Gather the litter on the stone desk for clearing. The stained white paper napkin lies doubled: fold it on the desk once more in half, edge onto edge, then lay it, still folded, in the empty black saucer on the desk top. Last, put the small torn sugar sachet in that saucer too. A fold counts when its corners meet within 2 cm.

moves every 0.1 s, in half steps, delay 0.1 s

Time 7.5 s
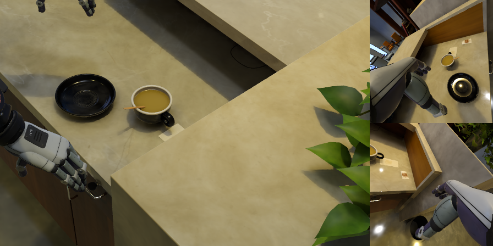C548 R449730425500600500600500493093t515490622i521603619m504605623r487605619l472601598e421691344 L441721540500600500400500507093t515510622i521397619m504395623r487394619l472399598e362730558

hold
L510504494500502500500t500496500i500503501m500504500r500504500l500502501
L527510482500504500500t500493500i500506502m500507500r500507500l500505503
L549518469500506500500t500490500i500509503m500510500r500510500l500507504
L565524460500508500500t500489500i500510503m500511500r500511500l500506503
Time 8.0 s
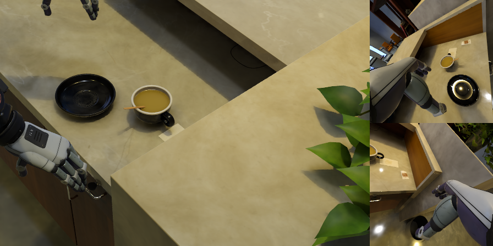C548 R449730425500600500600500493093t515490622i521603619m504605623r487605619l472601598e422691344 L445723537500600500400500509089t515505622i521401620m504400623r488400620l472402600e363730558

L575528454500510500500t500489500i500511502m500511500r500511500l501507503
L584530449500510500500t500489500i500511501m500511500r500511500l501508503
L586532445500512500500t500490500i500511501m500511500r500511500l501509503
L586532445499512498500t500493500i500511500m500511500r500511500l500510503
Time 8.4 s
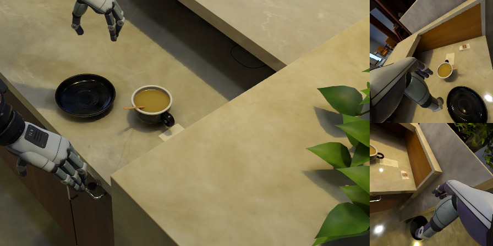C548 R449730425500600500600500493093t515490622i521603619m504605623r487605619l472601598e422691344 L463729527499600500401499516063t515492622i521414623m504414623r488414620l472411604e373725557

R497498499e500500500 L585532448501510497500t500494500i500511500m500511500r500511500l500509502e556466481
L585532448501510497500t500495500i500509500m500507500r500506500l500509502e560464476
L586530445499512498500t500494500i500504500m500505500r500505500l500508501e566468470
L586534445499512498500t500493500i500503500m500504500r500504500l500502500e568464465
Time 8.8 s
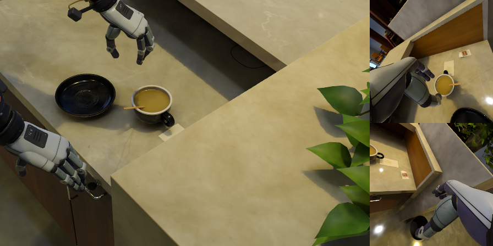C548 R449730425500600500600500493093t515490622i521603619m504605623r487605619l472601598e422691344 L481736515499600500403499525043t515484622i521427623m504426623r488425620l472422607e386718552

L587532447501512497500t500503500i500502500m500501500l500503500e567468461
L585530448501512497500t501492498i500508499m500504499e570472454
L581540448499512498500t500499500i500501500m500501500e568474451
L577546450499512498500t500497500e566478447
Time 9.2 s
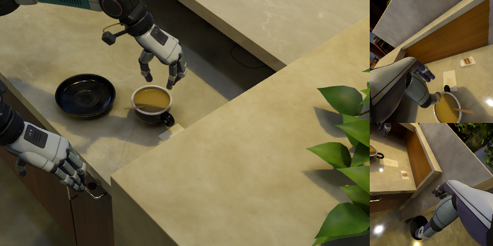C548 R449730425500600500600500493093t515490622i521603619m504605623r487605619l472601598e422691344 L500744503499600501406499534033t516479622i521432623m504429623r488428620l472426607e402711543

L565552457499508498500t500489497i500503499m500503499e556492453
L551562465t499498500i500498500m500499500l501501500e544496460
L536570474m500499500
L521572481e522510482
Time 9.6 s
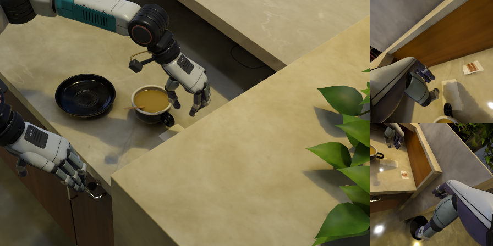C548 R449730425500600500600500493093t515490622i521603619m504605623r487605619l472601598e422691344 L514757495499600500408499538027t515473621i521431623m504430622r488429620l473427607e414708533

L512566486e515506486
L510552489e515510489
L506532494
hold
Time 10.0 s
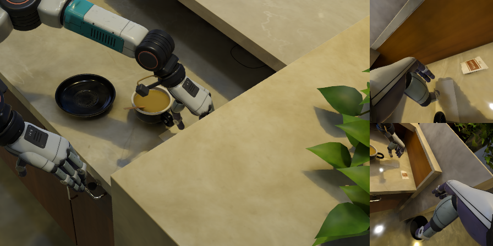C548 R449730425500600500600500493093t515490622i521603619m504605623r487605619l472601598e422691344 L517770492499600500408499538032t515476622i521429623m504429623r488429620l473427607e419710529

hold
hold
hold
R500498500
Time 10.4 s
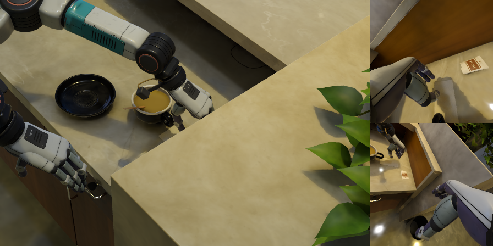C548 R449730425500600500600500493093t515490622i521603619m504605623r487605619l472601598e421691344 L517771491499600500408499538032t515476622i521429623m504429623r488429620l473427607e419711529

L498504501
R498500501 L498522501501500502500
R498500501 L498540501
L501544502502500503500e510504489
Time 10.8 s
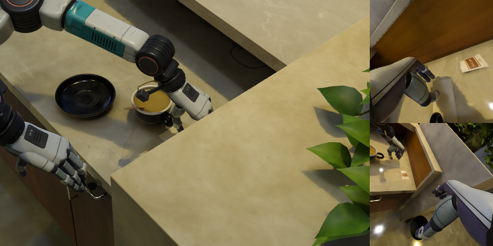C548 R449730425500600500600500493093t515490622i521603619m504605623r487605619l472601598e421691344 L517774492499600500408499538032t515476622i521429623m504429623r488429620l473427607e419711529

L501538502e509498488
L500526500e506504494
R499500498 L499522498
L500510500
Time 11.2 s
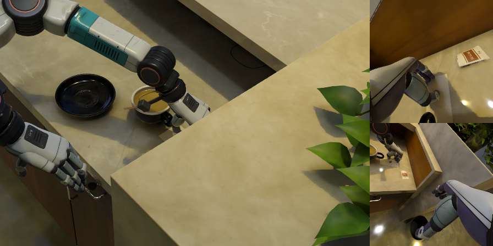C548 R449730425500600500600500493093t515490622i521603619m504605623r487605619l472601598e422691344 L517782492497600501408497538032t515476622i521429623m504429623r488429620l473427607e421713528

hold
hold
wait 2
Lm500499501
L499502498500498500500
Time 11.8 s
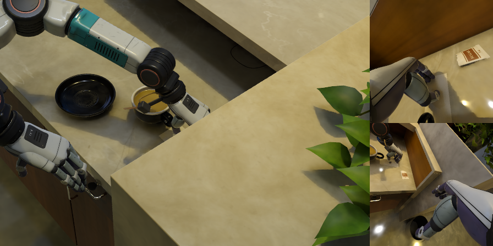C548 R449730425500600500600500493093t515490622i521603619m504605623r487605619l472601598e422691344 L517782492498600501408497538032t515476622i521429623m504429622r488429620l473427607e421713528

L494502494500492500500
L487502489501484502500
L480502486501476502500
L476502484500470500500
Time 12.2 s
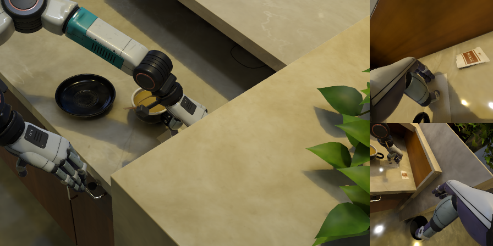C548 R449730425500600500600500493093t515490622i521603619m504605623r487605619l472601598e422691344 L515782491498600501405497530032t515476622i521429623m504429623r488429620l473427607e421711527

L474502483500466500500
L474504483499464503500
L474504483499464503500m499500500
L471504487501464502500e501484490
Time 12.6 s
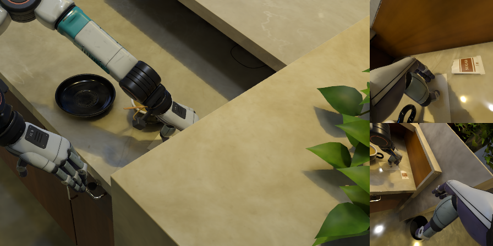C548 R449730425500600500600500493093t515490622i521603619m504605623r487605619l472601598e422691344 L511782487498600500400498505032t515476622i521429623m504428623r488429620l473427607e420702524

R498498501 L472504488501462502500e502498496
L479502487500462500500
L480502486500464500500m501500501
L479502487501464502500e511500487
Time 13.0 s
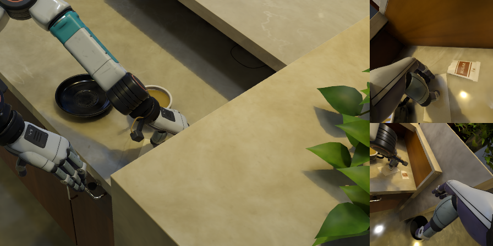C548 R449730425500600500600500493093t515490622i521603619m504605623r487605619l472601598e421691344 L505782484498600500403498477032t515476622i521429623m503428623r488429620l473427607e420699522

L478502490499462503500e509510495
L479504492498462501500m500501500
L480504493501464502500
L478504494501464502500e512506488
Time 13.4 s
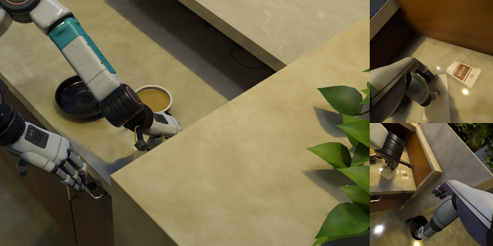C548 R449730425500600500600500493093t515490622i521603619m504605623r487605619l472601598e422691344 L501782482498600499412498452032t515476622i521429623m504428623r488429620l473427607e422699520

L479504496498462501500e513518495
L483504498498462501500e513510487
L485504497499464503500e514502480
L486502499499466503500
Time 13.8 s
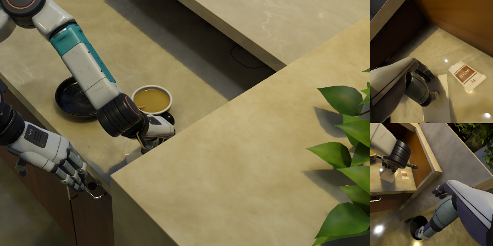C548 R449730425500600500600500493093t515490622i521603619m504605623r487605619l472601598e422691344 L498782481499600498429498430032t515476622i521429623m504429623r488429620l473427607e424700517

L488502500499468503500
L491500501500474500500m500500499
L496490500500484500500m500499500e503504498
L497482502e499504505
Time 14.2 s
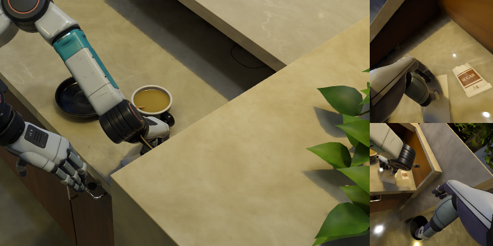C548 R449730425500600500600500493093t515490622i521603619m504605623r487605619l472601598e422691344 L495782481499600498445498417032t515476622i521429623m504430623r488429620l473427607e427699513

L498484501e498500504
hold
hold
hold
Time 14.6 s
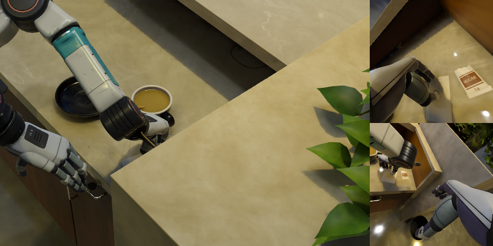C548 R449730425500600500600500493093t515490622i521603619m504605623r487605619l472601598e422691344 L495780481498600498446497416032t515476622i521429623m504429623r488429620l473427607e426700514

L496496498500506500500t500503500i500497500m500498500r500497500l500498500
L494492497500514500500t500506500i500494500m500494500r500494500l500495500
L491488496502522499500t500509500i500491500m500491500r500491500l500493499
L489484493502528499500t500511500i500490500m500489500r500489500l500490498
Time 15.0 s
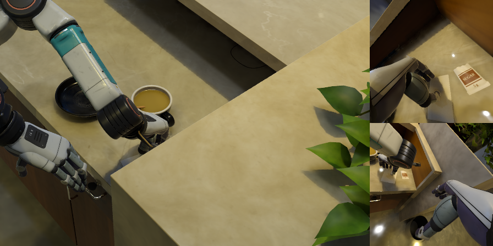C548 R449730425500600500600500493093t515490622i521603619m504605623r487605619l472601598e422691344 L495779481498600498440498420040t515480622i521425623m504425623r488424620l473424607e425699515

L488482491502532499500t500512500i500489500m500489500r500489500l500490498
L486482492502534499500t500512500i500489500m500489500r500489500l499489497
L486484492501532497500t500511500i500489499m500489500r500489500l499489496
L489484493499528498500t500510500i500491498m500490500r500490500
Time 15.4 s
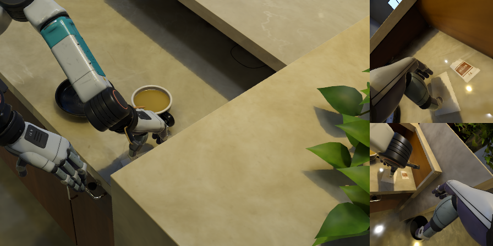C548 R449730425500600500600500493093t515490622i521603619m504605623r487605619l472601598e422691344 L492775479499600500423499437068t514494622i521411623m504411623r488411620l472411604e421697520

L491488493500522500500l500494498
L495490496500516500500
L496496498500508500500
hold
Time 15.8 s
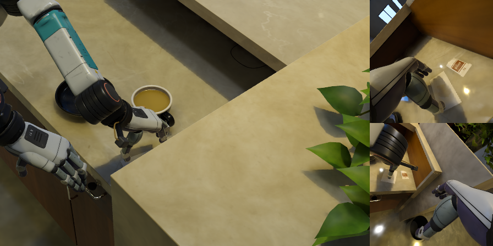C548 R449730425500600500600500493093t515490622i521603619m504605623r487605619l472601598e422691344 L491773478500600500414500449083t515501622i521404621m504403623r487403620l472404602e417696524

hold
hold
L499516505500504500500t500502500i500498500m500498500r500498500l500499499
L498534508500508500500
L498538508500508500500
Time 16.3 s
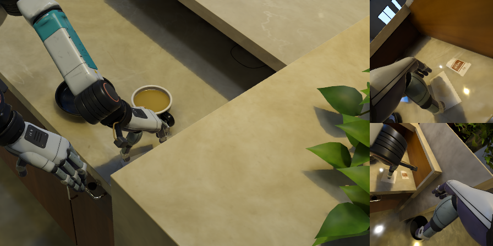C548 R449730425500600500600500493093t515490622i521603619m504605623r487605619l472601598e422691344 L490776479500600500413500451085t515502622i521403621m504402623r487402620l472404601e417698525

L499528505
L498522501499502498500
L500520500
L500512500
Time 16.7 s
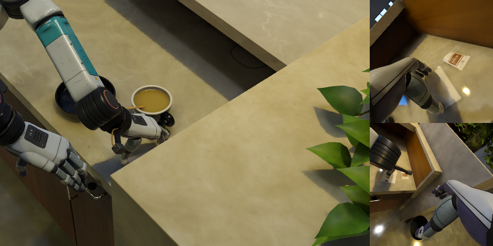C548 R449730425500600500600500493093t515490622i521603619m504605623r487605619l472601598e422691344 L490781480500600500411500454086t515503622i521402621m504401623r487401620l472403601e418700526

hold
Lt501499500
hold
Lt501498500i500502501m500501500l500501501
Lt501495500i500505501m500504500r500504500l500504502
hold
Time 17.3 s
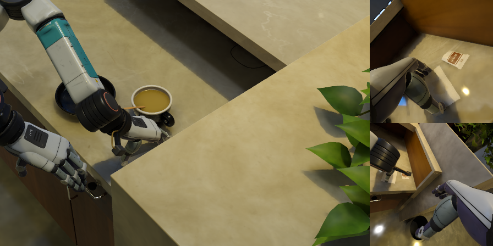C548 R449730425500600500600500493093t515490622i521603619m504605623r487605619l472601598e422691344 L490783480500600500411500454086t514503622i521402621m504401623r487401620l472403601e418701526

Lt501495500i500504501m500504500
Lt500498500i500508501m500499500r500504499l500502501
Lm500499500r500506500l500504502
Lm500499500r500509500l500506502
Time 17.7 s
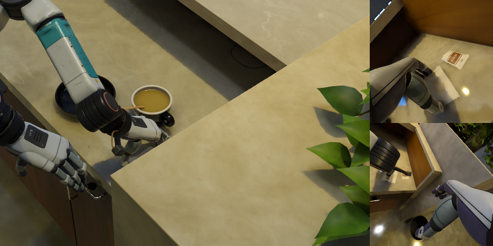C548 R449730425500600500600500493093t515490622i521603619m504605623r487605619l472601598e422691344 L490783480500600500411500454078t515500622i521409622m504405623r487405620l472407603e418701526

Li500502500
Lt500498500i500501500r500505500l500503501
hold
Lm500501499
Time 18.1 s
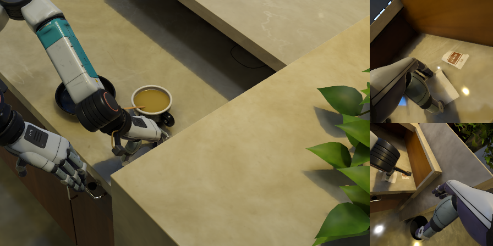C548 R449730425500600500600500493093t515490622i521603619m504605623r487605619l472601598e422691344 L490783480500600500411500454074t515499622i521415623m504404623r488415620l472413605e418701526

L498500501m500501500l500501500
L498488501i500498500r500498500l500498500e496500505
L498476501t500501500i500493499r500493500l500494498e495496503
L499468498500500500500t500502500i500491499m500499500r500489500l500492497e492488502
L499472498i500492499l500493497e492488502
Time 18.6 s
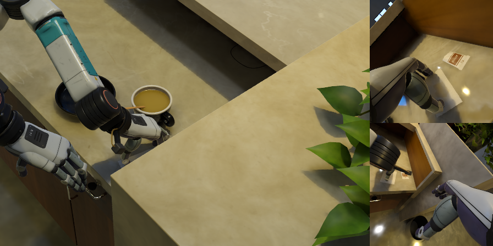C548 R449730425500600500600500493093t515490622i521603619m504605623r487605619l472601598e422691344 L490780480500600500411500454074t515498622i521413623m504405623r488413620l472411604e417700526

L500484500e497498502
Le498498501
hold
hold
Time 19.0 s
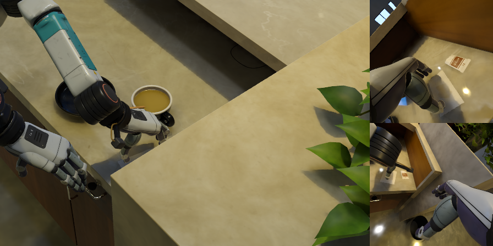C548 R449730425500600500600500493093t515490622i521603619m504605623r487605619l472601598e422691344 L490777480500600500411500454081t515500622i521405621m504404623r487404620l472405602e416699527

Lt500498500i500502500m500502500l500501501
L498502501t500495500i500505501m500505500r500504500l500504502
L497504499t500491500i500508501m500508500r500508500l501507503
L497504499500498500500t500489500i500510501m500510500r500510500l501509503
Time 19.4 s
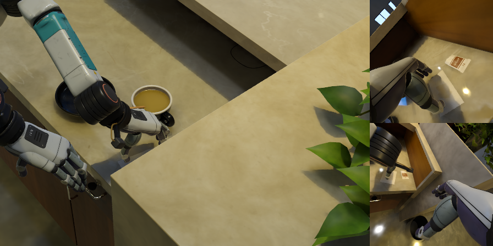C548 R449730425500600500600500493093t515490622i521603619m504605623r487605619l472601598e422691344 L490777480500600500411500454077t515498622i521407622m504406623r487405620l472406602e416699527

L497504499t500490500i500511501m500511500r500510500l501509503
L497504499t500493500m500511500r500510500l500510503
L497504499t500495500i500506500m500505500r500510500l500508502
L499504498t500495500m500505500r500504500l500503501
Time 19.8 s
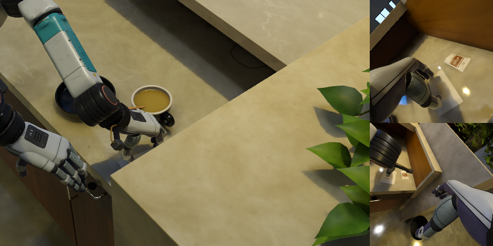C548 R449730425500600500600500493093t515490622i521603619m504605623r487605619l472601598e422691344 L490778479500600500412500453051t515486622i521419623m504421623r488419620l472419607e417699526

L499504498500498500500t500495500i500503500m500503500r500504500l500502500
L498504501t500504500i500501500m500501500l500501500
L498502501t500499500i500505500m500503500
L497502499t500501500i500502500m500501500
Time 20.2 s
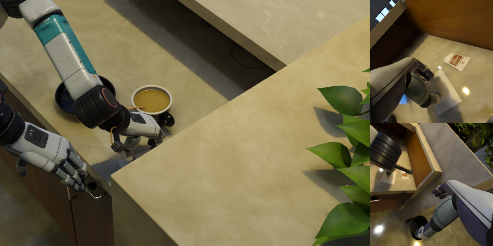C548 R449730425500600500600500493093t515490622i521603619m504605623r487605619l472601598e422691344 L489779479500600500412500452044t515482622i521423623m504424623r488424620l472422607e417699526

L497504499t500497500
L497504499t500501500
L499502498500498500500t500498500l500501500
L499502498
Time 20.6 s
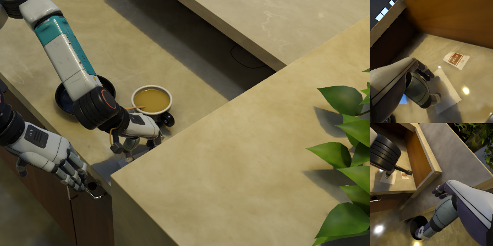C548 R449730425500600500600500493093t515490622i521603619m504605623r487605619l472601598e422691344 L489780479500600500412500452043t515482622i521425623m504425623r488424620l472422607e417700526

hold
L498500501l501501500
hold
hold
hold
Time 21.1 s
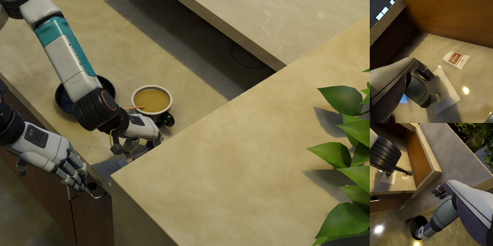C548 R449730425500600500600500493093t515490622i521603619m504605623r487605619l472601598e422691344 L489781479500600500413500451041t515481622i521425623m504425623r488424620l473424607e418700526

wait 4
L497506499
L497514499
hold
hold
L500500500
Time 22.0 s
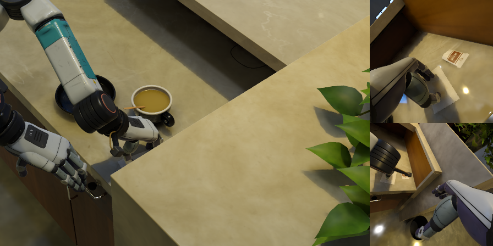C548 R449730425500600500600500493093t515490622i521603619m504605623r487605619l472601598e422691344 L489782479500600500413500451041t515481622i521425623m504425623r488424620l473424607e418701526

hold
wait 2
Lt500496500i500504500m500504500r500505500l499504501
Lt500495500i500505500m500505500
Lt500495500
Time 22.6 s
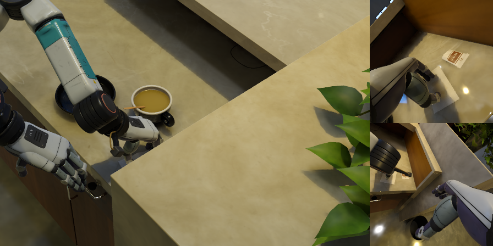C548 R449730425500600500600500493093t515490622i521603619m504605623r487605619l472601598e422691344 L489782479500600500413500451036t515478622i521428623m504428623r488428620l472427608e418701526

Lt500498500i500501500m500501500r500504500l500504500
Lt500498500i500501500r500506500l500505500
Li500501500m500501500l500505500
Li500502500m500501500
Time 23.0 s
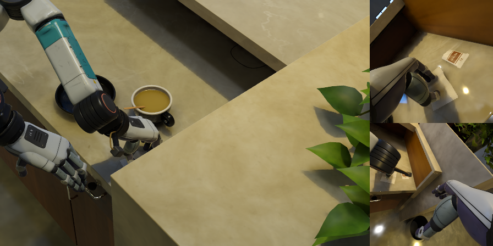C548 R449730425500600500600500493093t515490622i521603619m504605623r487605619l472601598e422691344 L489782479500600500413500451032t515476622i521430623m504429623r488433620l472431608e418701526

Lr500502500
Lt500498500m500501500l500501500
Li500502500r500502500l500501500
Lt500497499m500501500
Li500502500m500502500l500502500
Lr500501500
Lt500499500
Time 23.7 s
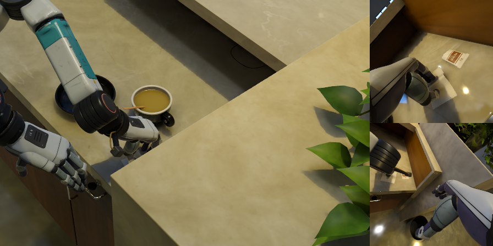C548 R449730425500600500600500493093t515490622i521603619m504605623r487605619l472601598e422691344 L489782479500600500413500451024t515472621i521434623m504432623r488437620l472436608e418701526

Lt500499500i500501500
Lm500501500r500501500
Lt500499500l500501500
Li500501500m500501500
Lt500496499i500503499m500502499r500501500
Lt500495499m500502500
Lt500495499l500501500
Li500501500
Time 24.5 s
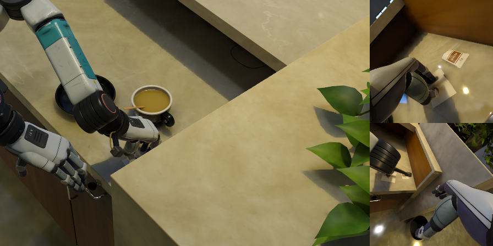C548 R449730425500600500600500493093t515490622i521603619m504605623r487605619l472601598e422691344 L489782479500600500413500451018t515469621i521437622m504434622r488439620l472437608e418701526

hold
Li500501500m500501500r500501500
Lt500499500i500501500l501501500
Lt500497500i500502500m500502500r500502500
L499498498
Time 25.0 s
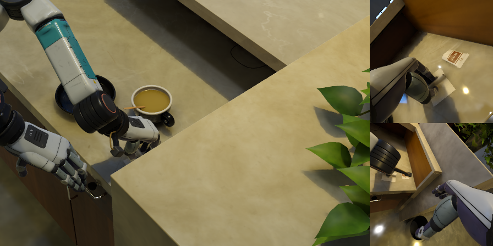C548 R449730425500600500600500493093t515490622i521603619m504605623r487605619l472601598e422691344 L489782479500600500413500451014t515466620i521438622m504436622r488440620l472438608e418701526

L499496498i500502500m500502500l500502500
L500492500t500497499i500503499m500502499r500502500l500502500
L498490501t500497499m500503499r500503500l500503500
L498488501i500502500m500502500
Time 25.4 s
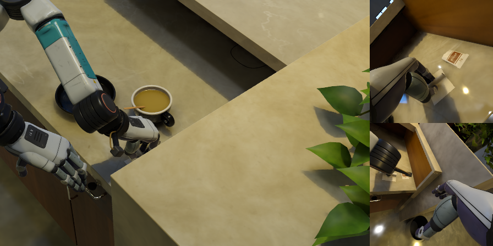C548 R449730425500600500600500493093t515490622i521603619m504605623r487605619l472601598e422691344 L489782479500600500413500451008t516462620i521441622m504438622r488442620l473440608e418700526

L500484500i500501500
L500480500
L500478500t500498500i500502500m500501500r500501500l500501500
L498478501m500502500r500502500l500502500
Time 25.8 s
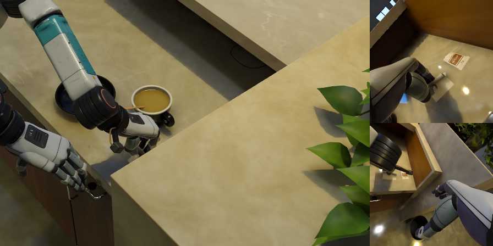C548 R449730425500600500600500493093t515490622i521603619m504605623r487605619l472601598e422691344 L489779479500600500413500451005t516461619i521442622m504440622r488444620l473442608e417699526

L500480500t500497500i500502500
L500482500i500502500m500502500l500502500
L500488500t500497500m500502500r500502500l500502500
Li500503500m500502500
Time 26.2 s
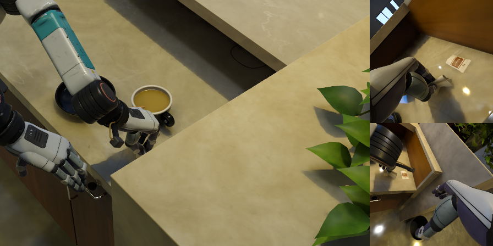C548 R449730425500600500600500493093t515490622i521603619m504605623r487605619l472601598e422691344 L489774479500600500413500451002t516459620i521444621m504442622r488446620l473444607e416697526

Lm500502500r500502500l500502500
Lt500497499i500503499m500502500
Lr500502500l500502500
Lt500499500i500502499
hold
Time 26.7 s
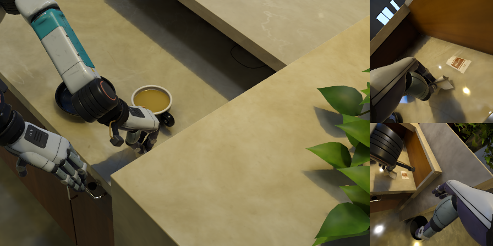C548 R449730425500600500600500493093t515490622i521603619m504605623r487605619l472601598e422691344 L489774479500600500413500451000t516458620i521444621m504444622r488448620l472447607e416697526

Lt500497499i499503499
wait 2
Li500504499
L497498499i500503499
L497498499501500495500t501498500
L499498498506500487500t501499500i500502500
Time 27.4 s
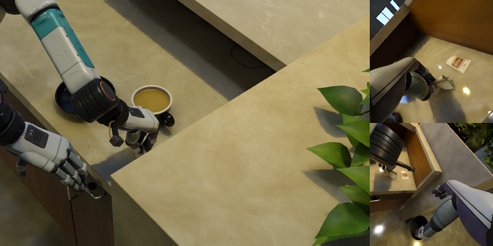C548 R449730425500600500600500493093t515490622i521603619m504605623r487605619l472601598e422691344 L489774479500600500413500451000t515458620i521444621m504444622r488449620l472447607e416697526

L498498501511500480500
L497498499515500475500t501500500
L497498499517500469500e511508491
L497500499517500467500t500500501
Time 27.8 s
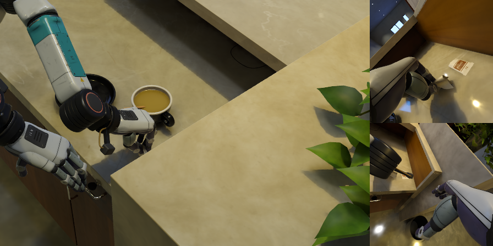C548 R449730425500600500600500493093t515490622i521603619m504605623r487605619l472601598e422691344 L489774479516598509414519452000t515459621i521445621m504444622r488449620l472447607e416696525

L497500499519500466500i500501500r500501500
L499498498519500466500l500501500
L499500498518500468500
L497502499518500468500r500501500l500501500e527536487
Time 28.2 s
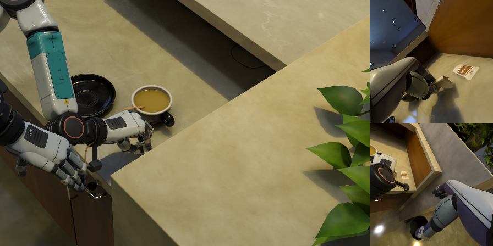C548 R449730425500600500600500493093t515490622i521603619m504605623r487605619l472601598e422691344 L490773480543587524424549458000t515460622i521445621m504445622r488450620l472448607e421699521

L496502498517500467500l500501500
L497504499517500467500
L499504498517500469500
L497504499515498475500
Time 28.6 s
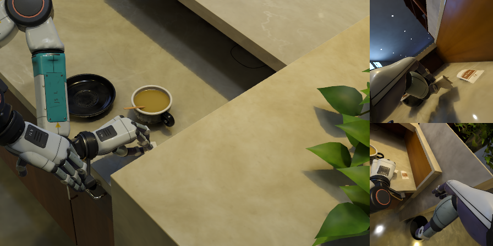C548 R449730425500600500600500493093t515490622i521603619m504605623r487605619l472601598e422691344 L490773480561572533437569465000t515460622i521445621m504445622r488451620l472449606e426705518

L497506499510498482500e519524484
L496506498506500487500e512530497
L491512496
L488518495e505526504
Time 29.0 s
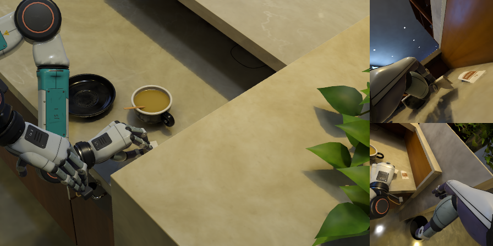C548 R449730425500600500600500493093t515490622i521603619m504605623r487605619l472601598e422691344 L490774479569562538446579470000t515460622i521445621m504445622r488451620l472449606e430710514

L486520492499500503500
L487516494497500506500
L486514492494500510500
L484512493494500513500
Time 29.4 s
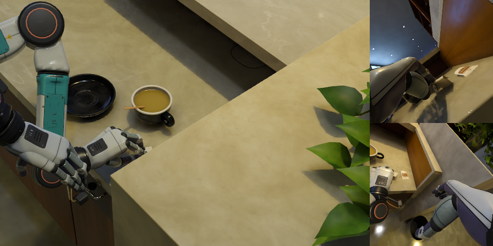C548 R449730425500600500600500493093t515490622i521603619m504605623r487605619l472601598e421690344 L487778478567564537444577469000t515460622i521445621m504445622r488451620l472449606e431714514

L484510493494500513500
L487508494493500511500
L493506495
hold
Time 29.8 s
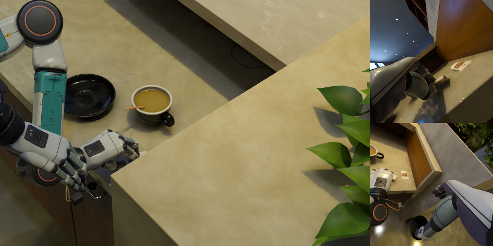C548 R449730425500600500600500493093t515490622i521603619m504605623r487605619l472601598e421690344 L484781476561572534437570465000t515460622i521445621m504445622r488451620l472449606e430715516

hold
hold
L498496501494500513500t500501500i500499500m500500501r500499500l500499500
L498496501486500524500t500507500i500494501m500494501r499490501l499492501
L497494499483500531500t500513500i500487502m500487501r500486500l500485502
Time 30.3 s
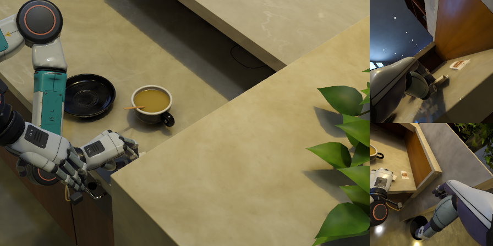C548 R449730425500600500600500493093t515490622i521603619m504605623r487605619l472601598e421690344 L484781476558575532435567464000t515460622i521445621m504445623r488451620l472449606e429714517

L497494499483500531500t500514500i500486502m500488500r500483500l500481501
L496494498482500532500t500513500i500490500m500490499
L496496498483500533500t500511500r500492499l501491500
L498496497483500533500t499510501m500497500r500495499
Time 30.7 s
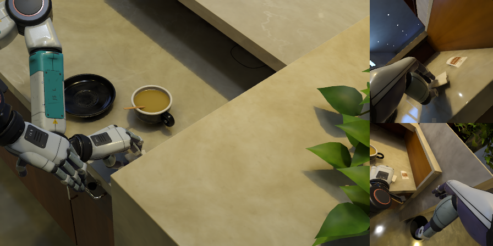C548 R449730425500600500600500493093t515490622i521603619m504605623r487605619l472601598e421690344 L482781476539589522422545456025t515471621i521431624m504432623r487433620l472430608e423710524

L500496496482500532500i500499499
L500494496483500531500t500503500
L497492495484500528500t500498500
L498492492486502524500t500496500
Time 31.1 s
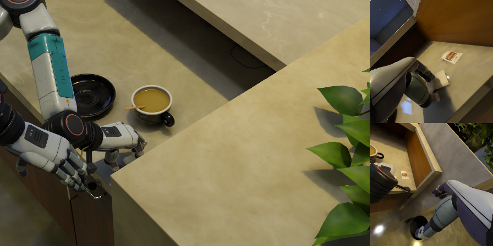C548 R449730425500600500600500493093t515490622i521603619m504605623r487605619l472601598e421690344 L481780474516598509414518452036t515480622i521429623m504429623r487429619l473426608e419707528

L499494494488502519500
L498494497493500511500t500498500
hold
hold
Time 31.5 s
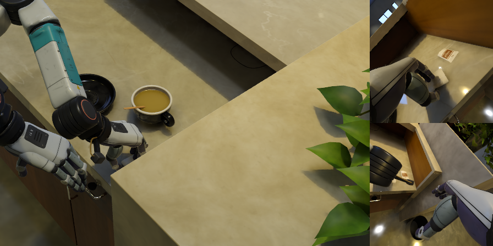C548 R449730425500600500600500493093t515490622i521603619m504605623r487605619l472601598e421690344 L480779473502600500413502452033t515476622i521429623m504429623r487428619l473426608e418706529

L500500500
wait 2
L500500500
hold
L498500501
L498500501
hold
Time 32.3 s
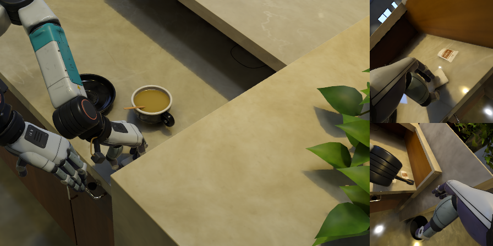C548 R449730425500600500600500493093t515490622i521603619m504605623r487605619l472601598e421690344 L480780473502600500413502452032t515476622i521429623m504429623r487428619l473426608e418706529

hold
L497490499502496496500
L495480499504494495500
L492476498503494494500
L492480498503494494500
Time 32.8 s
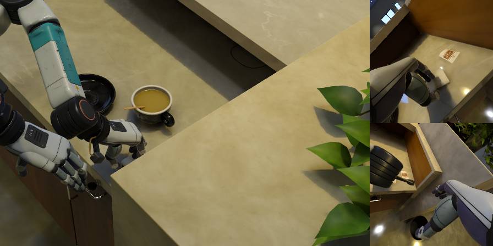C548 R449730425500600500600500493093t515490622i521603619m504605623r487605619l472601598e421690344 L480778473504600502414504449033t515476622i521429623m504429623r487428619l473426608e418705528

hold
L499496498
hold
hold
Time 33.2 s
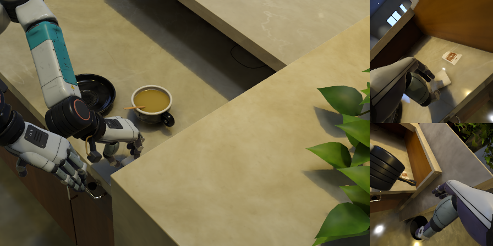C548 R449730425500600500600500493093t515490622i521603619m504605623r487605619l472601598e421690344 L479775472506600504415507447032t515476622i521429623m504429623r487428619l473426608e418703528

hold
hold
L499498498
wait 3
L503506498496498505500
L508512493494498510500
L509514492493500511500
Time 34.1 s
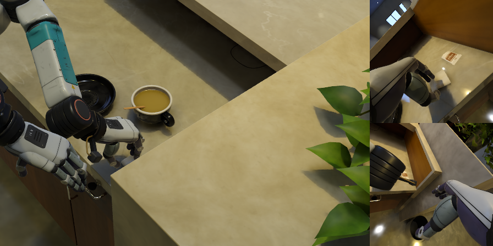C548 R449730425500600500600500493093t515490622i521603619m504605623r487605619l472601598e421690344 L480776472504600502416504446032t515476622i521429623m504429623r487428619l473426608e419704527

L508514493494500510500
L505516497497498506500
L503516498498500504500
L500518500
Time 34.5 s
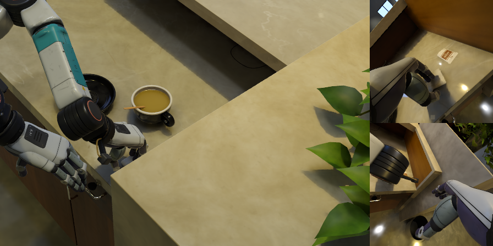C548 R449730425500600500600500493093t515490622i521603619m504605623r487605619l472601598e421690344 L481779471497600499416497446032t515476622i521429623m504429623r487428619l473426608e420705526

L498518501
L500512500
hold
hold
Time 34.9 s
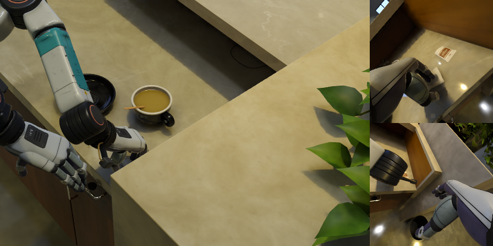C548 R449730425500600500600500493093t515490622i521603619m504605623r487605619l472601598e421690344 L481782471497600498416496446032t515476622i521429623m504429623r487428619l473426608e421706525

L497486499501500497500
L494468501502500496500
L490464503505500493500e490488506
L488472503506500490500e491494508
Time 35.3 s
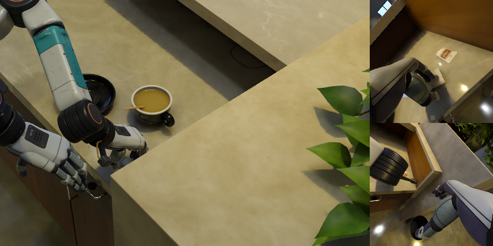C548 R449730425500600500600500493093t515490622i521603619m504605623r487605619l472601598e421690344 L481779471499600499416498446032t515476622i521429623m504429623r487428619l473426608e420704526

L494484501
hold
L499498498
hold
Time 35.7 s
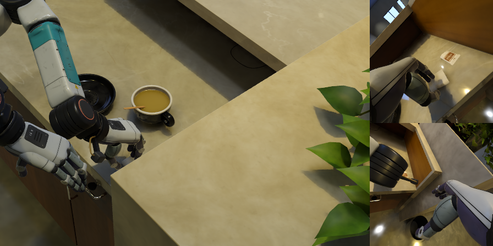C548 R449730425500600500600500493093t515490622i521603619m504605623r487605619l472601598e421690344 L480775471503600501416503446032t515476622i521429623m504429623r487428619l473426608e419703527

L497500502
L485502511498500504500
L473506518497502506500
L472508519495502507500
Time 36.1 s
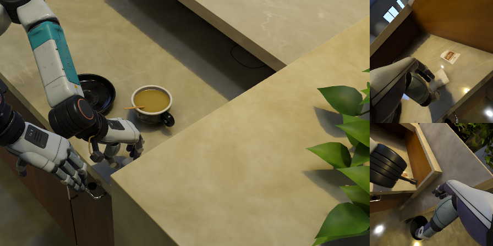C548 R449730425500600500600500493093t515490622i521603619m504605623r487605619l472601598e421690344 L478776472502600501416502446032t515476622i521429623m504429623r487428619l473426608e418704528

L474510515495502507500
L484516509
L493520504e500500500
L498522501e504496495
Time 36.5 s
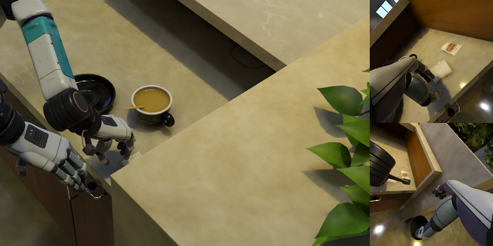C548 R449730425500600500600500493093t515490622i521603619m504605623r487605619l472601598e421690344 L473778475497600498415497448032t515476622i521429623m504429623r487428619l473426608e414705532

L500520500e507494491
L500512500
hold
hold
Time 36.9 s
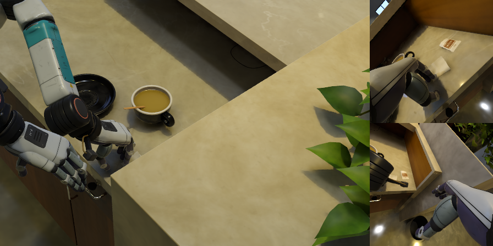C548 R449730425500600500600500493093t515490622i521603619m504605623r487605619l472601598e421690344 L473782475497600498415497448032t515476622i521429623m504429623r487428619l473426608e415704531

hold
L500484500t500504500i500496501m500496500r500496500l500496499
L502470499t500506500i500492501m500494500r500494500l500494499
L515468494501500497500t500506500i500493500m500494500r500494500
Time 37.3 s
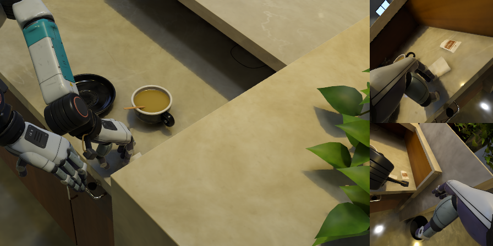C548 R449730425500600500600500493093t515490622i521603619m504605623r487605619l472601598e421690344 L473780475497600498415497448036t515478622i521427623m504427623r487426619l473424608e415704531

L529476490504500495500i500497500
L534484491504500495500
L530490492504500495500i500501500
L516494495
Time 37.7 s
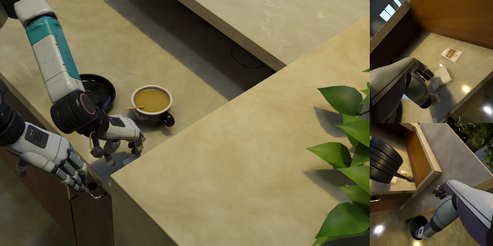C548 R449730425500600500600500493093t515490622i521603619m504605623r487605619l472601598e421690344 L479776474500600500415500448045t515482622i521422623m504422623r487422619l472421607e416701528

hold
L500500500499500498500
hold
hold
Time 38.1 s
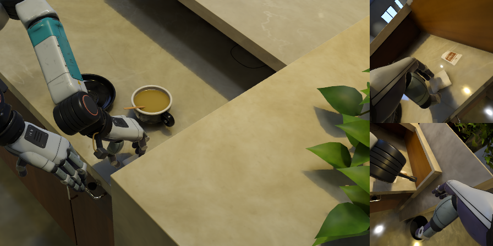C548 R449730425500600500600500493093t515490622i521603619m504605623r487605619l472601598e421690344 L481775473502600501415502448045t515483622i521423623m504422623r487422619l472421607e418701527

L500508500502506499500
L498518501501510497500
L498522501501508497500
L500520500
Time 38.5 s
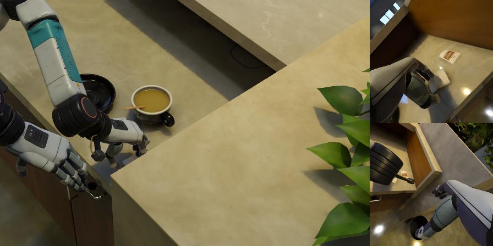C548 R449730425500600500600500493093t515490622i521603619m504605623r487605619l472601598e421690344 L481778473503600501413503451045t515483622i521423623m504422623r487422619l472421607e417702527

L500520500500502500500
L500520500500502500500
L498512501
hold
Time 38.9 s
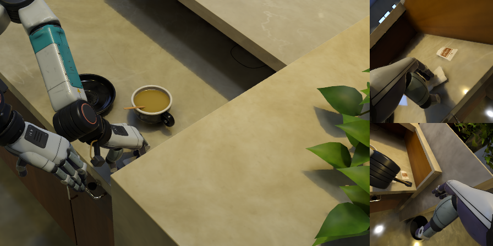C548 R449730425500600500600500493093t515490622i521603619m504605623r487605619l472601598e421690344 L481782473503600501412503453045t514483622i521423623m504422623r487422619l472421607e418704527

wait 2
L500502500501500497500t500497500i500507500m500504500r500503500l500503501
L500502500502500496500t500494500i500508500m500508500r500507500l500507501
Lt501490500i500509500m500510500r500510500l500510501
L498502501502500496500t501489500i500506500m500506500r500505500l500505500
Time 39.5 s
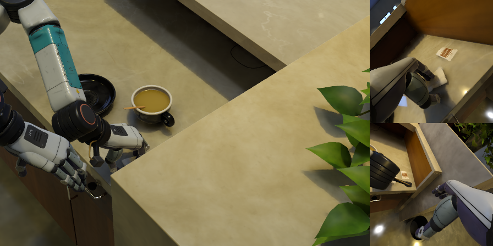C548 R449730425500600500600500493093t515490622i521603619m504605623r487605619l472601598e421690344 L481782473504600502412505453041t514482622i521428623m504426623r487425619l472423607e418704527

Lt501496500m500501500r500505500l500504500
Lt501495499i500507499m500502499r500506500l500505500
Lt501491498i500509499m500504499r500509500l500508500
Lt501491498m500505499r500508500l500508500
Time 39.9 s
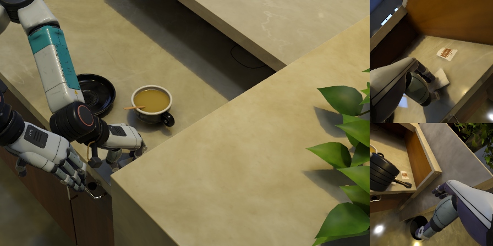C548 R449730425500600500600500493093t515490622i521603619m504605623r487605619l472601598e421690344 L481782473506600502412506453028t515476622i521435623m504431623r487433619l472431608e418704527

hold
Lt500496499i500503499m500504500r500504500l500505500
Lt500499500r500504500
Lt499501501i500501500l500503500
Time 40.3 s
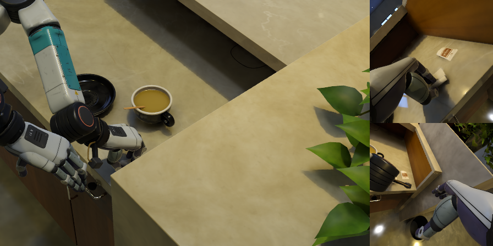C548 R449730425500600500600500493093t515490622i521603619m504605623r487605619l472601598e421690344 L481783473506600503412506453014t516468620i521442622m504436622r487441619l472439608e419704527

Lt499502501i500499500
Lt499503501
Lt500498500i500502500m500502500r500502500l500502500
L500500500t500495499i500504499m500503500
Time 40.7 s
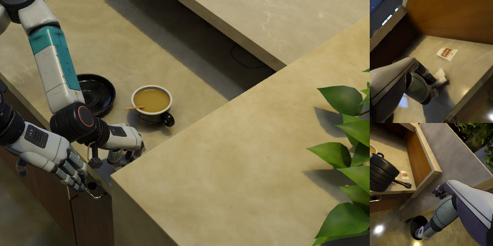C548 R449730425500600500600500493093t515490622i521603619m504605623r487605619l472601598e421690344 L481782473506600503412507453013t516468621i521443622m504439622r487444619l472443608e419704527

Lr500502500l501502500
L500498500t500495499i500504499m500503500r500503500l501503500
L499496498501500497500t500496499m500503499r500503500
L499492498503500494500t500496500i500503499m500503500r500503500l500503499
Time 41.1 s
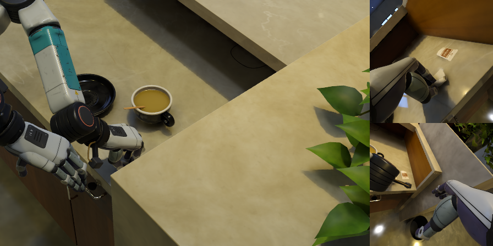C548 R449730425500600500600500493093t515490622i521603619m504605623r487605619l472601598e421690344 L481782473506600503412507453005t516464620i521447621m504442622r487447619l473445607e419704527

L500488500505500493500i500503499m500503500r500503500
L501484502505500493500t500496500l500502500
L501482502503500494500t500496499i499503499m500502500r500502500l500502500
L501478502503500494500t500497499m500502500r500502500
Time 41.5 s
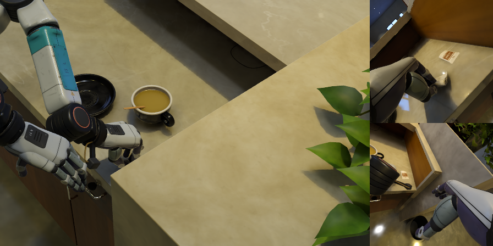C548 R449730425500600500600500493093t515490622i521603619m504605623r487605619l472601598e421690344 L481780474511599506412513454001t515462621i521447620m504445622r487450619l472448607e418703527

L503474501t500499500e495496503
L503474501i500503499l500501500
L504478502t500500501
L502482503
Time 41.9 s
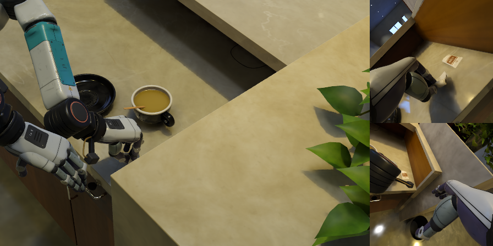C548 R449730425500600500600500493093t515490622i521603619m504605623r487605619l472601598e421690344 L482775474514599507413515454001t515463621i521448620m504446622r487452619l472450606e417701527

L501486502
hold
hold
Lt500500499i500501500
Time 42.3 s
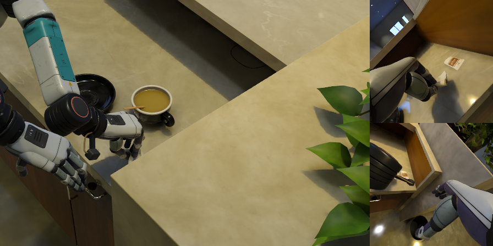C548 R449730425500600500600500493093t515490622i521603619m504605623r487605619l472601598e421690344 L482772474514599507413515454001t515463622i521449620m504446622r487452619l472450606e416700528

hold
L497492502500498500500
L491474508500496500500
L484452516500492500500t500499500
L477436528500490500500
L466436541500488500500
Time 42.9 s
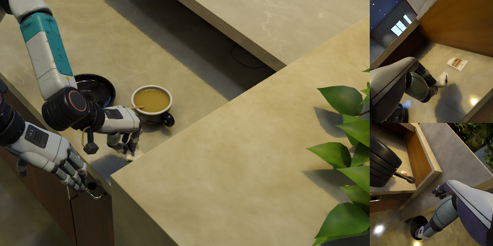C548 R449730425500600500600500493093t515490622i521603619m504605623r487605619l472601598e421690344 L481767476514599508414515451001t515464621i521449620m504446622r487452619l472450606e414698529

L452450561500484500500
L445470576500482500500e435522559
L440486584500484500500
L438498588501484502500
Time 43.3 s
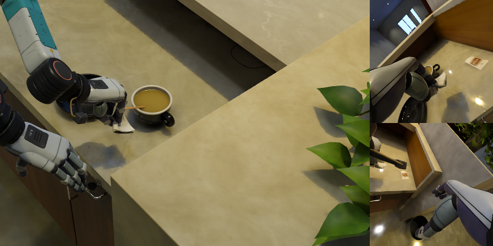C548 R449730425500600500600500493093t515490622i521603619m504605623r487605619l472601598e421690344 L471756488513599509420516442001t515464622i521449620m504446622r487452619l472450606e401698539

L438502588501484502500
L438508585501484502500
L444522579503486501500
L452536572503488501500
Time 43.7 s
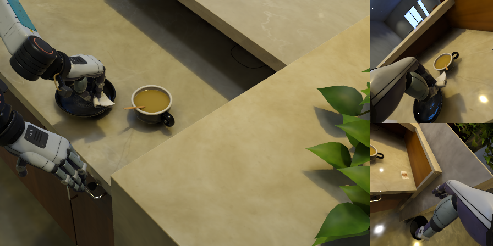C548 R449730425500600500600500493093t515490622i521603619m504605623r487605619l472601598e421690344 L458756507512599510428515433001t515464622i521449620m504446622r487452619l472450606e383711552

L461548564501490502500
L467556554500492500500
L471556545500494500500
L479550535
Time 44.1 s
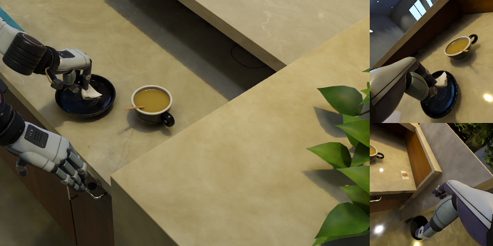C548 R449730425500600500600500493093t515490622i521603619m504605623r487605619l472601598e421690344 L449766521511599511433515428001t515464622i521449620m504446622r487452619l472450606e369732557

L487540521503498501500
L493532511e484510500
L498530504500498500500
L498524501
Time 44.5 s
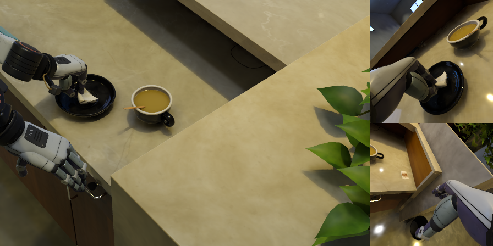C548 R449730425500600500600500493093t515490622i521603619m504605623r487605619l472601598e421690344 L446776527511599512434516427001t515464622i521449620m504446622r487452619l472450606e361741557

L500512500
hold
hold
L500498500498500501500
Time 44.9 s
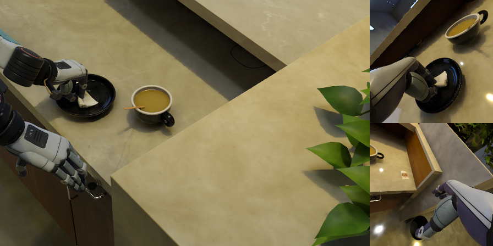C548 R449730425500600500600500493093t515490622i521603619m504605623r487605619l472601598e421690344 L446779527510599511434515426001t515464622i521449620m504446622r487452619l472450606e361741557

L500498500495500503500t500501500i500497501m500497501r500496501l499497501
L500498500496500505500t500506500i500489502m500490501r499487501l498489502
L500498500496500505500t500510501i500484503m500485501r499482500l499482502
L500496500494500506500t500510501i500485502m500488500r500482499l501482501
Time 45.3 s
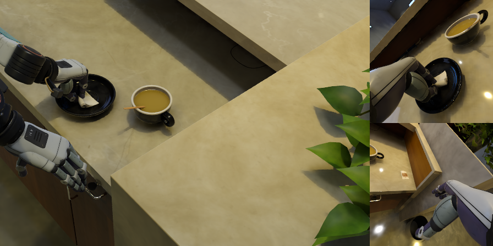C548 R449730425500600500600500493093t515490622i521603619m504605623r487605619l472601598e421690344 L446779527508599509434512426006t515465622i521445621m504443623r487448620l471446607e361741557

L499496503492500507500t500506500m500492499r501487500
L499496503494500506500r501494500
L500496500495500503500i500498500l501498500
L499492498497500502500r500500499
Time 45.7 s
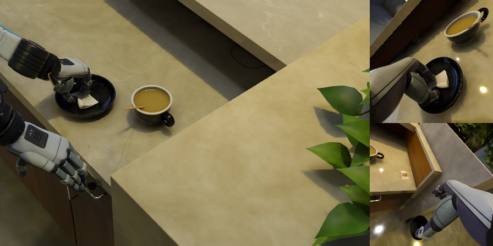C548 R449730425500600500600500493093t515490622i521603619m504605623r487605619l472601598e421690344 L445778527504600504434506425029t515474622i521431623m504430623r487429620l472429608e362741557

L499490498l500499500
L499486498
L499480498
L497476499
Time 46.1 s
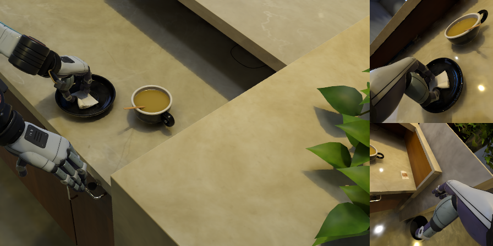C548 R449730425500600500600500493093t515490622i521603619m504605623r487605619l472601598e421690344 L445776527503600503434504425030t514475622i521430623m504430622r487429619l472428608e362740557

L497474499
L501476502498500501500
L502480503
L501488502
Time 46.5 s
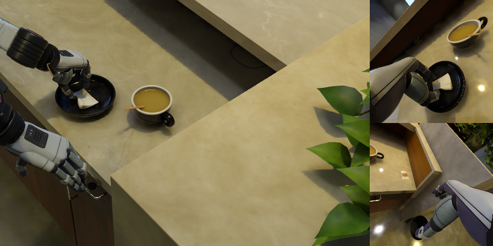C548 R449730425500600500600500493093t515490622i521603619m504605623r487605619l472601598e421690344 L445771527503600502434504425030t514475622i521430623m504430622r487429619l472428608e363740557

hold
hold
hold
L510482489500508500500t501504500i500496500m500497500r500496500l500496500
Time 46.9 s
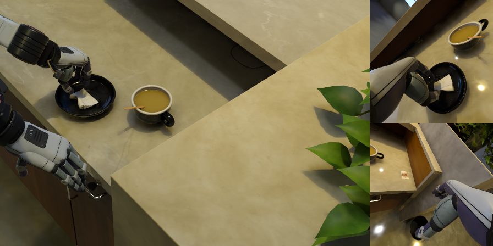C548 R449730425500600500600500493093t515490622i521603619m504605623r487605619l472601598e421690344 L445770527502600502434503425030t514475622i521430623m504430622r487429619l472428608e363739557

L522462478500516500500t501508500i500493500m500493500r500493500l500493499
L534444466500524500500t500511500i500490500m500490500r500490500l500491499
L542436457500532500500t500511500i500489500m500489500r500489500l500491498
L546448452501536502500t500510500i500491500m500491500r500491500l500491498
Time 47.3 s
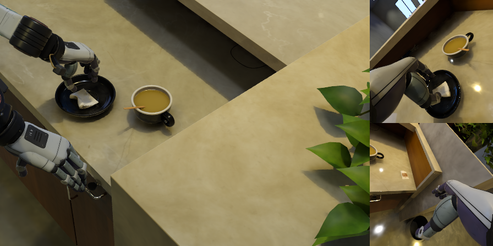C548 R449730425500600500600500493093t515490622i521603619m504605623r487605619l472601598e421690344 L451761521502600502424503435047t515483622i521422623m504421623r487421619l472420607e368733557

L548464451501536502500t500506500r500494500
L548480451500538500500
L546492452497538499500
L548498451498538501500
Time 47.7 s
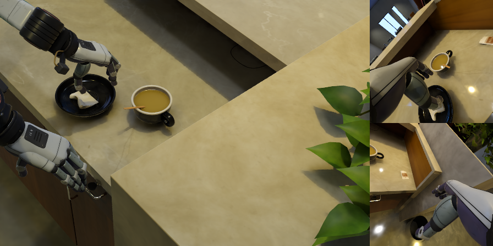C548 R449730425500600500600500493093t515490622i521603619m504605623r487605619l472601598e421690344 L463754509502600502407502462061t515491622i521414623m504414622r487414619l472413605e377717555

L550500450500538500500
L551500449499538498500e538472482
L550500450497538499500
L550500450498538501500
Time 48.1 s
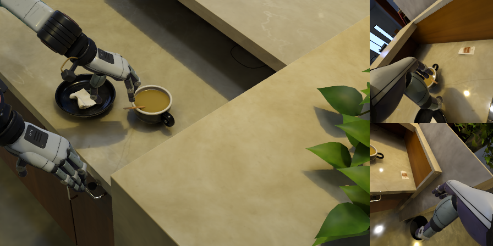C548 R449730425500600500600500493093t515490622i521603619m504605623r487605619l472601598e421690344 L474754498501600501400501490061t515491622i521414623m504414622r487413619l472413605e386709550

L550500450500538500500
L550500450499538498500
L550500450499538498500
L550500450500538500500
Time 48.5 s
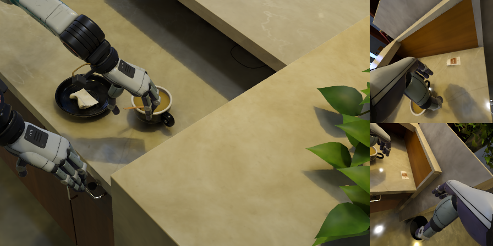C548 R449730425500600500600500493093t515490622i521603619m504605623r487605619l472601598e421690344 L485754487501600501402501519061t515491622i521414623m504414622r487413619l472413605e396702544

L550502450498538501500
L549506453498538501500
L548510456499538498500
L545522455499532498500
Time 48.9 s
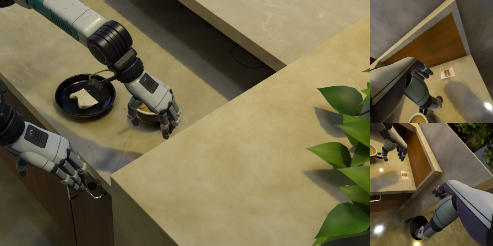C548 R449730425500600500600500493093t515490622i521603619m504605623r487605619l472601598e421690344 L495755478500600500410500543061t515491622i521414623m504414622r487413619l472413605e405700537

L544536456500526500500
L543550459500524500500
L538556462500520500500
L529550471499514498500
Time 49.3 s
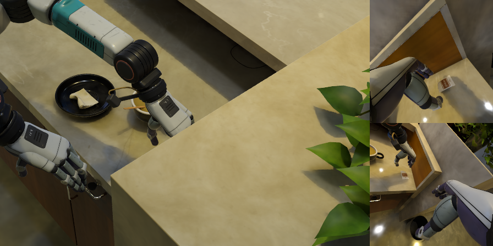C548 R449730425500600500600500493093t515490622i521603619m504605623r487605619l472601598e421690344 L504764468499600500421499561061t515491622i521414623m504414622r487413619l472413605e417704529

L520538479499510498500
L508520490
hold
hold
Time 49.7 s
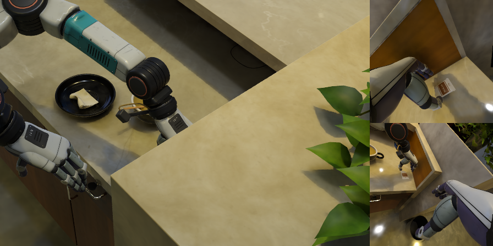C548 R449730425500600500600500493093t515490622i521603619m504605623r487605619l472601598e421690344 L508771464500600500425500566061t515491622i521414623m504414622r487413619l472413605e423709524

hold
L500500500
L499510498
L498528497
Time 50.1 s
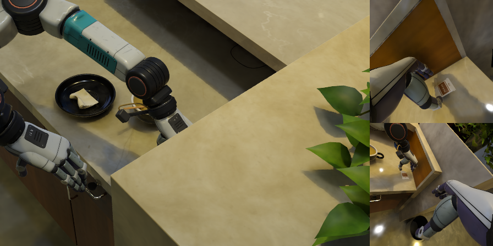C548 R449730425500600500600500493093t515490622i521603619m504605623r487605619l472601598e421690344 L508771464500600500424500566061t515491622i521414623m504414622r487413619l472413605e423709524

L498540497500502500500e506506494
L498542497
L498536497
L497532499
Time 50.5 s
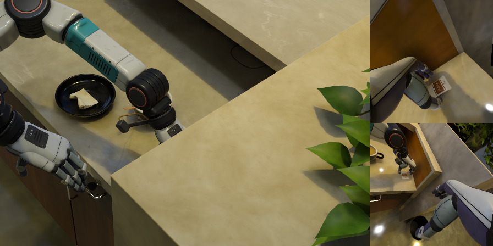C548 R449730425500600500600500493093t515490622i521603619m504605623r487605619l472601598e421690344 L508779463500600500425500566061t515491622i521414623m504414622r487413619l472413605e424710523

L498522501
hold
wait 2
Lt500499500i500501500m500502500r500502500l500501500
Lt500495500i500504500m500505500r500506500l500505501
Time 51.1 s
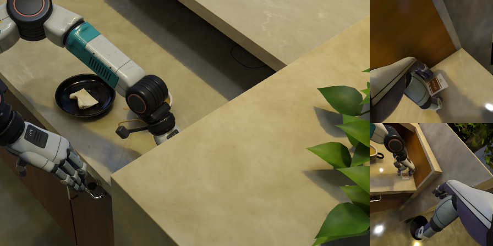C548 R449730425500600500600500493093t515490622i521603619m504605623r487605619l472601598e421690344 L508783464500600500425500566061t515491622i521414623m504414622r487413619l472413605e425712523

Lt500492500i500508500m500508500r500509500l500508502
Lt500489500i500510500m500510500r500511500
L500502500498500501500t500489500i500510500m500511500r500511500l500505501
Lt500491500i500510500m500510500r500507500l500506501
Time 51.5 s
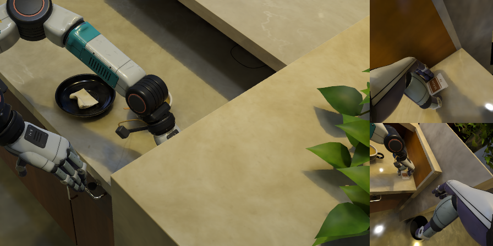C548 R449730425500600500600500493093t515490622i521603619m504605623r487605619l472601598e421690344 L508783464500600500425500566047t515485622i521423623m504424623r487424619l472420607e425712523

Lt500493500m500504500r500505500l500509501
Lt500492500i500505500m500503500r500504500
Lt500490499m500502500
Lt501496499i500506499r500504500l500504500
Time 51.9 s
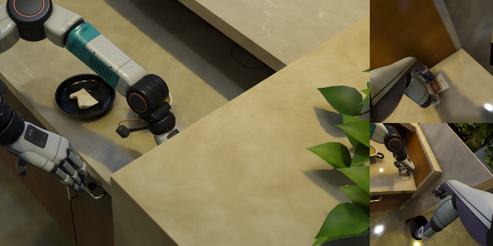C548 R449730425500600500600500493093t515490622i521603619m504605623r487605619l472601598e421690344 L508782464499600500425499566037t515482623i521430623m504431623r487431619l472429608e425712523

Lt501491498i500509499m500504500r500506500l500507500
Lt501488497i500511498m500505499r500507500l500508500
Lt501487497
Lt501488497i499508498m500503499r500504500l501504500
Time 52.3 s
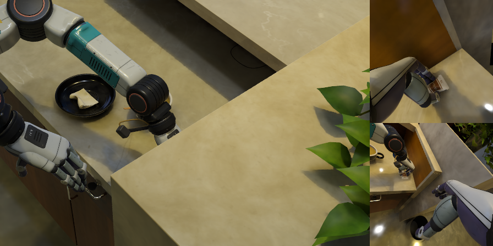C548 R449730425500600500600500493093t515490622i521603619m504605623r487605619l472601598e421690344 L508783464499600500425500566027t515477622i521436623m504434623r487437619l472435608e425713523

Lm500503500r500503500
Lt501496499r500503500l500502500
Lt501500501i500502500l500502500
L499498498t500503501i500501500r500502500
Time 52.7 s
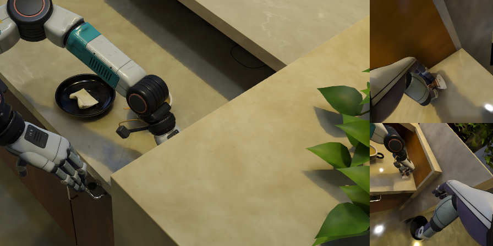C548 R449730425500600500600500493093t515490622i521603619m504605623r487605619l472601598e421690344 L508783463499600499425500566014t515468619i520441622m504437622r487441619l473439608e425713523

L500488500t500503501r500502500l500502500
L498472501t500502501r500502500l500502500
L497460502t500501501r500502500
L494454506t500501501m500500501
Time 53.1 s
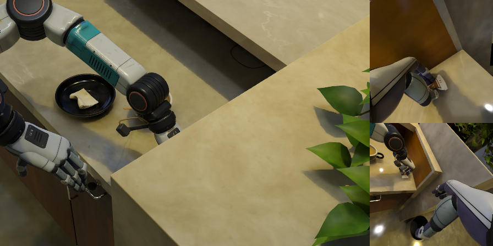C548 R449730425500600500600500493093t515490622i521603619m504605623r487605619l472601598e421690344 L508780464499600500425500566017t515472621i521442622m504438622r487443619l472442608e424712523

L494456506i500499500
L494462506
L496478505i501500500r500501500l500501500
hold
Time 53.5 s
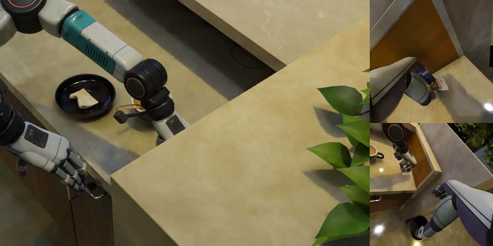C548 R449730425500600500600500493093t515490622i521603619m504605623r487605619l472601598e421690344 L507771465499600500425500566018t515473622i521441622m504438623r487444620l472442608e422708525

hold
hold
L491480508500494500500
L483458519500486500500
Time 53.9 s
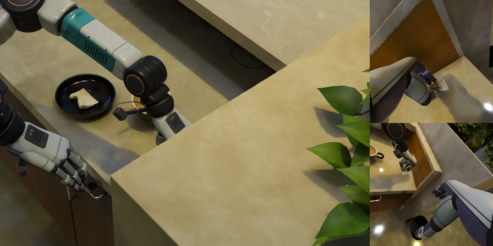C548 R449730425500600500600500493093t515490622i521603619m504605623r487605619l472601598e421690344 L506770465499600500425500566018t515473622i521441622m504438623r487445620l472443607e422708525

L474438534500480500500
L465434544500476500500
L459448549501470502500
L459466552501466502500
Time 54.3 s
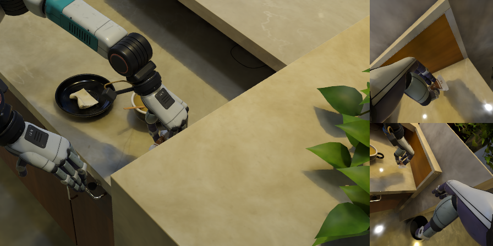C548 R449730425500600500600500493093t515490622i521603619m504605623r487605619l472601598e421690344 L500758473500600499415500553018t515473622i522441622m504438623r487445620l472443607e414701530

L458482555501464502500
L456492556501462502500
L453498558501462502500e448506538
L453498558500462500500
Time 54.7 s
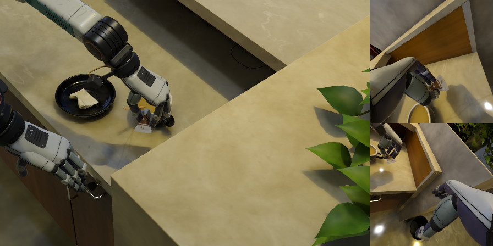C548 R449730425500600500600500493093t515490622i521603619m504605623r487605619l472601598e421690344 L489754487499600499403499523018t515473622i522441622m504438623r487445620l472443607e399697540

L454500560500462500500
L454500560501462502500
L454500560501462502500
L454498560501462502500
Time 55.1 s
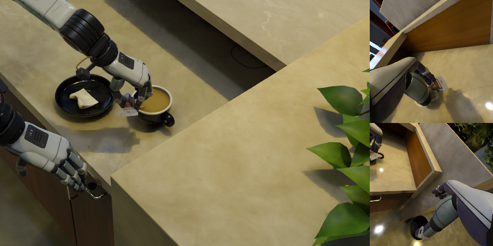C548 R449730425500600500600500493093t515490622i521603619m504605623r487605619l472601598e421690344 L481754498500600499400500498018t515473622i522441622m504438623r487445620l472443607e390701546

L451500559501462502500
L453500558501464502500
L454500560502464503500
L454502560502462503500
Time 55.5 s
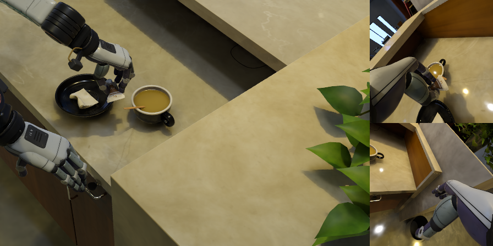C548 R449730425500600500600500493093t515490622i521603619m504605623r487605619l472601598e421690344 L470754511500600498405500470018t515473622i522441622m504438623r487445620l472443607e380709553

L458510555501462502500
L460520551501464502500
L462538550500472504500
L461554548500480504500
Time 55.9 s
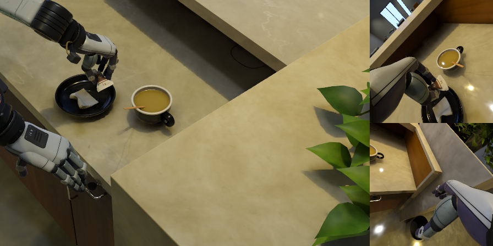C548 R449730425500600500600500493093t515490622i521603619m504605623r487605619l472601598e421690344 L460759524499600498417498444018t515473622i522441622m504438623r487445620l472443607e372725557

L467564543501482502500
L473564532503486501500e471570498
L483552522501490502500e476546498
L489540513501494502500e483528498
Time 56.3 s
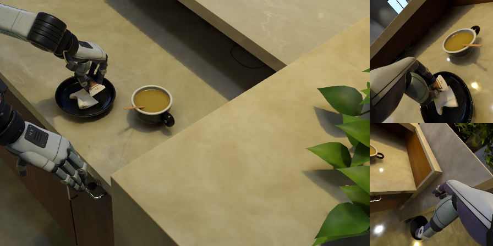C548 R449730425500600500600500493093t515490622i521603619m504605623r487605619l472601598e421690344 L455771531499600498423498436018t515473622i522441622m504438623r487445620l472443607e366740557

L494534506e490516499
L498528501
L500516500
hold
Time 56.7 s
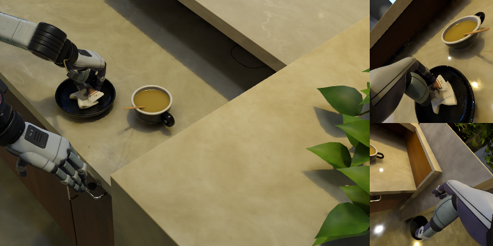C548 R449730425500600500600500493093t515490622i521603619m504605623r487605619l472601598e421690344 L454778532499600499424498434018t515473622i522441622m504438623r487445620l472443607e364744557

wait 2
Lt500502500i500497501m500498500r500497500l499497500
L500498500t500510501i500486502m500487501r500489501l498486501
Lt500519500i500474501m500478500r500471501l499474499
Lt500520500i499473500m500476500r500468500l500475497
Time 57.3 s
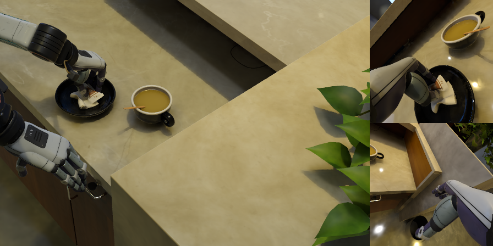C548 R449730425500600500600500493093t515490622i521603619m504605623r487605619l472601598e421690344 L454778532498600499424498435025t515476622i522437623m504435623r487441620l471439608e364744557

Lt500513499m500483499l501484497
Ll502491497
Lr500495499l501493498
hold
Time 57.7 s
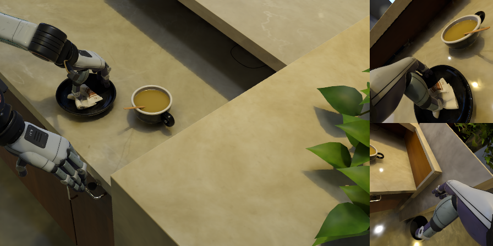C548 R449730425500600500600500493093t515490622i521603619m504605623r487605619l472601598e421690344 L454778532498600499424498435069t515494622i521411623m504411623r487412620l472414605e364744557

Lr500497499
L501500502r500497499
hold
L501498502r500497499
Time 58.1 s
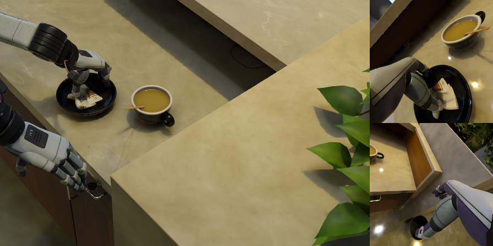C548 R449730425500600500600500493093t515490622i521603619m504605623r487605619l472601598e421690344 L454778533498600499424498434070t515495622i521410623m504410623r488410619l472409604e364744557

L501496502
L501496502r500497500
L501496502
L501492502
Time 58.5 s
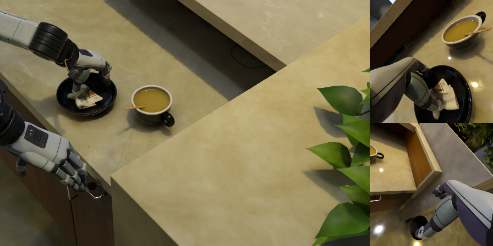C548 R449730425500600500600500493093t515490622i521603619m504605623r487605619l472601598e421690344 L454778533498600499424498435070t515495622i521410623m504410623r488409619l472409604e364744557

L500482500
L500466500r500499500
L497452495r500502500
L492444491
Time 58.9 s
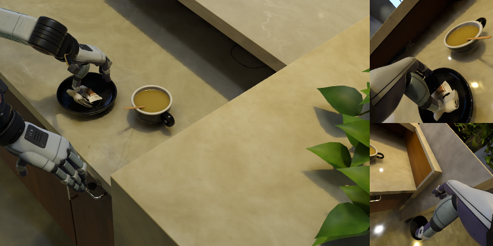C548 R449730425500600500600500493093t515490622i521603619m504605623r487605619l472601598e421690344 L455772533499600499425498434070t515495622i521410623m504410623r488407619l472409604e365743557

L485438479500506500500
L475438461499514498500
L467438448501520497500
L463436441502522499500
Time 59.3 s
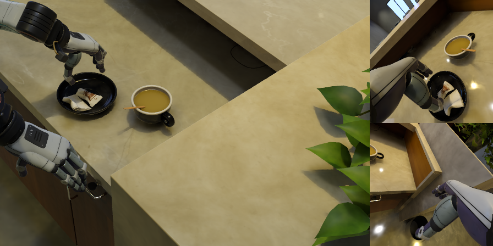C548 R449730425500600500600500493093t515490622i521603619m504605623r487605619l472601598e421690344 L450757525500600499419499442070t515495622i521410623m504410623r488409619l472409604e367739557

L463438441500520500500
L466446446500518500500
L472456456500514500500
L480466466500512500500
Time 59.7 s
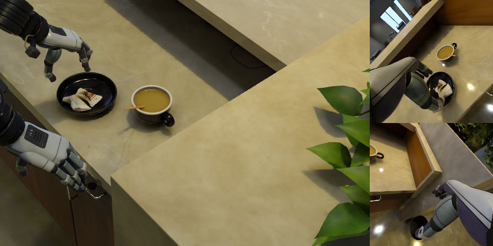C548 R449730425500600500600500493093t515490622i521603619m504605623r487605619l472601598e421690344 L443747514501600500412500452070t515495622i521410623m504410623r488409619l472409604e368734557

L487478478
hold
hold
hold
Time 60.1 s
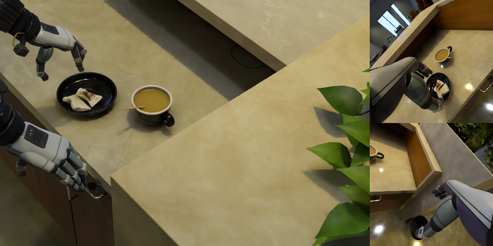C548 R449730425500600500600500493093t515490622i521603619m504605623r487605619l472601598e421690344 L441743511501600500410500455070t515495622i521410623m504410623r488409619l472409604e369729557

hold
hold
L498498501500502500500
hold
hold
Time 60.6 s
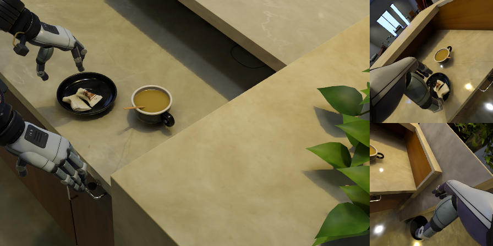C548 R449730425500600500600500493093t515490622i521603619m504605623r487605619l472601598e421690344 L441743511500600500410500456070t515495622i521410623m504410623r488409619l472409604e369730557

hold
hold
hold
hold
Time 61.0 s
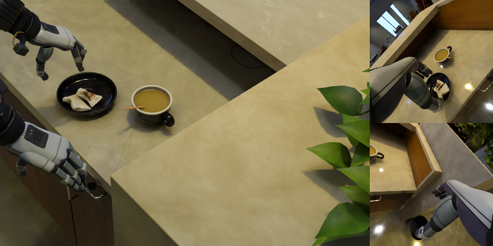C548 R449730425500600500600500493093t515490622i521603619m504605623r487605619l472601598e421690344 L441743511500600500410500456070t515495622i521410623m504410623r488409619l472409604e369730557

L499500498
hold
hold
hold
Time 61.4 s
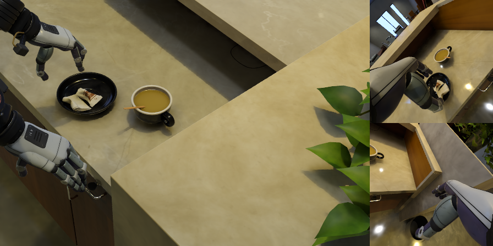C548 R449730425500600500600500493093t515490622i521603619m504605623r487605619l472601598e421690344 L441743511500600500410500456070t515495622i521410623m504410623r488409619l472409604e369730557

done
